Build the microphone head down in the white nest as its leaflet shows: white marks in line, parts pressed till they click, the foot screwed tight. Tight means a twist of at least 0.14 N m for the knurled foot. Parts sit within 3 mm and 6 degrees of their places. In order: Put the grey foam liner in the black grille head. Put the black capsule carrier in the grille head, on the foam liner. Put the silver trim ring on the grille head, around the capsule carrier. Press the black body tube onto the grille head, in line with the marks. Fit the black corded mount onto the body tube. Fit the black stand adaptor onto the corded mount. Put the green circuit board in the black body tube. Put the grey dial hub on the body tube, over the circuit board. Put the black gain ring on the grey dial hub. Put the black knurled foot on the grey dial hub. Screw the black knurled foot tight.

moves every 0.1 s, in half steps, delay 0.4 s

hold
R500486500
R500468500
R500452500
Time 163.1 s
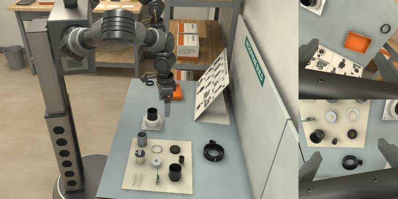C535 R517685500500600500486500599110e479582465 L512666605500600500486500599110e477563650

R498450502
R498462500
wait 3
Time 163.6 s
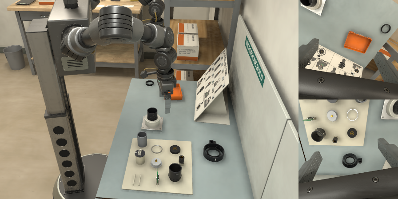C535 R517679500500600500486500599110e477580465 L512666605500600500486500599110e477563650

hold
hold
hold
R498498498
R499496494500502498500
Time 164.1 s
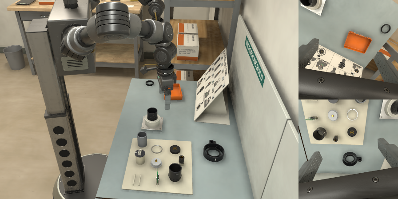C535 R517676500500600500486500599110e475577465 L512666605500600500486500599110e477563650

R500494488502504498500
R498494482502506498500
R495492476501508496500e476498484
R494492473501508496500e470498482
R494490469503510493500e463498479
R491490465505512495500e460506473
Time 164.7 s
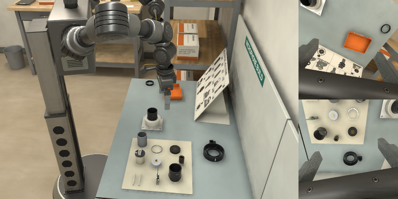C535 R517675499501600500487500599110e473577464 L512666605500600500486500599110e477563650

R491490463505512493500e455506468
R488494462505512493500e453512469
R486496462507514493500e451516467
R485500464509514494500e446522464
R483502469511514494500e448526464
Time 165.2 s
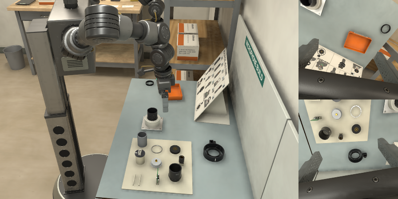C535 R516673492505600502494498600110e466578459 L512666605500600500486500599110e477563650

R482508471511514494500e448534464
R483510477513514493500e448540464
R482516483513512493500e450548463
R486520491515510493500e454554464
R488524500517508493500
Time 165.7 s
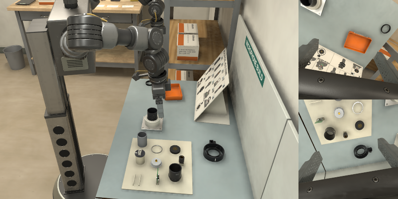C535 R513673484511599508504491600110e454582451 L512666605500600500486500599110e477563650

R492528510519506494500e465566470
R496530521519504494500e476572474
R500532531519500494500e483574477
R506530542521498494500e494576483
R511530553521494494500e505580487
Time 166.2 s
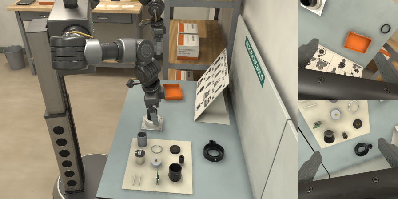C535 R509676480518597519513479597110e442594442 L512665605500600500486500599110e477563650

R515526564519492494500e519578492
R519524572519488494500e528572496
R522518577517486494500e539568502
R523512583515482493500e544562507
R522506589513480491500e553552512 Le500500502
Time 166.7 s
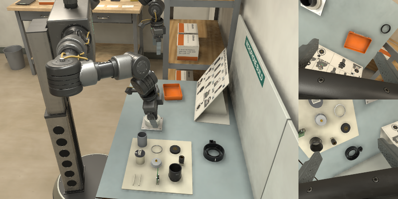C535 R510683488522591534512462592110e439611437 L512665605500600500486500599110e477563650

R520502590511478494500e558540515
R516496589507476494500e565528519
R509494586503474495500e570516523
R499496574497474496500e564506524
R491496565496472499500e566498525
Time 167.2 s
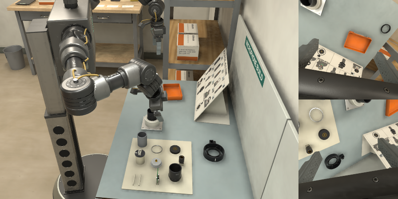C535 R515688506522585549498450587110e448627438 L512665605500600500486500599110e477563650

R484496554492472502500e560486527
R480496543488474502500e557476527
R477496529484476503500e552466526
R477496519482478502500e546460525
R477494509480478502500e542456524
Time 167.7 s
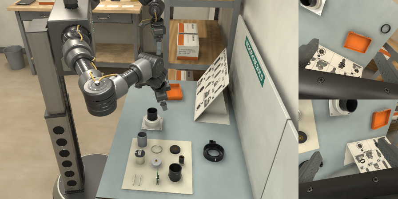C535 R516687524513583554479449584110e464630443 L512666605500600500486500599110e477563650

R480492502478480500500e538448525
R482492491476484501500e534450528
R487488486476486501500e530444527
R488488480478488500500e521444524
R491488475477488498500e514442520
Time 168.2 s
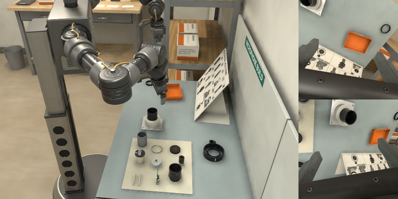C535 R511686531502589545463459584110e475623449 L512665605500600500486500599110e478562650

R492486471477490498500e510442520
R494484469477492498500e508446519
R494484469479496498500e504452518
R496484468481496498500e501456516
R496484468481498498500e499456515
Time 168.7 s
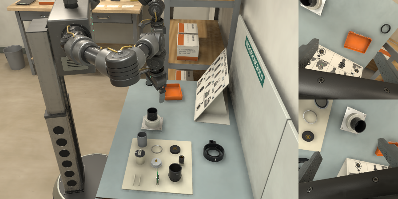C535 R508684528498596527453475585110e481610455 L512666605500600500486500599110e477563650

R498484470484498499500e499460515
R497486474485498499500e498466513
R497486476487500498500e496472509
R498488480489500498500e496476509
R499492484492500500500e497482507
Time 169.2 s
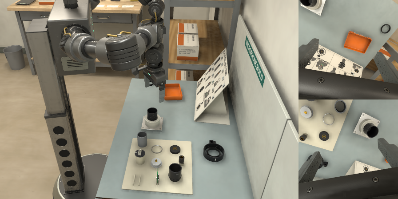C535 R507680520499599511449490586110e482599459 L512665605500600500486500599110e477563650

R498494490e496486503
R499496494496500501500
hold
hold
R498504500500500500460 L499500506500498500500
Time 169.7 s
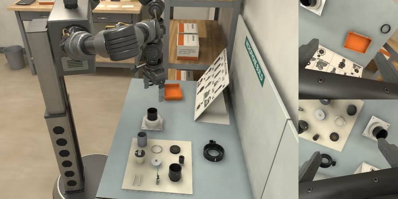C535 R506677515500600501449499586110e481592461 L512666605500600500486500599110e477563650

R495524503500500500460 L493496528500492500500
R489552504500500500460 L487494558500482500500
R481590508500500498460 L481490598500470500500
R475620509500500498460 L476488631500460500500
R470640512502500500460 L473486648500456500500
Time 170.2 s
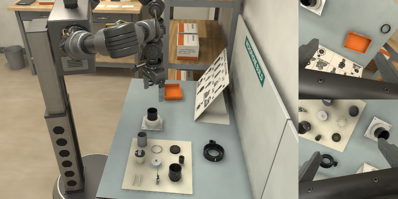C535 R506677514500600500449500586108e481591461 L512666605500600500485500599110e477563651

R468648513502500500460 L472488644500456500500e466498635
R469646510502500498471e534620507 L476490615500464500500e475512619
R471638508500500498500e526620507 L482492581500474502500e484520593
R478608504e513598505 L490496543e493514548
R484576501e505566503 Le499506516
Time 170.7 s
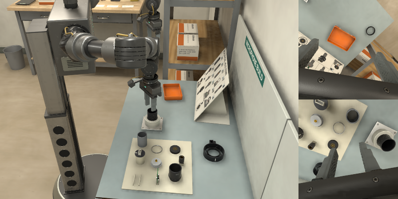C535 R502699515500600500449500586036e488604462 L508663628500600500462500592110e473559671

R492540502e500538498 L500500500502498500500
L500498498
hold
hold
hold
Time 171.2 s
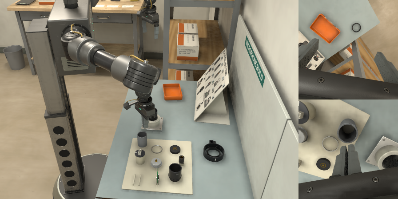C535 R496727517500600500449500586003e494627465 L505662646500600499446500584110e469562690

hold
R486516493
R475534489
R475546489
R489544494500500500519
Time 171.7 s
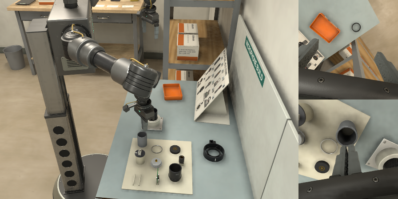C535 R495729517500600500449500586003e494629465 L504662646500600500445500583110e469561690

R498530498
R500516500
hold
hold
hold
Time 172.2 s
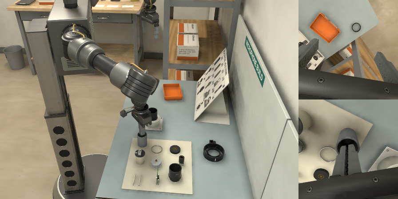C535 R492736516500600500449500586003e493634464 L504662646500600500445500583110e469561690

hold
hold
hold
R500480500
R503454504
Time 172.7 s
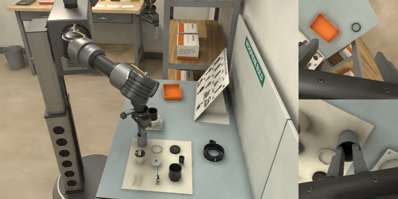C535 R492738516500600500449500586017e492636464 L504662646500600500445500583110e470561690

R507420517500496500500
R511400536500492500500e530430527
R520398567500486500500e555420562
R529408594500480500500
R538428617498474500500
R542448626498472500500
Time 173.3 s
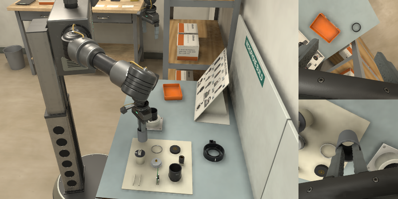C535 R493728517500600500448500585017e493631463 L505662645500600500445500583110e469561690

R539468625500474500500
R535484613500476502500
R524506579500482502500
R513522546500490500500
R506522517502496500500
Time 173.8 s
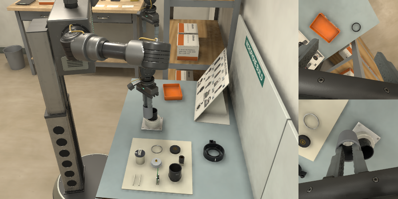C535 R500710541501600500433501574017e508615485 L505662646500600500445500583110e469561690

hold
hold
hold
hold
hold
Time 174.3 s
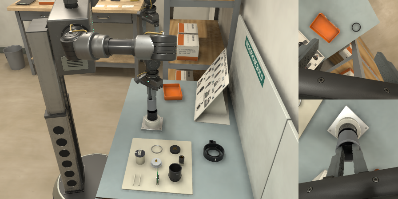C535 R505712555500600500426500567017e516616502 L505662646500600500445500583110e469561690

hold
hold
R500508500
R500518502502500502500e500508502
R500528502e502516498
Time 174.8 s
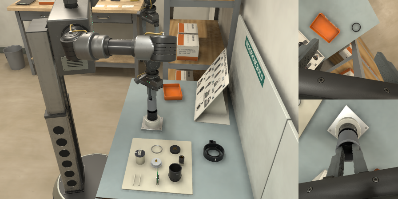C535 R505712555500600500426500567017e516617502 L505662646500600500445500583110e469561690

R500532502
R500542500
R500554500
R500562500
R500562500
R500556500
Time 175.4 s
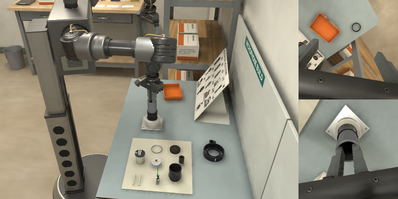C535 R505716555499600501426498567017e516619502 L505662646500600500445500583110e470561690

R498548500
R500536500
R500526500
hold
hold
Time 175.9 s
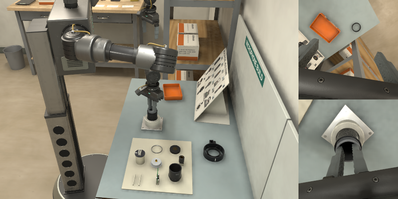C535 R505730555499600501426498567017e516631503 L505662646500600500445500583110e470561690

R498504500
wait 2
R498504500500500500491
hold
L500500500
hold
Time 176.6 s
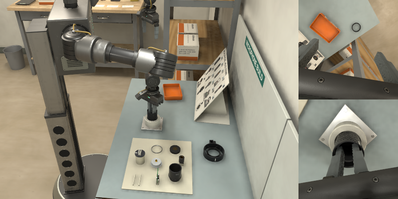C535 R505735555499600501426499567017e516635503 L504662646500600500445500583110e470561690

R502488500
R500466500
R498448490500496500500e500456488
R492440471500492500500e492448471
R485452436500482500524e480456431
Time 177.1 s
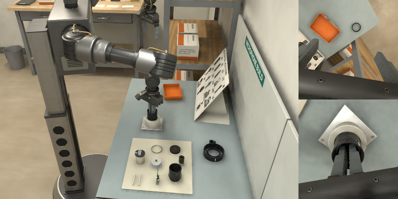C535 R505736555499600501426499567007e516635503 L505662646500600500445500583110e470561690

R477474395500472500500e457476390
R470498361500464500500e433492360
R467508347500460498500
R464510344500458498500
R465510346498458498500
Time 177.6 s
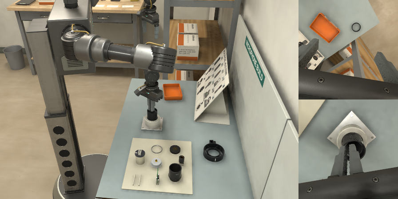C535 R504725548500600501421499561013e515627497 L505662646500600500445500583110e469561690

R466510350498458500500e354518364 Le502500500
R467510356498460500500
R471508377498466498500
R477508409498474498500
R487504444498482498500
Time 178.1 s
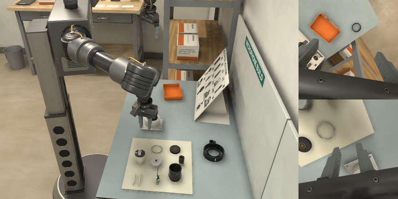C535 R496726513500600501405500533031e493627463 L505662645500600500445500583110e469562690

R495502476
hold
hold
R500500500
R499504496
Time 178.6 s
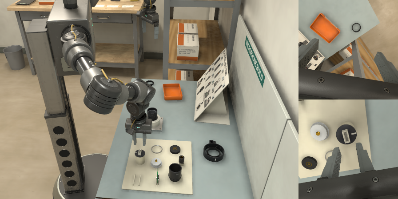C535 R490728490501600500401500510031e465629444 L504662645500600500445500583110e469562690

R498522488
R496542480500502502500
R497552484
R500550492
R500532498
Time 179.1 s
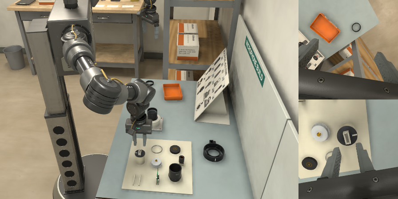C535 R490728489501600500401501510031e464629443 L504662646500600500445500583110e469562690

R500514500
hold
R500500500500500498469
hold
R500500500
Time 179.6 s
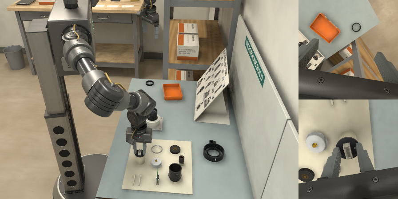C535 R490738487500600500401500511031e465632444 L505662646500600500445500583110e469562690

hold
hold
hold
hold
hold
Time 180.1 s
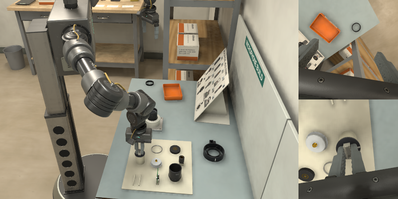C535 R490738487500600500401500511011e465633444 L504662646500600500445500583110e469562690

R500480500
R500458500
R500440500
R498434502
R502430512
R506432527
R515444564
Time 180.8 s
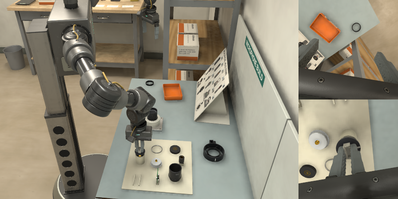C535 R490734487501600500401501511011e463631443 L505662646500600500445500583110e469562690

R525458603
R531468633e643476583 Le500498500
R531472643e652472608
R531474645e645460624
R529476643e632456637
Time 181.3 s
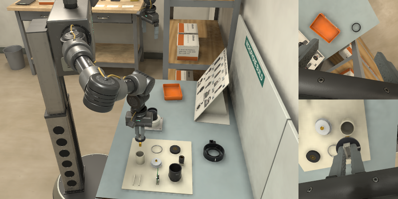C535 R491719494501600500401501511011e464627443 L504662645500600500445500583110e469562690

R529474641e613460645
R529476643e596468644
R527486635e575484638
R527496623502498502500e555496621
R519514584e534510585
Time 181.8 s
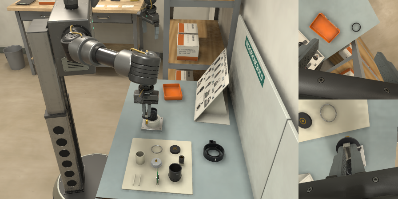C535 R499713527501600499401501511011e498620469 L505662646500600500445500583110e469562690

R510526549
R504524518
hold
hold
hold
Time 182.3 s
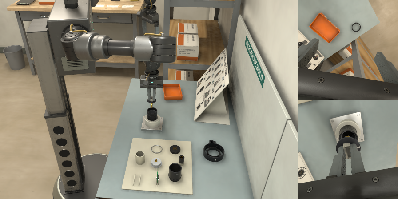C535 R505712554499600500401499510011e515616499 L505662646500600500445500583110e469561690

hold
hold
R500510500
R498518500
R498526500
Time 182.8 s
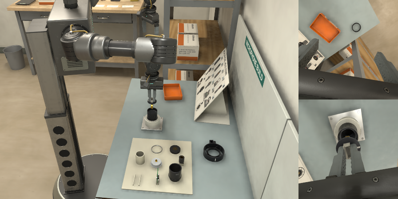C535 R505714555500600500401500510011e516619502 L505662646500600500445500583110e469561690

R500526500500502498500
R500538500
R500548500
R498556500
R500552500
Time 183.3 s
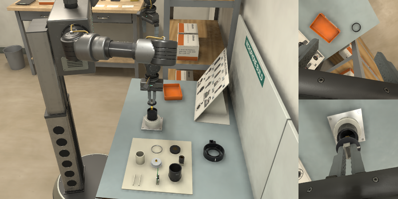C535 R505717556500600500401500510011e516621502 L504662646500600500445500583110e469561690

R498540500
R498532500
R500532500
R500530500
R500522500
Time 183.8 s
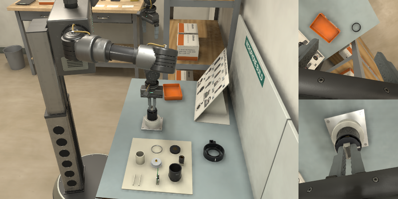C535 R505728555501600500401501511011e516630503 L504662646500600500445500583110e469561690

hold
hold
R500506500
R500500500
R500496500
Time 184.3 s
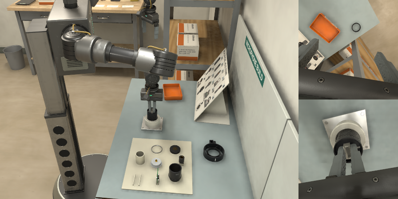C535 R505731555501600500401501511011e516634503 L504662646500600500445500583110e469561690

R498492500
R498492500
hold
hold
hold
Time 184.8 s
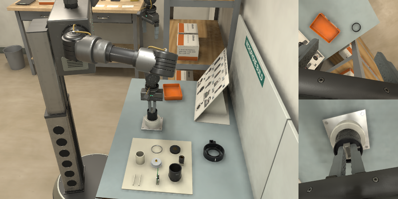C535 R505731555500600500401500511011e516634503 L505662646500600500445500583110e469561690

hold
R500504500
R500508500500500500514e501500504
R500508500500500500507
hold
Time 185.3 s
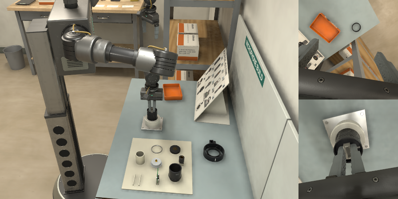C535 R505731555501600500401501511011e516633503 L505662646500600500445500583110e469561690

hold
R500498500
R500482500
R499462496500498500500
R500446482500492500500
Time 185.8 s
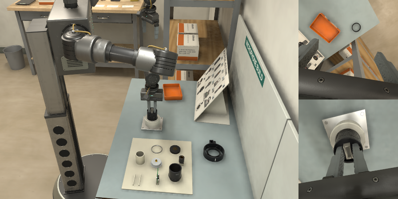C535 R505732556500600500401500511018e516633504 L504662646500600500445500583110e470561690

R504448460500486500540
R511470422500474500540
R515498391500462500540
R517528370500454500537e438506376
R517544364500452500500
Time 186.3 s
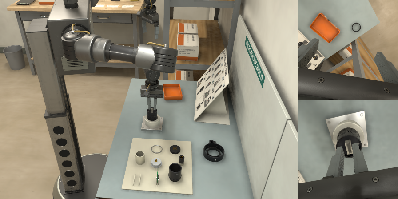C535 R505724554500600500400500508018e516629502 L505662646500600500445500583110e470561690

R517552364498452500500
R517554370498454500500
R515560381498456500500
R514562397500462498500e446520444
R508558429500474498500e467522470
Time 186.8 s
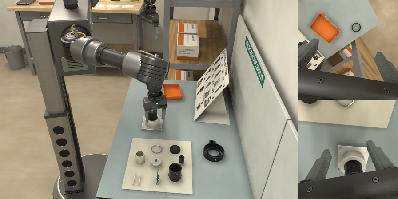C535 R509727527500600501403500476070e505627478 L505662645500600500445500583110e469562690

R504548460500486498500e481528486
R501530485500494500500
hold
hold
hold
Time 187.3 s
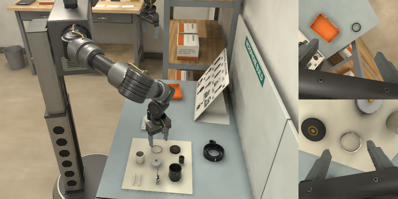C535 R512741504500600500414500449070e491632461 L504662645500600500445500583110e469561690

hold
R492518512
R484534524
R484546524
R491544514
R497530505
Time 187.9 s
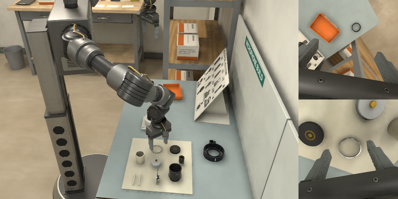C535 R512744503500600500415500448070e489635461 L504662646500600500445500583110e469561690

hold
hold
R500502500500500500478
hold
hold
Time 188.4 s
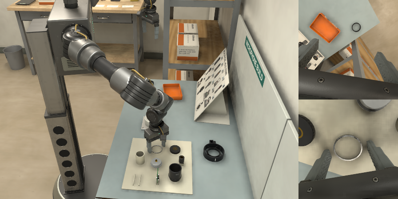C535 R509752506500600500415500448070e492641464 L505662646500600500445500583110e469561690

hold
hold
hold
R500502498500500500494
hold
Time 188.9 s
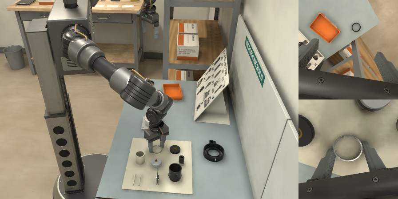C535 R509752506500600500415500448054e492641464 L504662646500600500445500583110e469561690

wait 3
R500478502
R500454510
R498424539e516456507
R492412571
R491412606
R489422627
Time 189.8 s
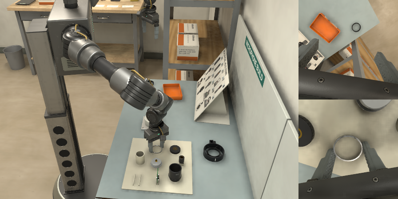C535 R509752506500600500415500448054e492641464 L504662646500600500445500583110e469561690

R488432641
R488442641e581468628
R487454635e571474630
R488468621e556478625
R489494588
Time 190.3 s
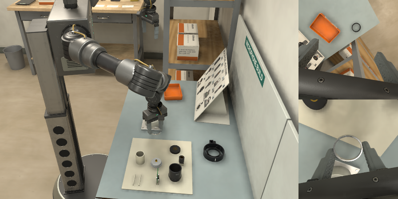C535 R508733524500600500415501448054e500632472 L504662646500600500445500583110e469561690

R495514554
R497522523
hold
R500502500
hold
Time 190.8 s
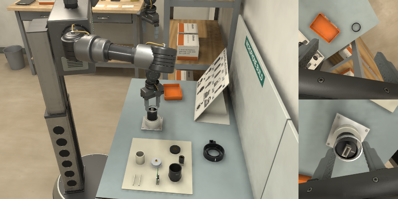C535 R506723553500600499415500448054e516627500 L505662646500600500445500583110e469561690

hold
hold
R498508500
R496514501
R496520501
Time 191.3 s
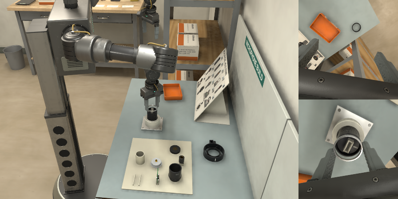C535 R505726556500600500415500448054e517629503 L505662645500600500445500583110e469561690

R498518500
R500512500
hold
hold
hold
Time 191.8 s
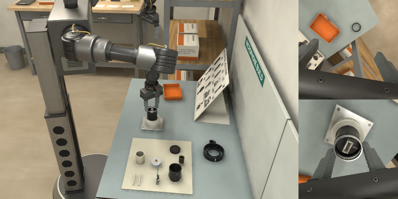C535 R505728556500600500415500448054e517631504 L505662646500600500445500583110e469561690

R500502500500500500515
hold
hold
hold
hold
hold
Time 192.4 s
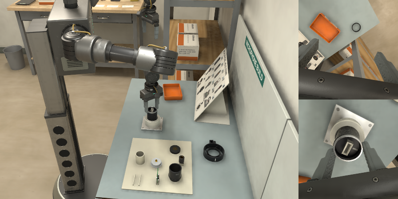C535 R505730556500600500415500448054e517632504 L504662646500600500445500583110e469561690

R500496500
R503478493500496500500
R506460480500484500504
R517460442500456500500
R525476403500428500500
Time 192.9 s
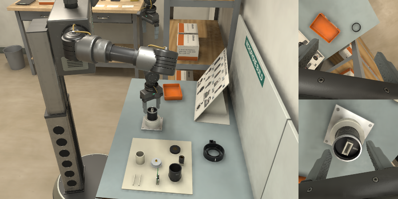C535 R505730556500600500415500448069e517632504 L505662646500600500445500583110e469561690

R535496370500406500500e446480376
R537506362500398500500
R539510360500394500500
R539510361500394500500
R540508363500392498500
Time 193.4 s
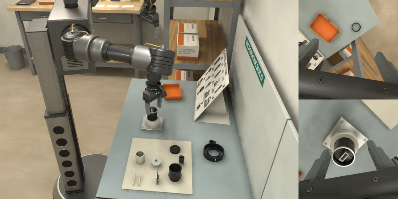C535 R508723544500600500435500424073e513627493 L504662646500600500445500583110e469561690

R538510364498392498500e432490424
R539510360498390498500e436488435
R541510357498390500500
R541510357500390500500
R539510361500392500500e452518463 Le500500498
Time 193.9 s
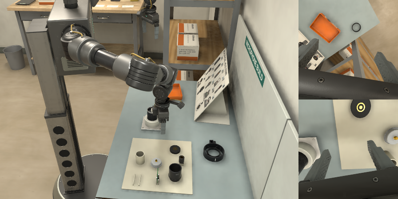C535 R517726512500600500515500401073e496625467 L505662646500600500445500583110e469561690

R534508377500404498500e463522471
R527506401498424498500
R518504435498448498500
R509502472
R502500491500490500500
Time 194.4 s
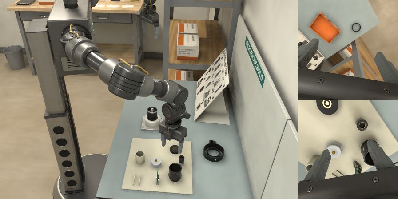C535 R527728479500600501586500448073e483624455 L505662646500600500445500583110e469561690

hold
hold
R497514484
R494530471
R492546469
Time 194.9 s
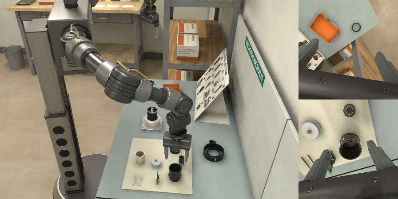C535 R529729467500600500597500477073e480626452 L505662646500600500445500583110e470561690

R496552480
R498552492
R500544498
R500528502
hold
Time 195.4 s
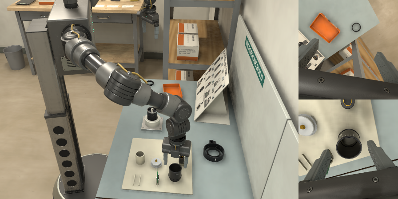C535 R528735463500600500597500477073e480628452 L504662646500600500445500583110e469561690

hold
R498498500500500500468
hold
hold
hold
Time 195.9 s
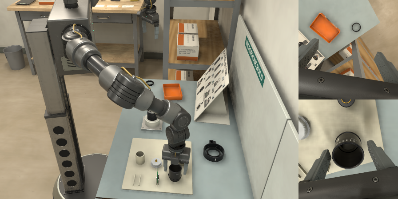C535 R528742462500600500597500477073e482633454 L505662646500600500445500583110e469561690

R500500500
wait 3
R495478507500498500500
R487456519500494500500
R467442549500480500500e469478476
R443444583498466500500
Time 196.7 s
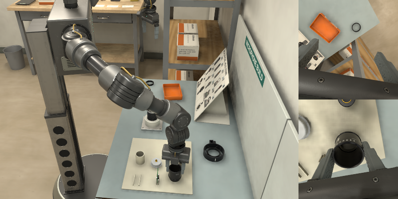C535 R528742462500600500597500477053e482633454 L504662646500600500445500583110e470561690

R426450611498454500500
R423454626500450500500
R427460633500448502500
R434462638500446502500
R445462642500446502500e569482549 Le500500498
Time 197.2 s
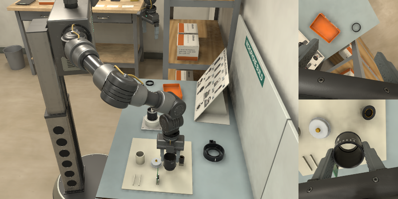C535 R521732473500600499600499491053e477629450 L504662646500600500445500583110e469561690

R454460644500446502500e590480572
R465458650500444502500e608474599
R478460651500444502500e614464620
R492460655500446502500e612462641
R506462650500448502500e597462648
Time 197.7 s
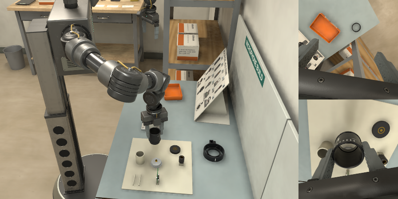C535 R506723504501600500594499533053e482626454 L504662646500600500445500583110e469561690

R511470645500452502500e580470645
R512482630500456500500
R507504595500468500500
R504522558502480500500
R502522522
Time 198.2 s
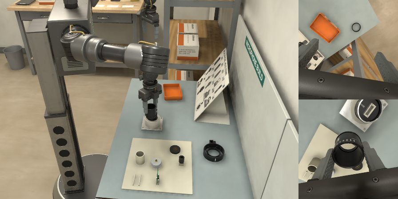C535 R503714539500600499571500570053e507618482 L505662646500600500445500583110e469561689

R501512506
hold
R498500500500500500500
hold
R500500500500496502500
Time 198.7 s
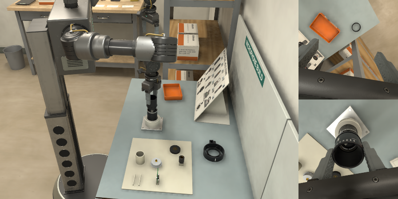C535 R505715556500600500556500583053e516619503 L505662646500600500445500583110e469561690

R502504498503492504500
R504512497503490504500
R502518498503494504500
R500522498500496502500
R500522500
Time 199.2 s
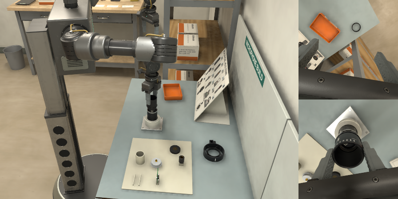C535 R505716556500600500555500584053e516619503 L504662646500600500445500583110e469561690

R500522502
R500522502
R500518500
R498514500502500500500
hold
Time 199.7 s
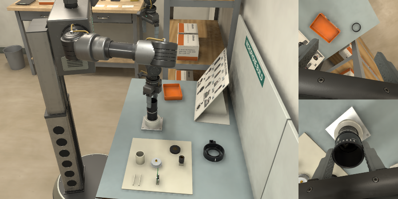C535 R505720556498600501551500586053e516623502 L505662646500600500445500583110e469561690

hold
hold
R500506502
R500500502
R500496502
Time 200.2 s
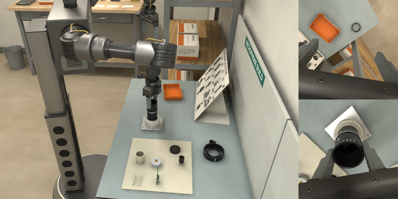C535 R505721556499600501551500586053e516624502 L504662646500600500445500583110e470561690

R498492502
R498492502
hold
hold
hold
hold
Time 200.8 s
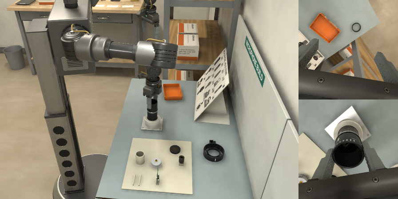C535 R506721555498600501551500586053e516624502 L505662646500600500445500583110e469561690

R498504502
R498508502502500502517
R498508502
hold
R500502500
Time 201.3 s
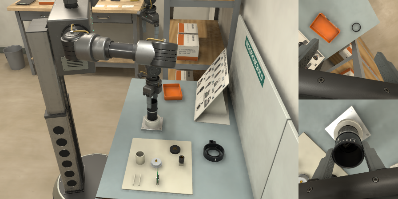C535 R505720556498600501551500586053e516623502 L505662646500600500445500583110e469561690

R500498498
R500482498
R500462500
R505448497
R512448487498504500500e492452481
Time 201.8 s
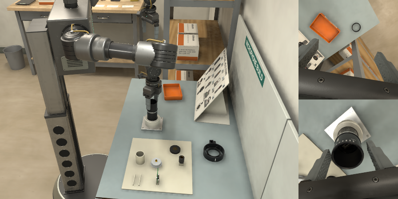C535 R505722556498600502551500586070e516625502 L504662646500600500445500583110e469561690

R534466465498510498500e485464464
R554492444498514498500
R565524430497516496500
R563542430497516496500
R543548450498512498500
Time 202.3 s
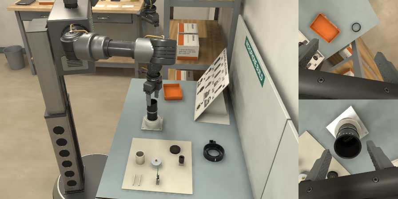C535 R506713555498600502552500586070e515618500 L504662646500600500445500583110e469561690

R525542474
R507526494
R502512502500500498500
hold
hold
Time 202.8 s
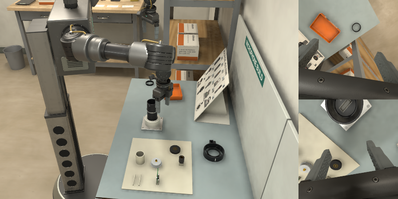C535 R519718541500600500561500579070e511620489 L505662645500600500445500583110e469561690

R500500498
hold
B501500500
B508500500
B520500500
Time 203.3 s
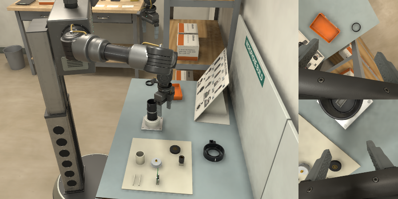C535 R520721541500600500562500579070e511623488 L504662646500600500445500583110e469561690

B527500500
B522500500
hold
hold
hold
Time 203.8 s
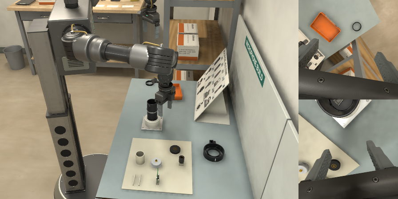C535 R522721541501600500562500579070e514623489 L506661646501600500445500583110e473561690

hold
R494496499
hold
hold
hold
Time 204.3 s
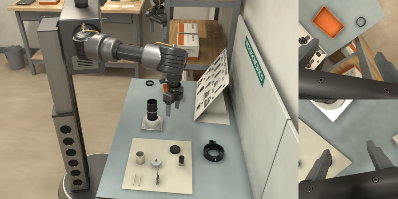C535 R530722542500600500562500579070e520622489 L514662647500600500445500583110e478561691

hold
hold
hold
R520508488500510500540
R543516473500524500500
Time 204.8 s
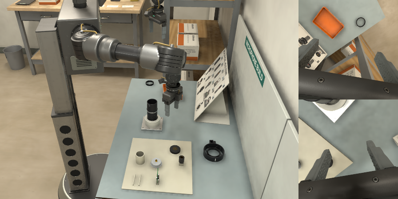C535 R530722542500600500562500579070e520623490 L515662647500600500445500583110e478561691

R571526449500542500500
R588532433500554500500
R602536420500564500500
R610538417500568500500
R615540415500570500500
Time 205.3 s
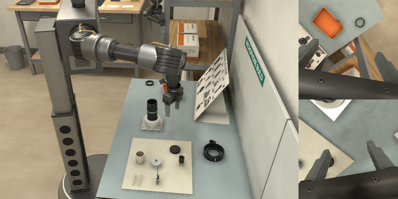C535 R532722540500600500567500575078e519623488 L513662647500600500445500583110e478561691

R618542417500570498500
R612540420500568498500
R601536426500562498500
R578526441500548498500
R555520460498534498500
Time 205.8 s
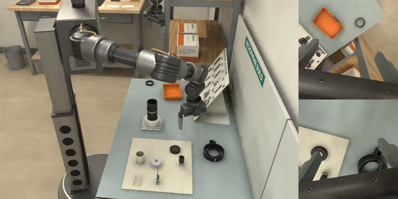C535 R555731522499600500594501534110e518630486 L513662647500600500445500583110e478561691

R529510480498518498500
hold
R504500499
hold
hold
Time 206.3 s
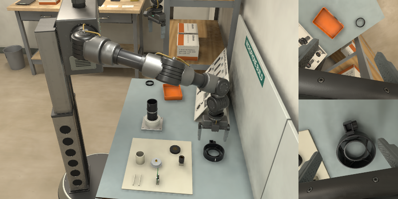C535 R577738506499600500599501489110e523640499 L514662647500600500445500583110e478561691

hold
R498510480
R496524462
R495542456
R496552470
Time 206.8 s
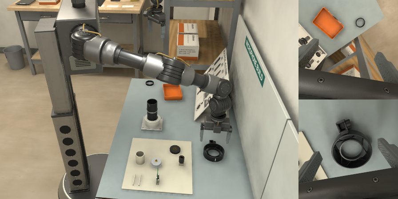C535 R578739505500600500599500486110e523641502 L513662647500600500445500583110e478561691

R499552484
R499546494
R500528500
R500512502
hold
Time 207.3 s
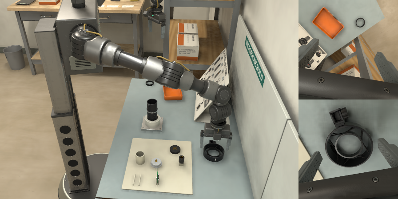C535 R578746499500600500599500486110e522647503 L513662647500600500445500583110e478561691

R500500500500500500475
R500500498
hold
hold
hold
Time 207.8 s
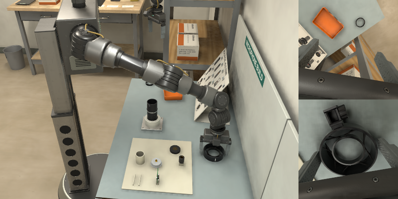C535 R578752498500600500599500486110e522653508 L513662647500600500445500583110e478561691

hold
R495476503500504500500
R484452511500510500500
R461432530500524500500
R437430550502538500500
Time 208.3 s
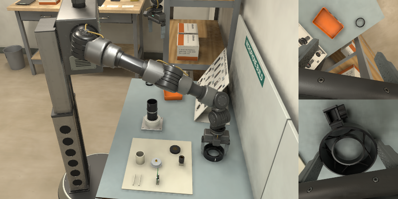C535 R578752498500600500599500486096e522653508 L513662647500600500445500583110e478561691

R416426568502552500500
R400422579502562500500
R391422587500566502500e467466439
R390422590500568502500e485452466
R388424592500570502500e498434488
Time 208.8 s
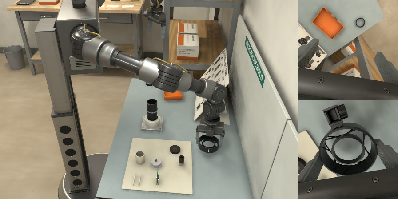C535 R570740504500600500595500469096e519642492 L514662647500600500445500583110e478561691

R386424590501572504500e510420508 Le500498500
R382424591501572504500e517418523
R382426591501572504500e523414544
R382430591501572504500e528422556
R380436592501572504500e532436577
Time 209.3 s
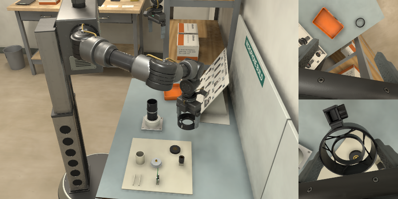C535 R545722524502600500565499424096e513631478 L514662647500600500445500583110e478561691

R385456589501570504500e536454589
R394484581500564502500e539462611
R422514561501548504500e533486593
R454538534499528504500
R480542512
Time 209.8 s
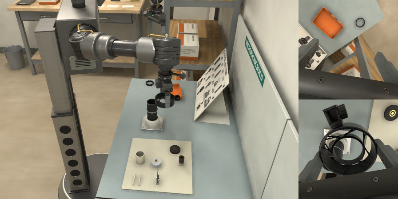C535 R518705545501600500513500401096e518613488 L513662647500600500445500583110e478561691

R494526501500504500500
hold
hold
hold
hold
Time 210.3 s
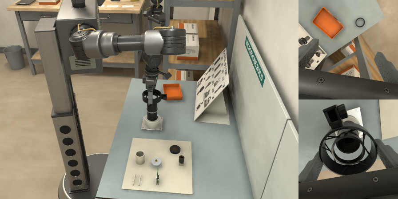C535 R505710556499600500485500401096e525612505 L513662647500600500445500583110e478561691

hold
R502500500
hold
hold
hold
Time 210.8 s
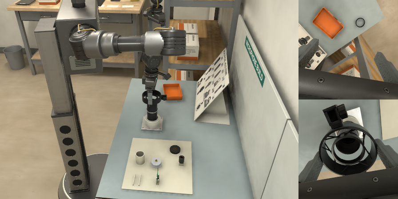C535 R505710556500600500484500401096e525613506 L513662647500600500445500583110e478561691

R500500502
R500510502
R500520500500500502500
R500528498
R500532498
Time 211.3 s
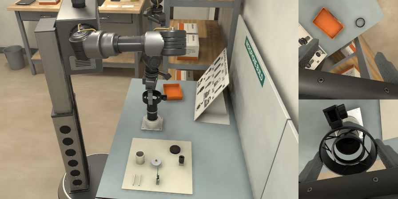C535 R505710556500600500484500401096e525613506 L513662647500600500445500583110e478561691

R500544500
R498554502
R500550502
R500540500
R500528498
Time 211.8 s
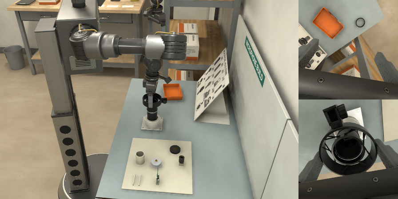C535 R505716555499600500484500401096e525617506 L514662647500600500445500583110e478561691

R498522498
R498512500
R498510500
hold
hold
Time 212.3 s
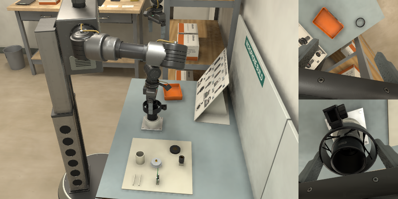C535 R505725556499600500484500401096e526627506 L514662647500600500445500583110e478561691

R498504500
R498500500
R498496500
R498492500
hold
hold
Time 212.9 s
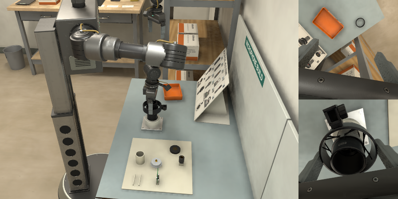C535 R505726556500600500484500401096e526628506 L513662647500600500445500583110e478561691

hold
hold
R498502500
R498508500500500502514e500500502
hold
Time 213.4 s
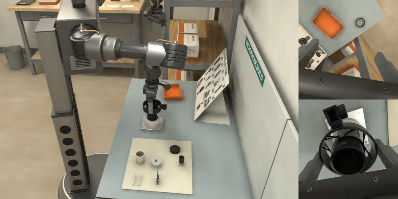C535 R505725555500600500484500401096e526627506 L514662647500600500445500583110e478561691

hold
hold
R500498500
R500480500
R502460498
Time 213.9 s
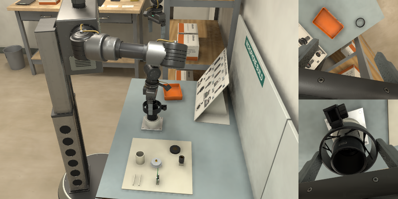C535 R505726556499600500484500401109e526627507 L513662647500600500445500583110e478561691

R503438493500502498500
R507428482500510498500
R521434453500528500500
R537454421500548500460
R549486390500564500460e441484371
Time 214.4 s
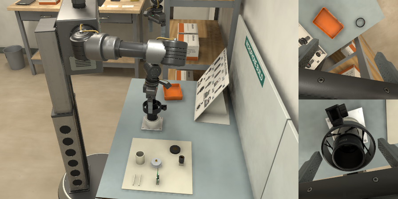C535 R505721555499600500484500401110e526624506 L514662647500600500445500583110e478561691

R554512375500574500460e431506369
R557532368500578500460e426522378
R557542370500578500460e428530396
R556546374498576500470
R555552377498576500500
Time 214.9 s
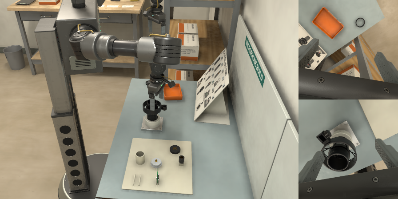C535 R512711540500600500453500412093e518614489 L513662647500600500445500583110e478561691

R555556377498574500500
R555556379500574498500
R551554381500570498500e462542465
R546548395500564498500e471538475
R536536417498550498500
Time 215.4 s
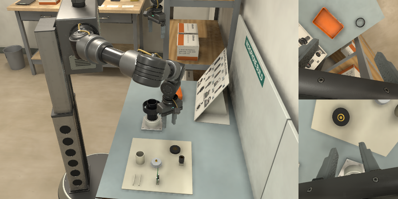C535 R525721510499600500410499456042e502620465 L513662647500600500445500583110e479561691

R528524445498534498500
R515512473498518498500
hold
hold
hold
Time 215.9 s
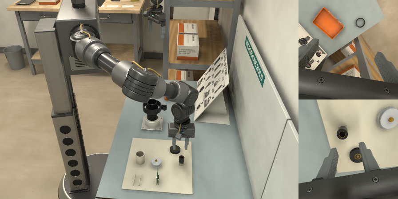C535 R536732485499600500400499505042e494628457 L513662647500600500445500583110e478561691

R499516496
R498534492
R498548492
R499548496
R500544500
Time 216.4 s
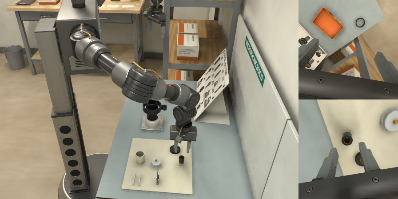C535 R537733483500600500401500511042e494629457 L513662647500600500445500583110e478561691

R500538500
R500522500
hold
hold
R500500500500500500460
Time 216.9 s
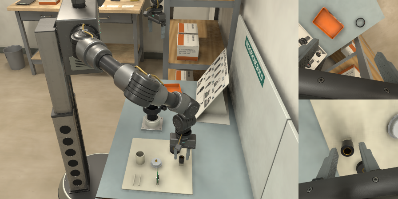C535 R537744482500600500401500511042e495634459 L514662647500600500445500583110e478561691

R500500500500500500460
R500500500500500500460
hold
hold
hold
hold
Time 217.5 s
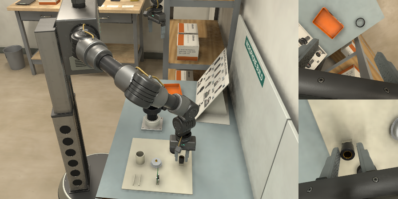C535 R537746482500600500401500511026e496636460 L513662647500600500445500583110e478561691

R498478500
R499456504
R496434519
R490426543500498500500e494458493
R482428581
R474434615500496502500
R471442637
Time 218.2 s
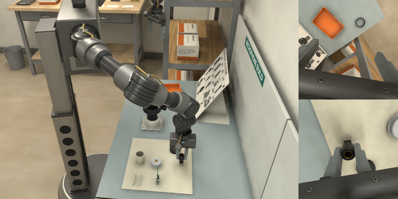C535 R537741482500600500401500511024e495634459 L514662647500600500445500583110e478561691

R469444641500496502500e555474552
R470446643e564472567 Le500500500
R469444641500496500500e569470580
R468444643e572470594
R467444641500496500500e570466604
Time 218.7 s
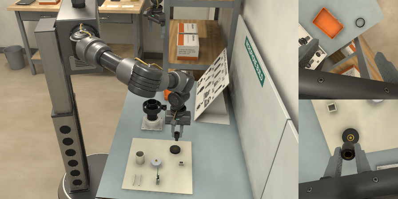C535 R532725504500600500400500509024e498627461 L513662647500600500445500583110e478561691

R470448635e564448616
R472452624502496502500e553444610
R479462596
R483474567
R491488535
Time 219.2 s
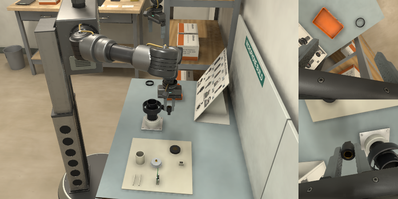C535 R525712537501600499400501506024e514620480 L513662647500600500445500583110e478561691

hold
hold
hold
hold
R498510500
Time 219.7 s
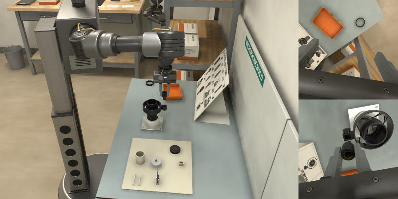C535 R521705555500600500400500505024e523612499 L513662647500600500445500583110e479561691

R498520498498498500500
R498526498
R500528500
R502538500
R500550500
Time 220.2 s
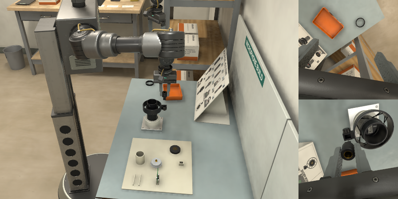C535 R521706555500600500400500505024e523612499 L513662647500600500445500583110e479561691

R500546498
R500536498
R496530499
R491534498
R489534496
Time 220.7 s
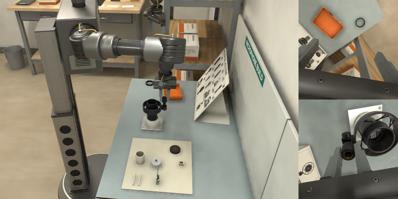C535 R521715555499600500400500504024e524618501 L513662647500600500445500583110e479561691

hold
hold
hold
R494508499
R494506499
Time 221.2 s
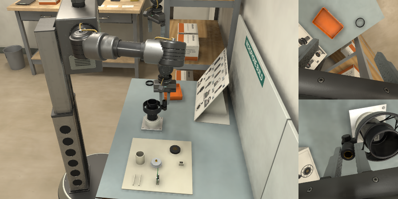C535 R522719555501600500400501504024e524622501 L513662647500600500445500583110e479561691

R494502499
R496498499
R496496499
hold
R498496500
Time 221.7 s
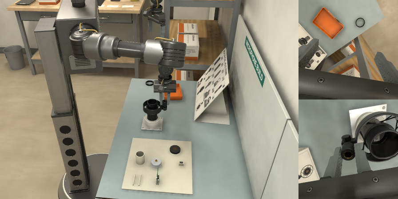C535 R522719555501600500400501504024e524623501 L513662647500600500445500583110e479561691

hold
hold
hold
R500504500e501496504
R500506500500500500514
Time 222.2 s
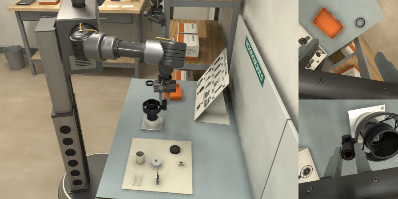C535 R521719555500600500400500504024e524622501 L513662647500600500445500583110e478561691

R498506500500500500510
hold
hold
R500498500
R500478500
R499458496
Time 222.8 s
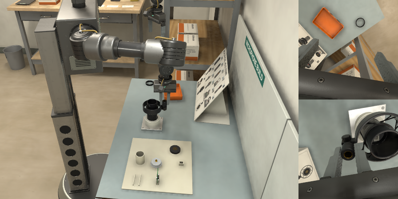C535 R521719555500600500400500504031e524622502 L513662647500600500445500583110e478561691

R495448476500502500500
R490456451500502500484
R484480409500502500500
R479506378500502500500
R476524354e421518363
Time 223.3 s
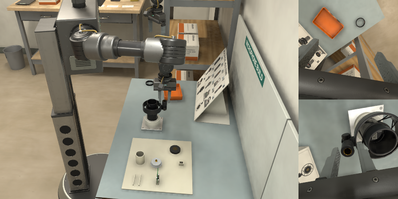C535 R521715554500600500400500504034e524620501 L514662647500600500445500583110e478561691

R475530348500502500500e404522360
R474530350500504500500e391522367
R472530351e378524374
R472530351e371522387
R474530350498502500500
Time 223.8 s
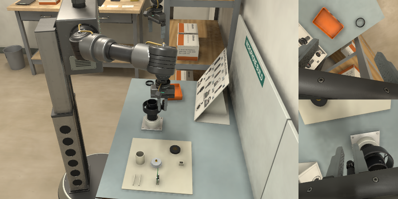C535 R517713530500600500400500505018e513618479 L514662647500600500445500583110e478561691

R475530348498504500500
R473532348
R475530354
R475526368500502498500
R483518397
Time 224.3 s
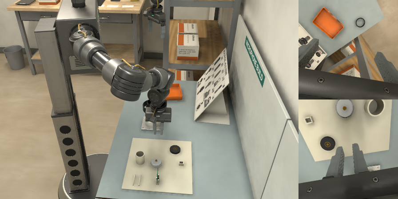C535 R511720495500600500400500508018e485623451 L513662647500600500445500583110e478561691

R488512429
R496506462
R499502486498502500500
hold
hold
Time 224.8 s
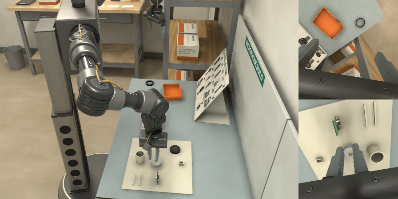C535 R505726465500600501400500510018e459628440 L513662647500600500445500583110e478561691

hold
R510512490
R522524477
R525538474
R520544480
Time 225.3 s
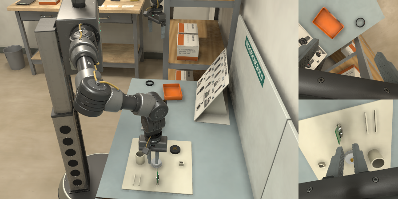C535 R505727462500600500401500511018e457628439 L514662647500600500445500583110e478561691

R512546489
R503540495
R500524500
R498510500
hold
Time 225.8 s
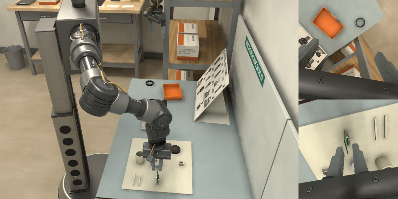C535 R509734457500600500401500511018e462629441 L514662647500600500445500583110e478561691

R498500500500500500482
hold
hold
hold
hold
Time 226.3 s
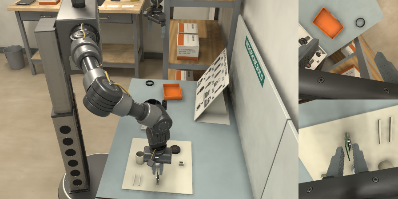C535 R509739457500600500401500511018e465630442 L513662647500600500445500583110e478561691

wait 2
R498476500
R498452502
R501432506
R504426518
R517428554500498500500
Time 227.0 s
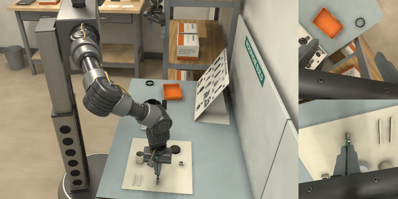C535 R509739457500600500401500511001e464630442 L514662647500600500445500583110e478561691

R530432596
R538442629
R540448645500498500500
R533452652500496500500
R525452656e617470564
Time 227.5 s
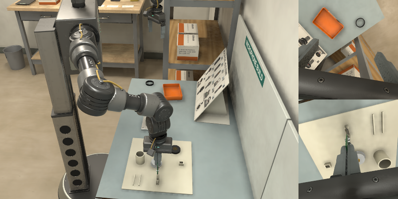C535 R510725461500600500401500510001e460628440 L513662647500600500445500583110e478561691

R515452656e622452579
R505452654502498502500e616438589
R490450653e608438601
R476450654502496502500e603428618
R459452651e595432626
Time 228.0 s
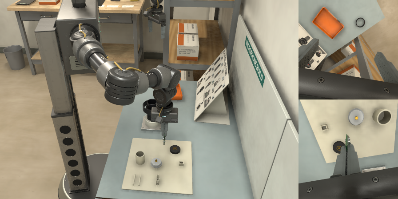C535 R518712493501600499400501508001e482623449 L514662647500600500445500583110e478561691

R448454647e585434638
R445462640500498502500
R448472627
R460498596
R475520558502498502500
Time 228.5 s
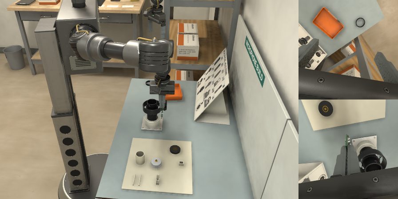C535 R515701529501600500400501506001e508608474 L514662647500600500445500583110e478561691

R489524525
hold
hold
hold
hold
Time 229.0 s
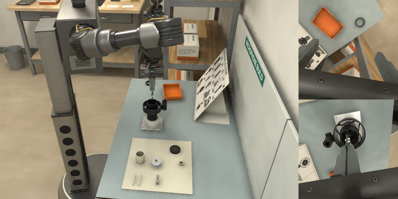C535 R505697555500600499400500505001e522602502 L513662647500600500445500583110e478561691

hold
R500508500
R500518500
R500526498
R500528500
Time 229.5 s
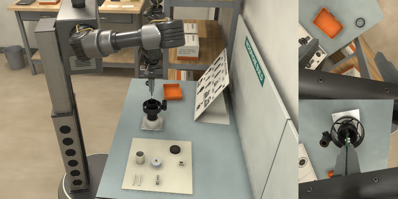C535 R505698555500600500400500505001e522603504 L513662647500600500445500583110e478561691

R500538500
R500548500
R500556500e510546508
R500556500500500498500
R500546500
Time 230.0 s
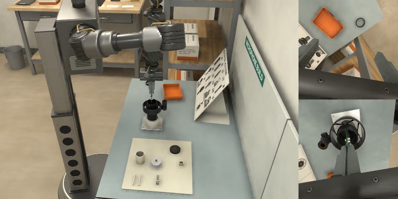C535 R505702555500600500400500505001e523607504 L513662647500600500445500583110e478561691

R500532500
R500522500
R498520498
R498512500
R498510500
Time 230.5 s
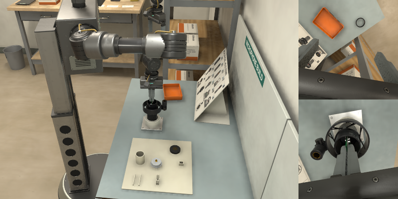C535 R505715555500600500400500504001e526617506 L514662647500600500445500583110e478561691

hold
hold
R498506500
R498500500
R498496500
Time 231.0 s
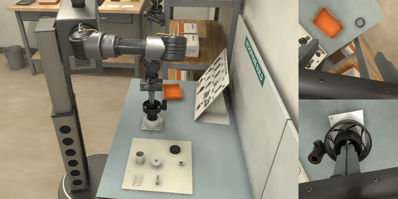C535 R505717555501600500400501505001e526620506 L513662647500600500445500583110e478561691

R498494500
R498492500
hold
hold
hold
R500498500
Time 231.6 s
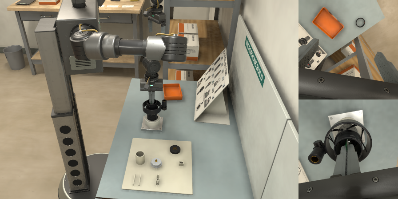C535 R505717555501600500400501504001e526620506 L514662647500600500445500583110e478561691

R500502500
R500506500
R498508500500500500514
R498504500500500500512
hold
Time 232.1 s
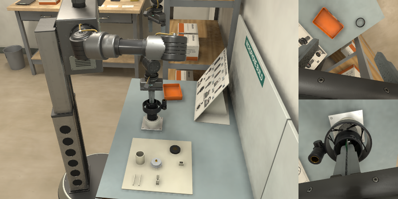C535 R505716555501600500400501504001e526619506 L514662647500600500445500583110e478561691

hold
R500490500
R500470500
R501458485500496500500
R502464459500492500500
R503490424500486500540
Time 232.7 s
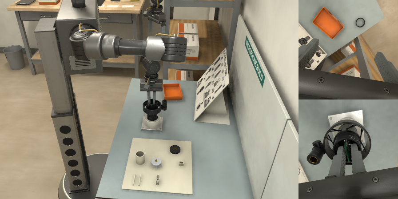C535 R505717555500600500400501504013e526620506 L513662647500600500445500583110e478561691

R506520391500478502540e448516376
R508544368500474502540
R510554359500472500540
R506556360500472500500
R508556360498472498500
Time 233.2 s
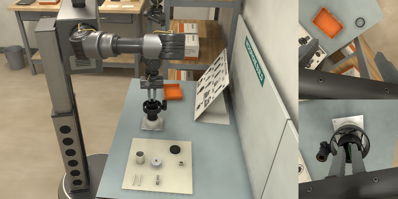C535 R505711549501600500400501500013e522615498 L513662647500600500445500583110e478561691

R506556360498472498500
R508556360500472498500
R509554362500472500500
R508550370500474500500
R506542391500476498500
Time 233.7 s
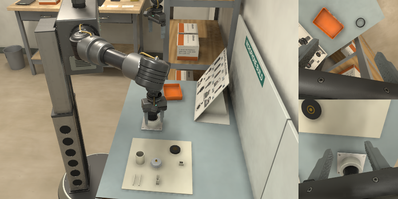C535 R507723517499600500402500478063e501625464 L514662647500600500445500583110e478561691

R504532418500482498500
R505518452500488498500
R502508479
hold
hold
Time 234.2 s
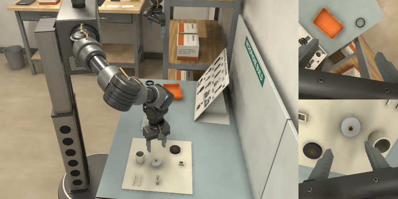C535 R509735486499600500409500458063e478630447 L513662647500600500445500583110e478561691

hold
R497516507
R497532513
R495546513
R497546507e517524511
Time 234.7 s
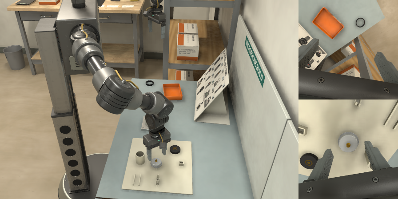C535 R509738480500600500412500453063e474631445 L514662647500600500445500583110e478561691

R498544502e512526510
R498536500
R498522500
hold
hold
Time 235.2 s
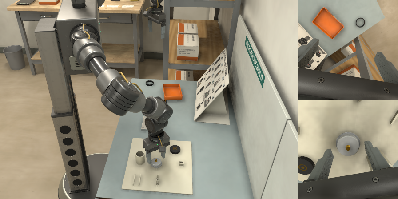C535 R509746482500600500411500453063e478634447 L514662647500600500445500583110e478561691

R500500500498500500468
hold
hold
hold
hold
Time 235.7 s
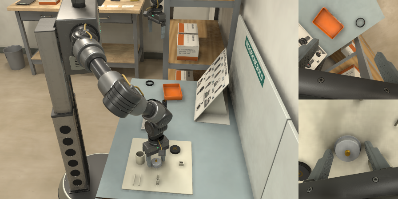C535 R508750482500600500412500453063e479637448 L513662647500600500445500583110e478561691

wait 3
R500476502
R500448508
R500414531
R497396556
R496390589
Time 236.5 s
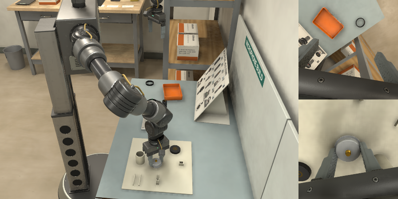C535 R508750482500600499412500453044e479637449 L513662647500600500445500583110e478561691

R494400611
R495414627500500502500e593468557
R495426636e614464579
R494436642e627448605 Le498500500
R491440649e630444629
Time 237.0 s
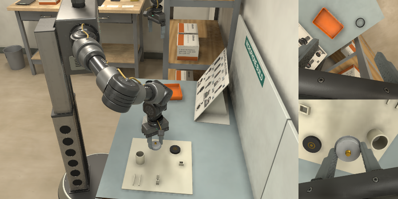C535 R508729494501600500411501454044e478631448 L513662647500600500445500583110e478561691

R491442647e622422649
R489444649e607422666
R492452640e584432665
R491468628e562460645
R494492593e540488606
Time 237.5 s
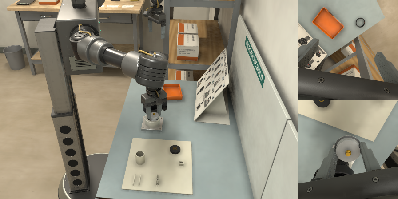C535 R507712525500600500411500454044e504621467 L514662647500600500445500583110e478561691

R497516556
R498520523
R499512506
hold
hold
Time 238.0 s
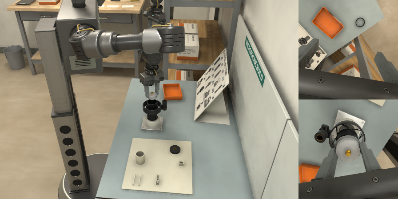C535 R505705554500600499411499454044e523608502 L513662647500600500445500583110e478561691

hold
hold
R500510500
R500518498
R500524498
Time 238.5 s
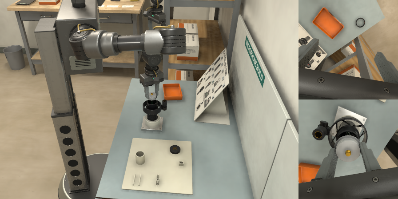C535 R505707556500600500411500454044e525611505 L513662647500600500445500583110e478561691

R500524500
R500522502
R498522500
R498520500
R500520500
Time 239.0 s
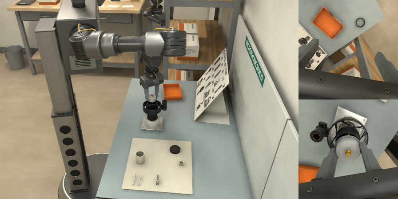C535 R505710555500600500411500454044e525613506 L513662647500600500445500583110e478561691

R500514500
hold
hold
hold
R498506500
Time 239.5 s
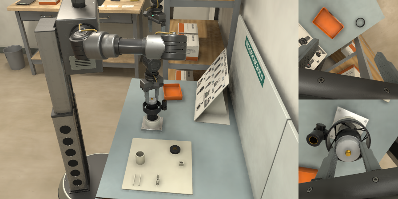C535 R505715556500600499411500454044e526618506 L513662647500600500445500583110e478561691

R498500500
R498496500
R498494500
R498492500
hold
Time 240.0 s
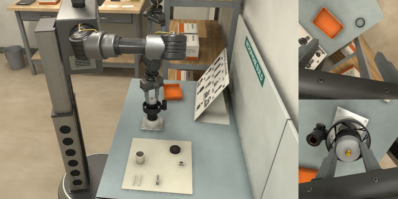C535 R505714556500600499411500454044e526618506 L513662647500600500445500583110e478561691

hold
hold
hold
R500504500500492502500
R500508500500486502516
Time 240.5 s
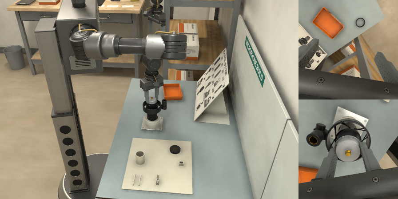C535 R505714556500600500411500454044e526617506 L514662647500600500445500583110e478561691

R498508500500488500500
hold
hold
R500496500
R500478500
R504458497
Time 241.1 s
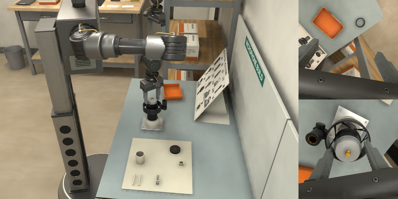C535 R505715556500600500415500448060e526618506 L513662647500600500445500583110e478561691

R522452485
R549460468e476460444 L498502500500496500460
R583486446e470482420 L491516498500482500500
R608512427e466504413 L485534495500460500500
R624530418e468520423 L472560493500432500500
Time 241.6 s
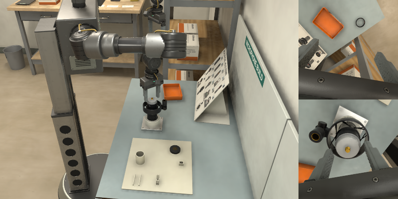C535 R505710555500600500415500448060e525616506 L514662647500600500445500583110e478561691

R628536415e473524438 L464580495500408500500
R623540420e485526464 L459594498500392500500
R608544429 L460596502500386500500e558578515
R576550450 L464600503500384500500e559592519
R547550470 L469602506500382500500e552596514
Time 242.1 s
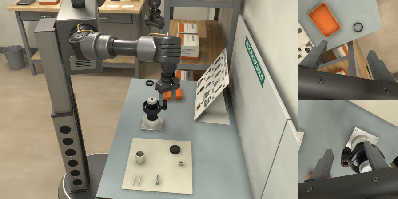C535 R527710541499600500415500448060e519613489 L510670646500600500422500563072e481564691

R518532490 L475600509500382498500e544588507
R505514497 L478600515500382498500e540604516
L481600518500382500500
L488598521500382500500e524616536
L495598526500382500500e513616536
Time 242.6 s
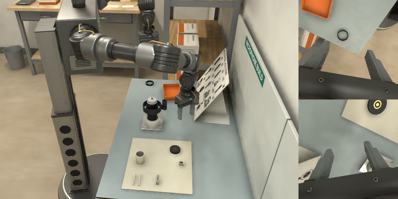C535 R546721528499600500415499448060e517619485 L502693647500600500403500476070e493582694

L502600528500382498500e505612536
L507602533500382498500e495604538
Re500502498 L510600537500384498500e484610544
L514594538500388500500e478602543
L516588540500396500500
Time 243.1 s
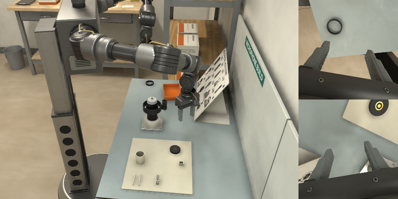C535 R546721528500600500415500448060e517620485 L499716651499600500465500406070e500608700

L515570532500418500500
L511548522502442500500
L506524509502468498500
hold
hold
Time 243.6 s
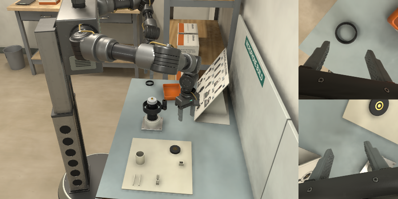C535 R546721528500600500415500448060e517621485 L502739660499600500552500414070e497632709

hold
hold
L500506502498520500500
L500512500500542500500
L500522502500564500500
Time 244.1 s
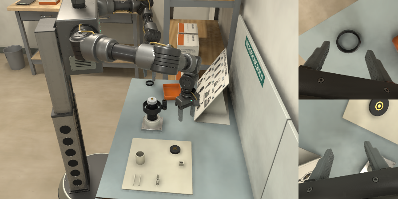C535 R546721528500600500415500448060e517621485 L503743662500600500568500426070e495638711

L500530500500570500500e497526496
L502540502500552500500e492540500
L500544500500526500475
L500532502
hold
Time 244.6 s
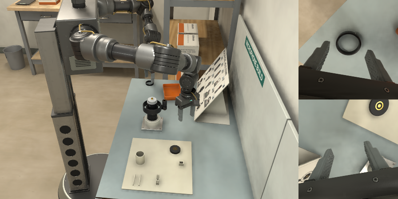C535 R546721528500600500415500448060e517621485 L503746662500600500544500410070e495638710

L500502500
hold
hold
hold
hold
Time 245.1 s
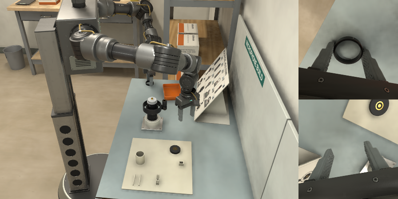C535 R546721528500600500415500448060e517620485 L503753662500600500528500404054e494645710

L500474498500504500500
L497442495500514500500
L493400485500538500500
L485372477500564500500e517398493
Re500500502 L481350467500586500500e519376484
L476344464500598502500e514368477
L476340462500602502500e504364471
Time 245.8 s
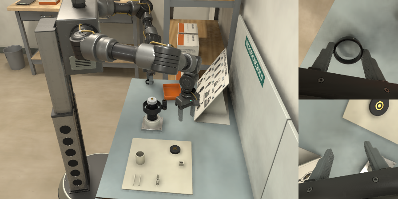C535 R547721528500600500415500448060e517620485 L503749662500600500525500403053e495642710

L476340462500604502500
L476342462500604502500
L476340462500604502500
L476348464502600502500e463370477
L479358466500594502500e453380479
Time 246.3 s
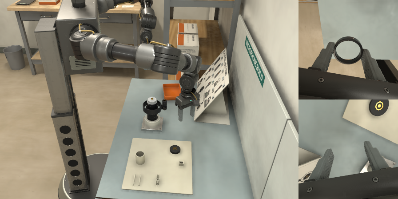C535 R546721528500600500415500448060e517620485 L499715655501600499461500408053e497615707

L482386471500576502500
L487418478500554502500
L494458489500528502500
hold
L500498500
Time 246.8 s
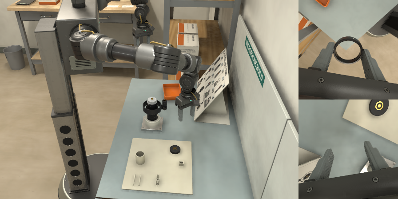C535 R546721528500600500415500448060e517620485 L493680647501600500406501465053e490585702

L500500500
hold
L504504491500508498500
L513514475500518498500
L527528452500536500500
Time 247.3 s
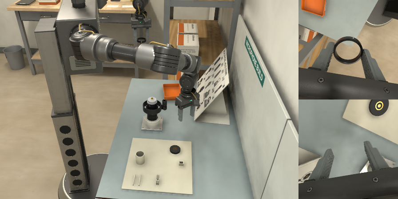C535 R546721528500600500415500448060e517620485 L492669644500600500401500489053e486576701

L541542429500554500500
L553554408500570500500e562540404
L558562394500578500500e559544390
L561564390498584498500e552548383
L559566390498584498500e544552383
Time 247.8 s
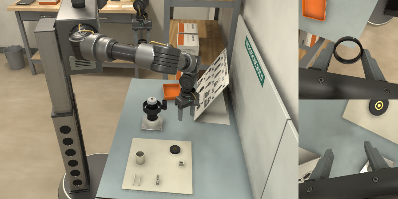C535 R546721528500600500415500448060e517620485 L494671640500600500400500500053e489578697

L558562394498582498500e533546389
L555560401500578498500
L548548417500564498500
L534534438498548498500
L521520463498530498500
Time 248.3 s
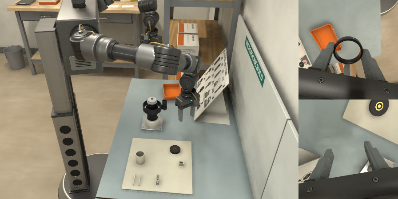C535 R547721528500600500415500448060e517620485 L507685616499600500418499558053e502589672

L509508484
hold
hold
hold
L500500500 B500500499
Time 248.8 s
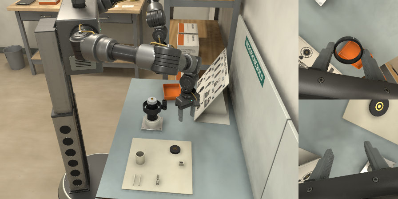C535 R547722528500600500415500448060e517620485 L517696598499600500454500589053e506596652

B499500491
B497500475
L498500498 B495500457
R497500495 B493500442
R495500491 L495498491 B492500434
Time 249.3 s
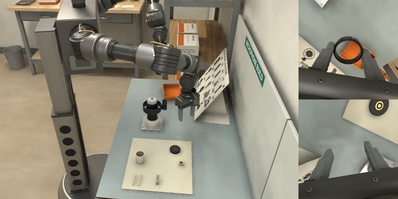C535 R546721528500600500415500448060e517620485 L517696598500600499456501590053e506597652

B491501429
B492501432
B493500439
B494500453
R503498505 B496500469
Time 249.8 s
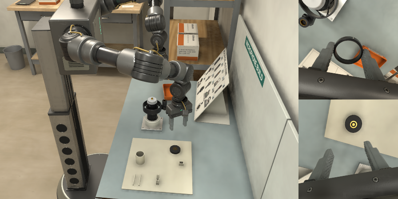C535 R532721507500600500408500462060e496620469 L514696581500600499470501595053e511597636

L503500505
R505500504 L503500505
R505500504
hold
hold
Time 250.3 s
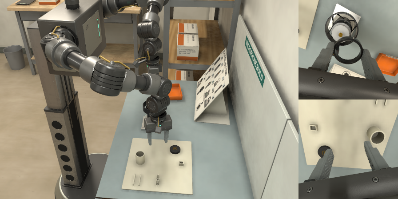C535 R509721484500600500402500480060e467620454 L506696560500600500489500599053e514597615

R497500499
hold
hold
hold
L499522491
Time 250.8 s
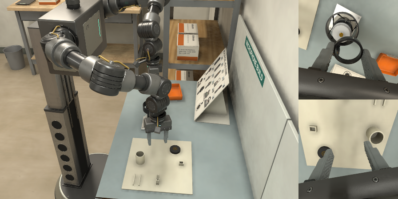C535 R510721485500600500402500480060e467620454 L506696561500600499489501599053e514597615

L497542480500502500500
L495554473
L498548473
L498532482
hold
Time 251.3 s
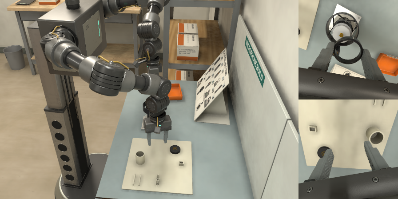C535 R510721485500600500402500480060e467621454 L506697560500600499489501599053e514597614

hold
L499498503500502500500
hold
hold
hold
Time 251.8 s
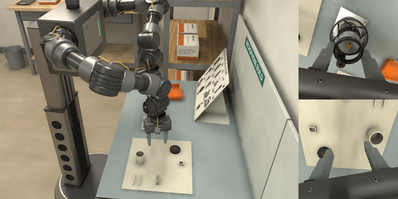C535 R510721484500600500402500480060e467621454 L506706555500600500490500600053e513605608

L500508500
L498516501
L498522501
L500522500
L500524500
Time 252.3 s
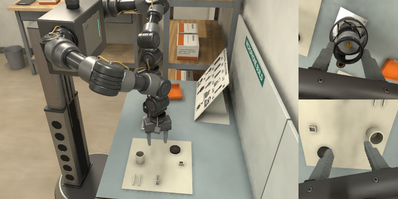C535 R510721484500600500402500480060e467621454 L505706555500600500491500600053e513605608

L500526500
L500524500
L500522500
L500518500
L500506500
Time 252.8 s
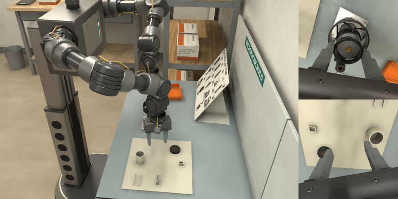C535 R510721485500600500402500480060e467621454 L505711555500600500491500600053e513608607

hold
hold
L500504500500500500515
hold
hold
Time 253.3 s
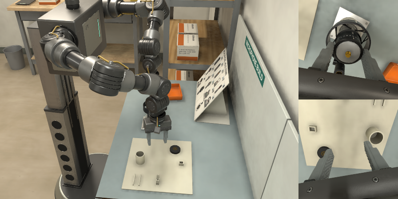C535 R510721485500600500402500480060e467621454 L505714555500600500491500600053e513611607

hold
hold
hold
R507506507500490500508 L498486501
R523520519500470500500 L498466501
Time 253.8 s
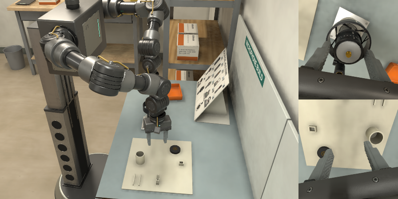C535 R510721485500600500402500480060e467621454 L505715555500600500491500600068e513611606

R546540537500442500500 L496444493496498500500
R570558553500416500500 L490434483489496502500
R584570568500398500500 L473442460477488505512
R591574571500392500500 L454464437460480508500
R579566564500402500500 L437486421448472515500
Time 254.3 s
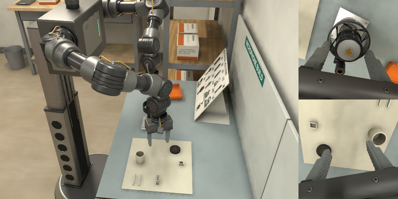C535 R512724486500600500405500469068e469621456 L505711555500600500491500600068e513610607

R560550548499426498500 L431504425445466522500
R537530529501452497500 L425518436446462531500
R517514513 L419532451449458539500
L415546468452454548500
R500500500500500500500 L412556483456452555500
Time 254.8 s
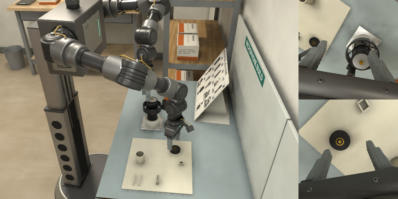C535 R531739501499600500454499411068e487631477 L496702543496596473476525594080e516607613

L411564501463448562500
L410570518468444567500
L417572532474440568500e440704612
L424576544478438567500e413698622
L441574553480438564500
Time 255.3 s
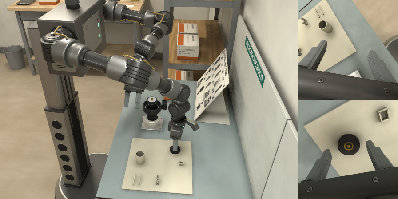C535 R534742503500600500468500405068e490634483 L477711534482575436434540564080e523637627

L462570561483438557500
L496562566482440546500
L530552568479444531500
L563540572478448514500
L591526571478452499500
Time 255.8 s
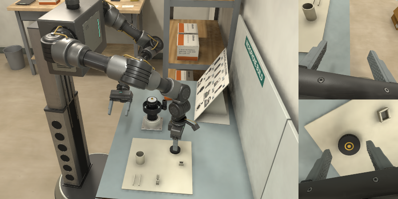C535 R534742503500600500468500405068e490634484 L460727542486551415402503518080e509682653

L609510571477456486500
L624496572477460474500e459502563
L623488563479464470500e473496545
L615484547481470469500e486498523
L595490514485478476500
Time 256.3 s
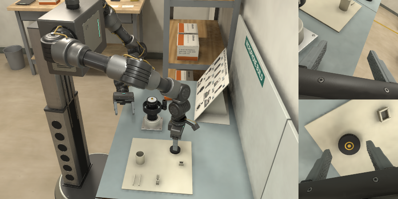C535 R534742504500600500468500405068e490634484 L472736558516536408404485478080e484701679

L568500477
L546506448497496495500
L534510437
L529510440
L526508447
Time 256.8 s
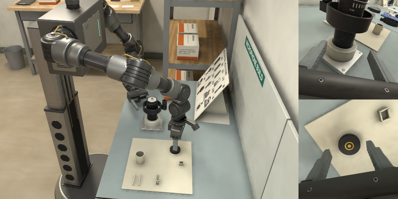C535 R534742504500600500468500405068e490634484 L498734568543516411410499456080e478701688

L519506462
L511502479
hold
L500500500
hold
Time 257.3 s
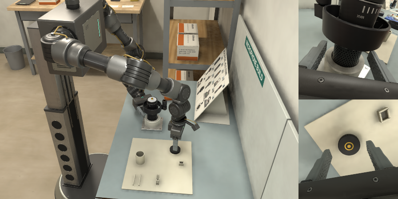C535 R534742503500600500468500405068e490634484 L505736555544515411410500456080e481704676

hold
hold
hold
R497500499
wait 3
R500500500500484500500e497512495
R501500502500468500500
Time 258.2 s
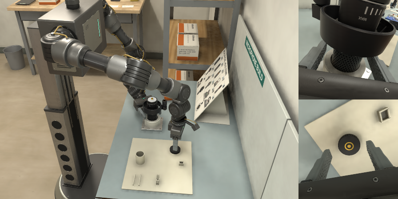C535 R534742504500600500468500405068e490634484 L506737553544515411410500456080e482704673

R501500502499460498500
R501500502499464498500
R501500502500476500500
hold
hold
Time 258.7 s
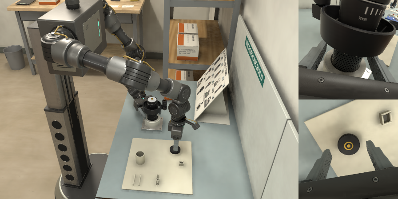C535 R534742504500600500480500402068e489635483 L506737553544515411410500456080e482704673

hold
R491520501
R482540502
R482554502
R493546500e495544503
R500530500
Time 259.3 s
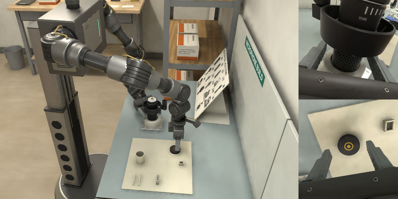C535 R534742504500600500494500400068e490634484 L506737553544515411410500456080e482704673

hold
hold
R498498501499500498475
hold
R500500500500500500500
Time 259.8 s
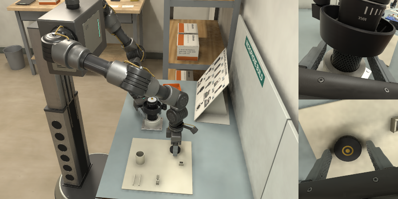C535 R532752504500600500494500400068e489642484 L506737553544515411410500456080e482704673

hold
hold
hold
hold
R500500500500500500504
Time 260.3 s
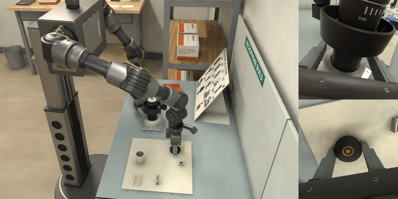C535 R532752504500600500494500400051e489642484 L506737553544515411410500456080e482704673

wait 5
R498478501
R498450504500498500500
R496410512500488500500
R487386524500476500500
R476372545500454500500
R464374564501434502500
R455388587499414503500
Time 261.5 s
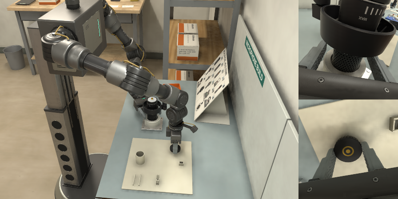C535 R532748504500600500494500400050e489639483 L507737553544515411410500456080e482704673

R450404601499400503500e510410536
R445426609498392501500e515424552
R443440610501390502500e516434561
R441448611501390502500e517442569
R442450608501390502500
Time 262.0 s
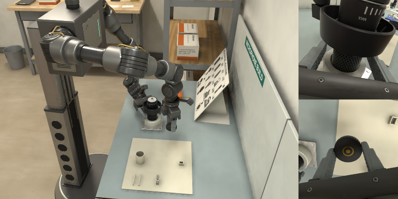C535 R526721515501600500533500406050e488618480 L506737553544515411410500456080e482704673

R446460603500396500500
R450476591498408501500
R463498570499432503500
R477518542501458502500
R490522518
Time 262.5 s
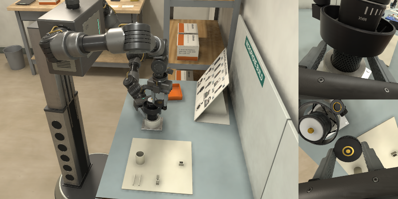C535 R513706541501600500594499466050e492602494 L506737553544515411410500456080e482704673

R498512504500494500500
hold
R500498500500500500500
hold
R500506500
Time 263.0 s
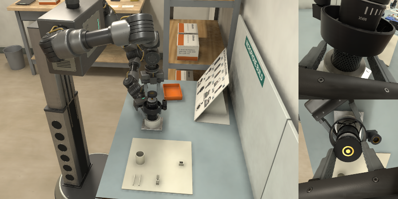C535 R505705556500600500599500516050e495600506 L506737554544515411410500456080e482704673

R501516497
R500524496
R499524498
R498520501
hold
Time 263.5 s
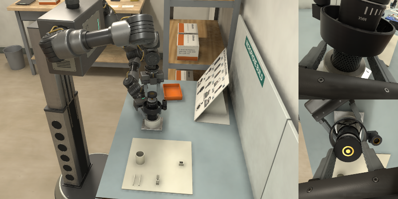C535 R505706556500600500599500516050e495600506 L506737554544515411410500456080e482704673

hold
R500508500500500500500
hold
hold
R500508500500528500500
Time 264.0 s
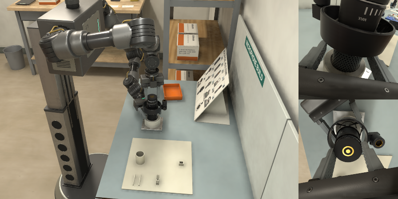C535 R505710555500600500599500516050e496604507 L506737554544515411410500456080e482704673

R498508501500558500500e502510499
R497508499500592500500e502516492
R497508499501612502500e502520492
R498508501503624501500e502526485
R498508501501628502500e503526489
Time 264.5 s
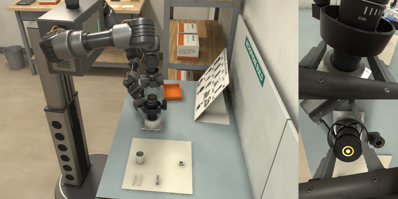C535 R505710555500600500599500513050e496604506 L506737554544515411410500456080e482704673

R498508501500630500500e504526491
R499508503501628502500e503524489
R499508503501628502500e503526489
R499508503503628501500e501524490
R499508503502628499500
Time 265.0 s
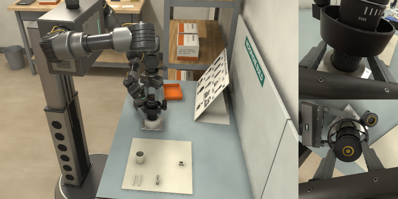C535 R505710555501600500573500432050e496607504 L506737553544515411410500456080e482704673

R499508503503630501500
R499508503503630501500
R501508502503630501500
R501508502502628499500e501524494
R501508502502628499500e501514497
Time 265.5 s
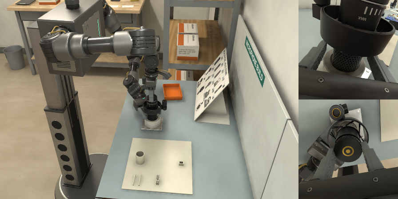C535 R505710555501600500480500402050e496611503 L506737553544515411410500456080e482704673

R501508502502628499500e500498500
R503508501502628499500e500504500
R503508501502630499500e501514497
R502508499502630499500e501510497
R502508499502630499500e500498500
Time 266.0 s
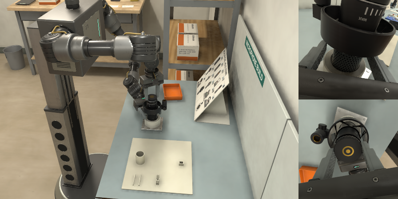C535 R505710556500600500405500468050e497616501 L506737554544515411410500456080e482704673

R502508499502626499500
R502508499500610500500
R502508499500588500500e501516497
R502508499500554500500e501508497
Re501506497
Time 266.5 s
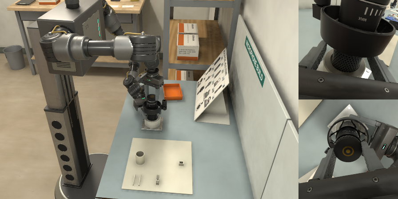C535 R505710556500600500424500565050e497616501 L506737553544515411410500456080e482704673

hold
R500508500
hold
R500506500
R500502500
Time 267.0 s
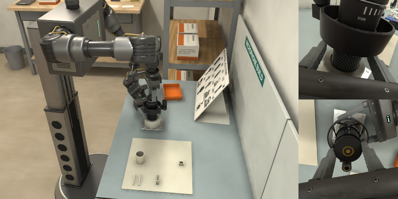C535 R506710556500600500475500597050e497617501 L506737553544515411410500456080e482704673

R500500500500500500514
R500500500500500500512
hold
hold
hold
hold
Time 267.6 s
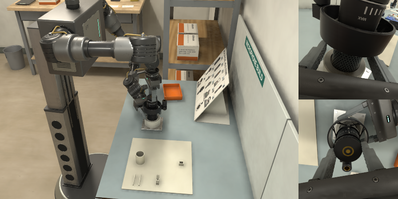C535 R506710556500600500475500597050e497617501 L506737553544515411410500456080e482704673

R499500498500486500500
R499500498500460500500
R500500500500426500500e499484503
R500500500500398500500
R500500500500382500500
R500500500500376500500
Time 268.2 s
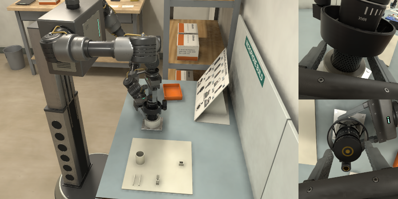C535 R506710556500600500470500595062e497617501 L506737554544515411410500456080e482704673

R500500500500374500500e500480507
R500500500500372500500
R498500501499372498500
R498500501499372498500e499478510
R500498500499372498500
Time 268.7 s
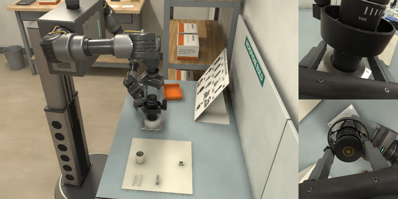C535 R506710556500600500408500540062e496614501 L506737554544515411410500456080e482704673

R500498500500374500500
R500500500500374500500e498480513
R499502498500374500500
R499500498499372498500
R500498500499374498500
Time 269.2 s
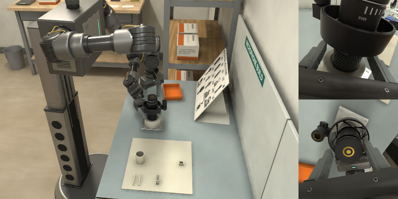C535 R505710556501600500419501441062e496609504 L506737554544515411410500456080e482704673

R498500501500374500500e498478515
R500500500500374500500
R500498500500374500500
R498500501500374500500
R500500500499374498500e497478518
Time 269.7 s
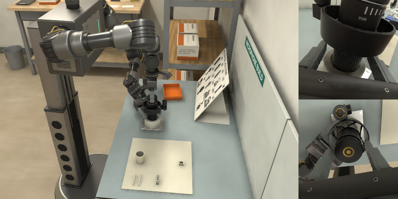C535 R505710556501600500508500400062e496604506 L506737553544515411410500456080e482704673

R500500500500374500500
R500498500500372500500
R498500501500374500500e500500500
R499500498499374498500
R499500498500374500500e501504497
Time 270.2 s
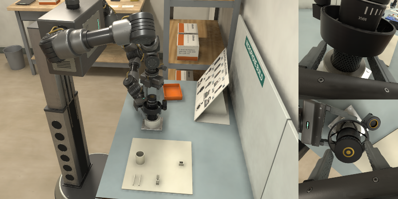C535 R505710555500600500589500455062e495600510 L506737553544515411410500456080e482704673

R499500498500382500500e501506494
R498500501500400500500
R500500500500430500500
R500500500500464500500
R500500500500488500500
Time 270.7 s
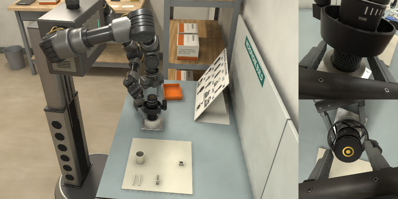C535 R505710555500600500585500553062e495598511 L506737553544515411410500456080e482704673

hold
R500500500500500500481
hold
hold
hold
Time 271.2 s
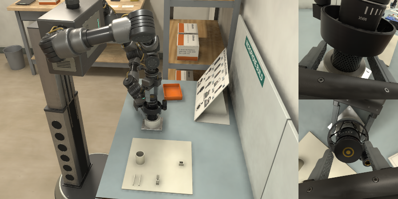C535 R505710555500600500556500583062e495598511 L506737554544515411410500456080e482704673

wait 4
R500504500
R500506500500506500500
R500508500500528500500
R500508500500556500500
R500508500500588500500
R500508500500612500500
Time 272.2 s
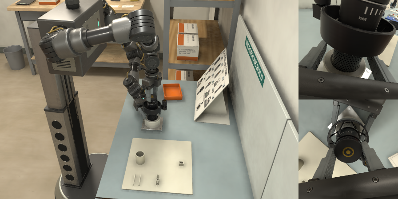C535 R505710555500600500557500582051e495598511 L506737553544515411410500456080e482704673

R500508500501624502500
R500508500503626501500e502524485
R499508498501626502500
R499508498500628500500
R500508500500628500500
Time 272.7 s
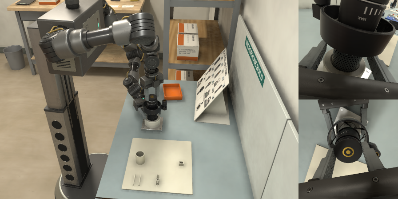C535 R505710556500600500589500545051e496601509 L506737554544515411410500456080e482704673

R500508500501628502500
R500508500501628502500e503524489
R499508498501628502500e502520492
R498508501501628502500
R498508501501628502500
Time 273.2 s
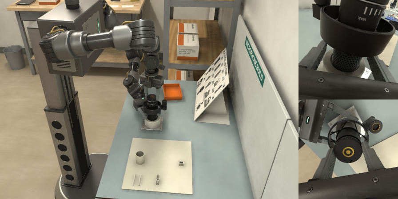C535 R505710556501600500586499448051e496606506 L506737554544515411410500456080e482704673

R498508501503628501500
R500508500503628501500
R500508500503628501500e501524486
R500508500503628501500e500522493
R498508501503628501500e500522496
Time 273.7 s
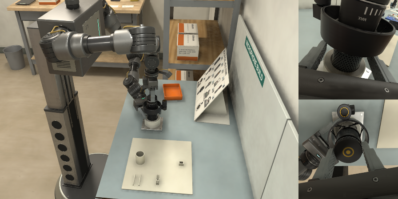C535 R505710555501600499500499400051e496610504 L506737554544515411410500456080e482704673

R499508503502628499500
R500508500502628499500
R500508500502628499500e501506497
R500508500503628501500e499500503
R500508500500628500500e501504502
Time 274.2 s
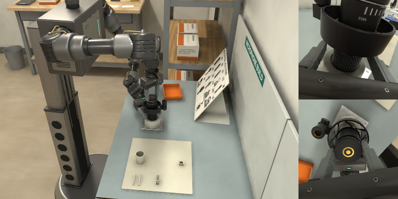C535 R505710555500600500415500448051e497614502 L506737554544515411410500456080e482704673

R500508500500628500500e501520497
R500508500500624500500e501520494
R502508499503610501500e499500503
R500508500503586501500e499494503
R500508500500554500500
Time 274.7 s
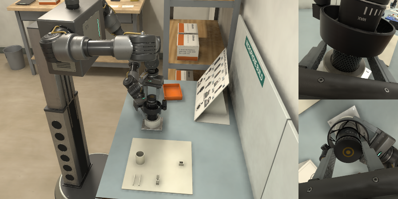C535 R505710556500600500411500546051e497616501 L506737553544515411410500456080e482704673

R500506500500524500500
hold
hold
hold
R500504500
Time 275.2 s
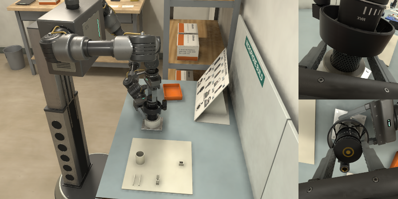C535 R505710556501600500470500595051e497616501 L506737553544515411410500456080e482704673

R500500500500500500515
R500500500500500500511
hold
hold
R499498498500496500500
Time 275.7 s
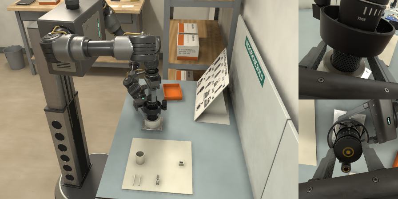C535 R505710556501600500472500596051e497616501 L506737553544515411410500456080e482704673

R500498500500474500500
R500500500500446500500
R500500500500412500500
R500500500500392500500e500482507
R500500500500378500500
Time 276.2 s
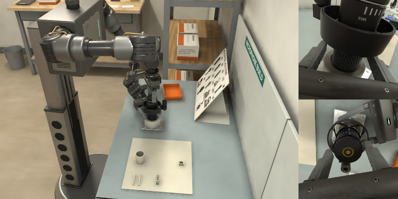C535 R505710555500600500470500596062e497616501 L506737553544515411410500456080e482704673

R500500500499376498500
R498500501499376498500e499478510
R500500500499376498500
R500500500500376500500
R500500500500376500500
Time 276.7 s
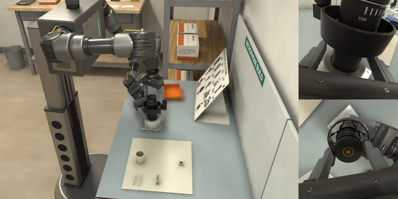C535 R505710555500600501412500547062e496613502 L506737554544515411410500456080e482704673

R500498500500376500500e498478513
R500500500499376498500
R500500500499376498500
R500500500499376498500
R500498500500376500500e497476511
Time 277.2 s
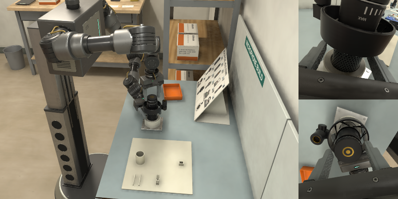C535 R505710555500600501413500450062e496609504 L506737553544515411410500456080e482704673

R499500498500376500500
R500500500500376500500
R498500501499376498500
R498500501499376498500e497478518
R500500500499376498500
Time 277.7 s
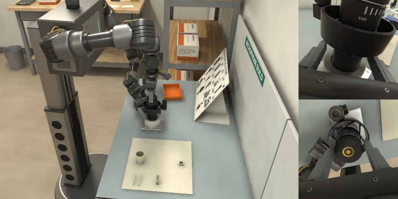C535 R505710555500600500496500400062e496604507 L506737553544515411410500456080e482704673

R500500500500376500500
R500498500500376500500e499496503
R500498500500376500500
R500500500500374500500
R500500500500376500500e501504497
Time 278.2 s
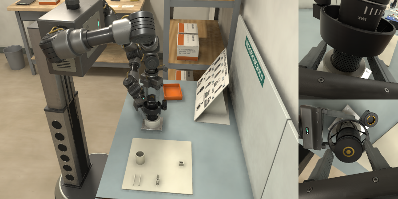C535 R505710555501600500582500443062e495599510 L506737553544515411410500456080e482704673

R500500500499380498500
R500500500499394498500
R499500498499414498500
R500500500498448501500
hold
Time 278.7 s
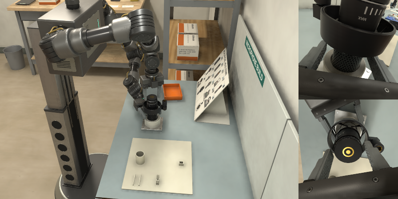C535 R505710556500600501592500539062e495598511 L506737554544515411410500456080e482704673

hold
R499500498500502500482
hold
hold
hold
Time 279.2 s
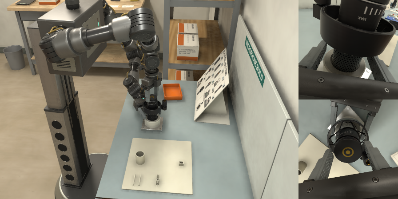C535 R505710556500600500562500579062e495597512 L506737554544515411410500456080e482704673

hold
R500500500500500500492
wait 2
R500504500
R500506500500504500500
R500508500500526500500
R500508500500554500500
R500508500503588501500
R500508500503610501500
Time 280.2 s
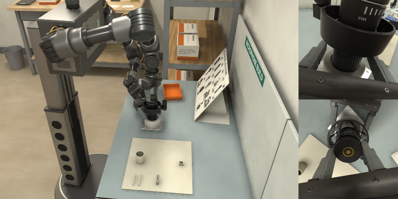C535 R505710555500600500562500578051e495597512 L506737554544515411410500456080e482704673

R500508500503622501500
R500508500500624500500
R500508500500626500500e504524491
R500508500500626500500e504522491
R500508500500626500500e503522486
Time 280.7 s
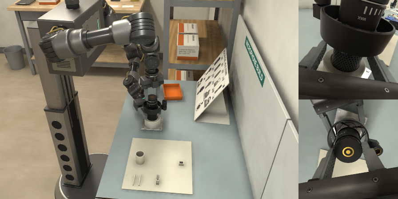C535 R505710555500600500595500531051e495600510 L506737553544515411410500456080e482704673

R500508500500626500500e503526486
R500508500501626502500e503526489
R500508500501626502500e502524485
R500508500501626502500e503526489
R498508501500626500500e503526489
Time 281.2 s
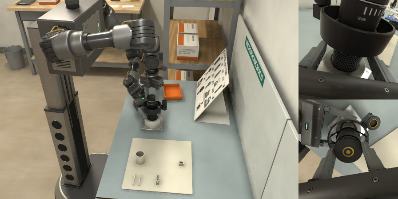C535 R505710556501600500577500436051e496605507 L506737554544515411410500456080e482704673

R498508501500624500500e503526489
R500508500503626501500e501526486
R500508500503626501500
R500508500503626501500
R500508500502626499500
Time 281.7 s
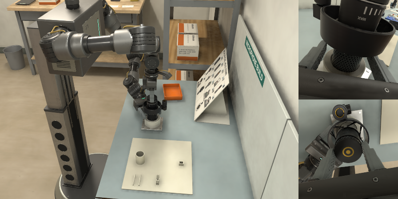C535 R505710555501600500487500401051e496609504 L506737554544515411410500456080e482704673

R500508500502626499500
R500508500500626500500e501522494
R500508500503624501500e500516496
R500508500502624499500e500500500
R500508500502624499500e500502500
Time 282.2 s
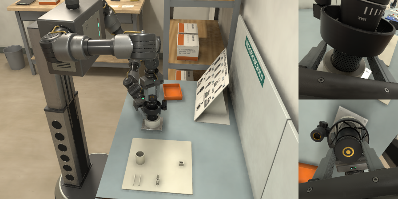C535 R505711555500600500409500458051e497614502 L506737554544515411410500456080e482704673

R500508500500626500500e501506502
R500508500501624502500e500518493
R500508500501608502500e500520493
R500508500500586500500e501518494
R500508500500552500500
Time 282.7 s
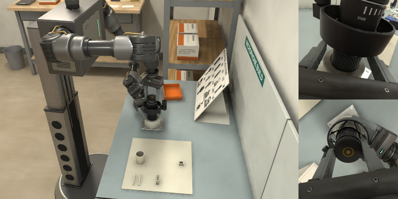C535 R505711556501600500416500554051e497616501 L506737553544515411410500456080e482704673

R500508500500524500500
hold
hold
R500504500
R500500500500500500515
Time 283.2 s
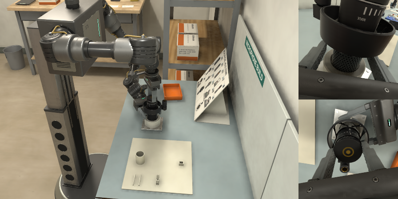C535 R505711556501600500470500595051e497618500 L506737554544515411410500456080e482704673

R500500500500500500511
hold
hold
R498498501500496500500
R500500500500474500500
R500500500500446500500
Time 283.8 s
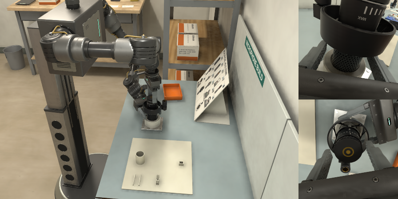C535 R505711555500600500471500596063e497619500 L506737553544515411410500456080e482704673

R500500500500414500500
R500500500500394500500e500480507
R499500498500382500500
R499498498499380498500
R499500498499378498500
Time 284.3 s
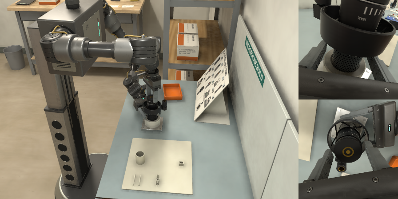C535 R505711556500600500451500587062e497618500 L506737553544515411410500456080e482704673

R500500500499378498500e500480507
R500500500500378500500
R501498502500380500500
R500500500500378500500e499482510
R500500500499378498500
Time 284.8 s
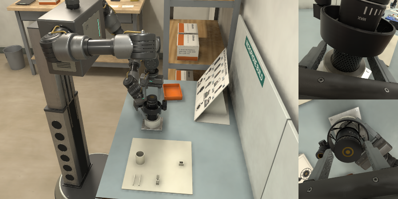C535 R505711555501600500401501510062e496614501 L506737554544515411410500456080e482704673

R500500500499378498500
R500500500499380498500e499480510
R500500500500378500500
R500500500500378500500
R500500500500378500500e498480513
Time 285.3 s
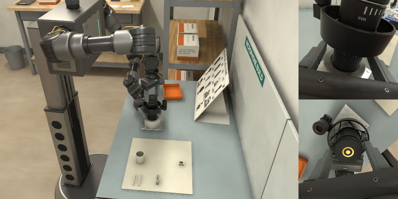C535 R505711555500600500436501423062e496610503 L506737553544515411410500456080e482704673

R500498500499378498500
R498500501499378498500
R498500501500380500500
R499500498500378500500e497480514
R500498500500378500500
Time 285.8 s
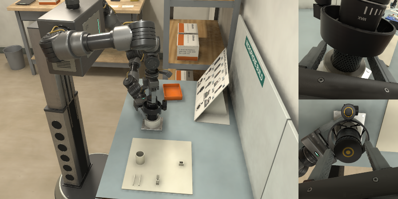C535 R505711555500600501529500404062e496605506 L506737553544515411410500456080e482704673

R500500500499378498500
R500500500499378498500
R500500500500380500500
R500498500500382500500e499496498
R500500500500396500500
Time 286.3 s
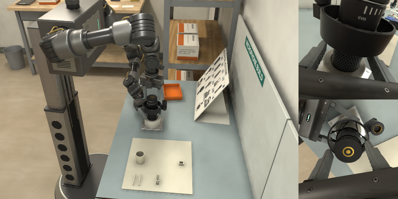C535 R505711555500600500596500471062e496601509 L506737553544515411410500456080e482704673

R499500498500418500500
R500500500500450500500
hold
hold
R500500500500500500481
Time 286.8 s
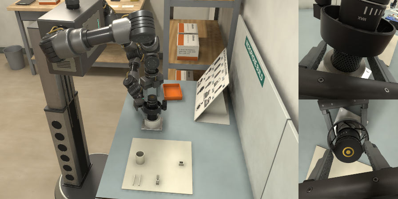C535 R505711555500600501581499559062e495599511 L506737553544515411410500456080e482704673

hold
hold
hold
hold
hold
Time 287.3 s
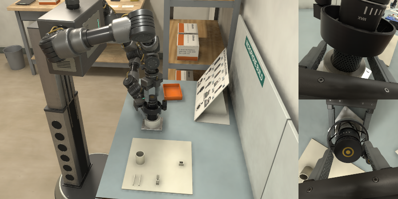C535 R505711556500600501571499571056e495598511 L506737554544515411410500456080e482704673

R500504500
R500508500500504500500
R500508500500526500500
R500508500500554500500
R500508500500586500500
R499508498501608502500
R499508498501620502500
R499508498501622502500e503524486
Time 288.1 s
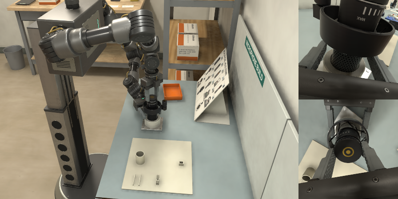C535 R505711556501600500577499564051e495598511 L506736554544515411410500456080e482704673

R500508500501622502500e503520493
R500508500501622502500
R498508501501622502500
R499508498501622502500
R499508498501624502500
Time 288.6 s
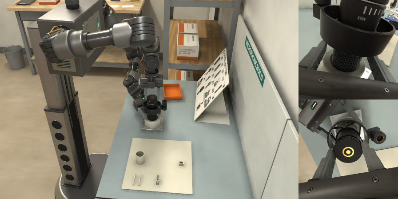C535 R505711555501600501598499481051e496603508 L506737553544515411410500456080e482704673

R500508500501624502500e503524489
R498508501501624502500e503522489
R498508501501624502500e502524492
R498508501503624501500e502528487
R500508500503622501500e501526490
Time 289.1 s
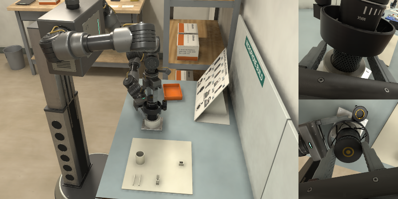C535 R505711555501600500539500408051e496607505 L506737554544515411410500456080e482704673

R500508500503624501500e501526490
R500508500503624501500e500524488
R500508500503622501500
R500508500502622499500
R500508500502624499500
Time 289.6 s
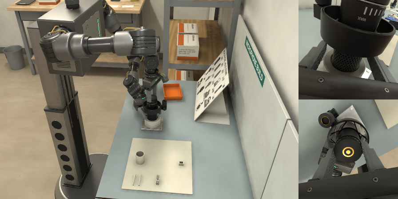C535 R505711555500600499444500417051e497611504 L506737553544515411410500456080e482704673

R500508500502624499500
R500508500502622499500e500508500
R500508500502622499500e500494504
R500508500500624500500e501498502
R500508500500620500500e501514497
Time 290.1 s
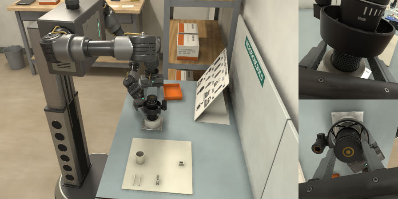C535 R505711555500600500400500501051e497616501 L506737554544515411410500456080e482704673

R502508499500606500500e501520497
R502508499500584500500
R500508500500552500500
R499508498500524500500
hold
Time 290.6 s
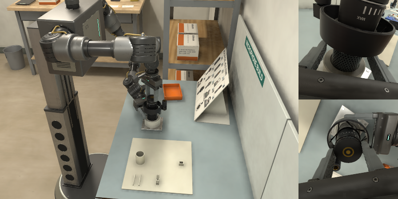C535 R505711556500600500444500583051e497617501 L506737554544515411410500456080e482704673

hold
R500504500
R500500500500500500514
R500500500500500500511
hold
hold
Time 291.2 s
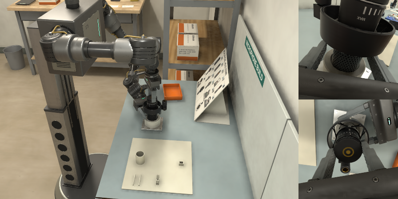C535 R505711556500600501472500596051e497619500 L506737554544515411410500456080e482704673

R500500500500496500500
R500500500500474500500
R500500500500444500500
R500500500500412500500
R500500500499390498500e500480512
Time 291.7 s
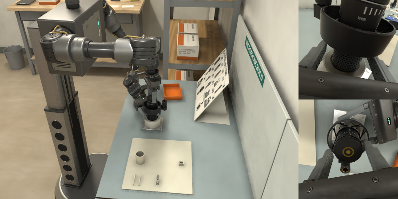C535 R505711555500600501472500596062e497619500 L506737553544515411410500456080e482704673

R499500498499376498500
R498498501499372498500
R498498501498374501500
R500500500500374500500e500480512
R502500499500376500500
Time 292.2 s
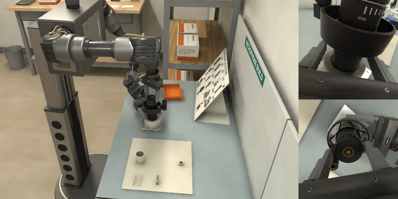C535 R505711556501600501423500564062e497617500 L506737553544515411410500456080e482704673

R500500500500374500500
R500500500499374498500e499478510
R500500500499372498500
R500500500499374498500
R500500500500376500500
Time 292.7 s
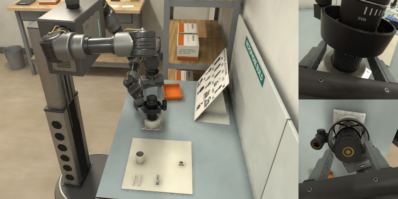C535 R505711555500600500406500467062e497612502 L507737554544515411410500456080e482704673

R500500500500374500500e498478508
R499500498500374500500
R500498500500374500500
R498498501500374500500e498478515
R500500500500376500500
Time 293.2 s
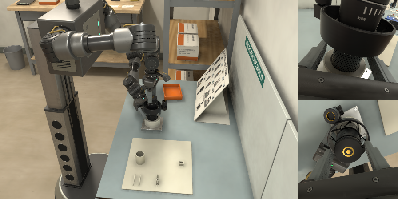C535 R505711556500600500479500402062e496608505 L506737554544515411410500456080e482704673

R500500500499372498500
R500500500500372500500
R500500500500374500500e497478518
R500500500500376500500
R500500500500378500500e499494503
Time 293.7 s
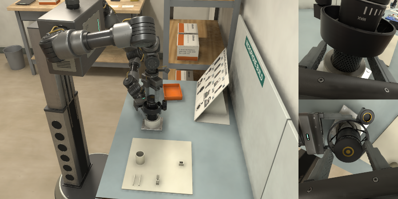C535 R505711556500600500573500431062e496603508 L506737554544515411410500456080e482704673

R498498501500392500500
R499500498500414500500
R499500498500448500500
hold
hold
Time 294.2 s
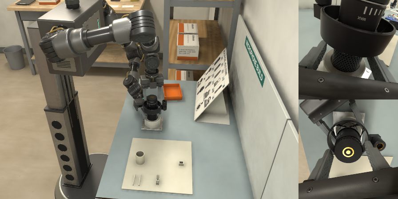C535 R505711556500600500597500525062e495599511 L506737554544515411410500456080e482704673

R500500500500500500481
R500500500
hold
hold
hold
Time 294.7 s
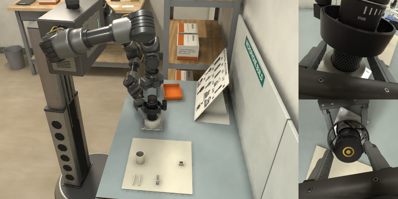C535 R505711555500600500585500553062e495599511 L506737554544515411410500456080e482704673

hold
R500504500
R500506500500504500504
R500508500500526500500
R500508500500554500500
R500508500500584500500
R500508500502606499500
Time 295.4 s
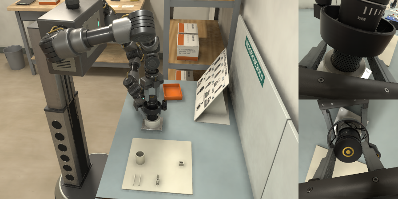C535 R505711555500600500585500553050e495599511 L506737554544515411410500456080e482704673

R500508500502616499500
R499508498502620499500
R500508500501620502500e503522489
R500508500501622502500
R500508500501622502500
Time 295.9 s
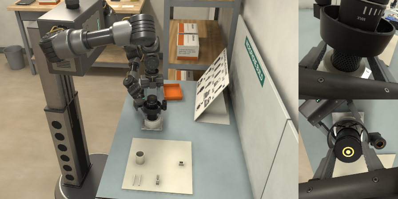C535 R505711556500600500600500499051e496601509 L506737554544515411410500456080e482704673

R500508500500620500500
R500508500500620500500
R500508500501622502500e502524492
R500508500503622501500e501522490
R500508500503622501500
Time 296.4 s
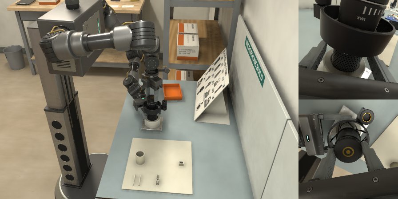C535 R505711556500600500556500417051e496606506 L506737554544515411410500456080e482704673

R500508500503620501500
R500508500503620501500
R500508500501622502500
R500508500500622500500e501520494
R500508500500622500500e501520494
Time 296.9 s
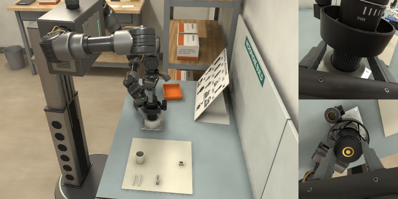C535 R505711555501600500464500407051e497610504 L506737554544515411410500456080e482704673

R500508500502618499500e500520493
R500508500502604499500
R500508500502584499500
R500508500500552500500
L500500500500500500468
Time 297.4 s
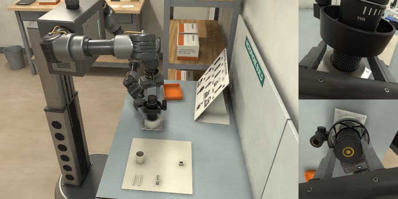C535 R505711555500600500403500477051e497615502 L506736554544515411410500456080e482704673

hold
hold
hold
hold
hold
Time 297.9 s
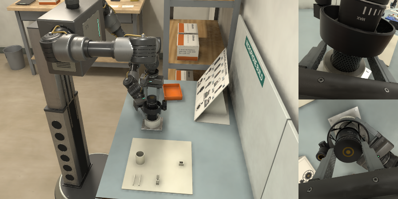C535 R505711556500600500403500525051e497618501 L506737554544515411410500456080e482704673

R500508500500514500500
R500508500500538500500e501504497
R499508498500562500500e500490504
R499508498500578500500e500490504
R500508500500580500500
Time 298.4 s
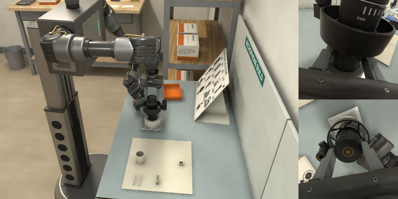C535 R505711556500600500403500525051e497618501 L506737554544515411410500456053e482704673

R500508500500574500500
R500508500500560500500
R499508498502546499500
R499508498502532499500
hold
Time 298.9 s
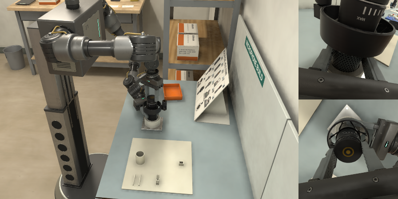C535 R505711556500600500428500570051e497616501 L506737554544515411410500456053e482704673

R500506500501510502500
hold
hold
R500504500
R500500500500504500519 L501500502500496500527
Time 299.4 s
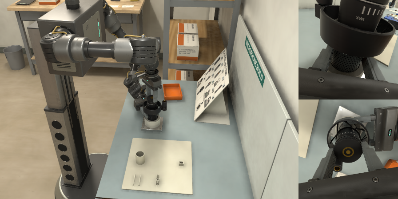C535 R505711555501600500449500586051e497618500 L506737553543515411410500457053e482704673

hold
hold
L500500500
hold
hold
R500496500 L498500504
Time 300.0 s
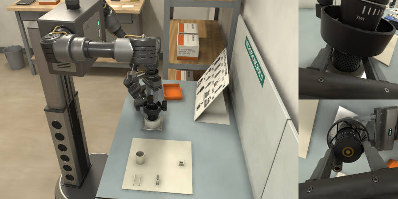C535 R505711555501600500449500586065e497618500 L506737554543515411410500456064e482704674

R500478500e498476497 L489496523
R497454495e493444500 L477492547
R493434469e481422477 L465488573
R484426439e466422441 L455486584
R479432405e451438408 L458488577
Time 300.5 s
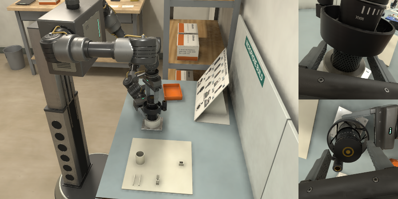C535 R505711555501600500450500587070e497618500 L506737554544515412411500455080e481704673

R476442388e441450396 L468490559
R479460400 L482494532
R487472428
R492488465
hold
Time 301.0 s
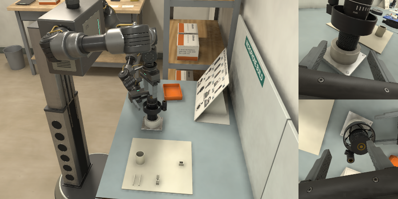C535 R502696543501600500450500587070e491603491 L498734571544515412411500455080e477702688

hold
hold
hold
hold
hold
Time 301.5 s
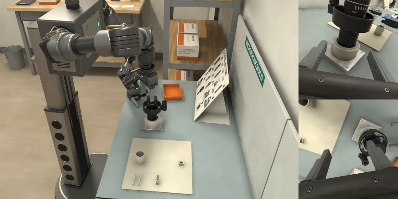C535 R500691531501600500450500587070e482599477 L496733574544515412411500455080e476701692

hold
hold
hold
hold
hold
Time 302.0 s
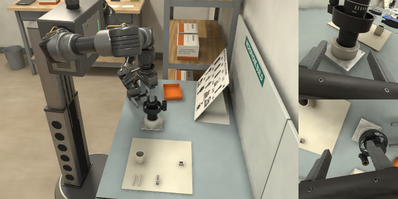C535 R500691531501600500450500587070e482599477 L496733573544515412411500455080e476701692

hold
hold
hold
hold
hold
hold
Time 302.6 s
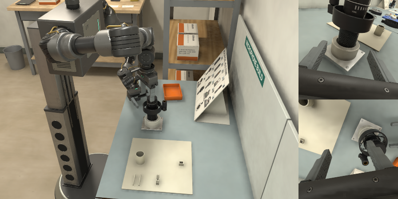C535 R500691531501600500450500587070e482599477 L496733573544515412411500455080e476701692

hold
hold
hold
hold
hold
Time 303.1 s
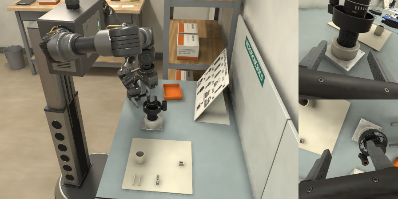C535 R500691531501600500450500587070e482599477 L496733573544515412411500455080e476701692

done
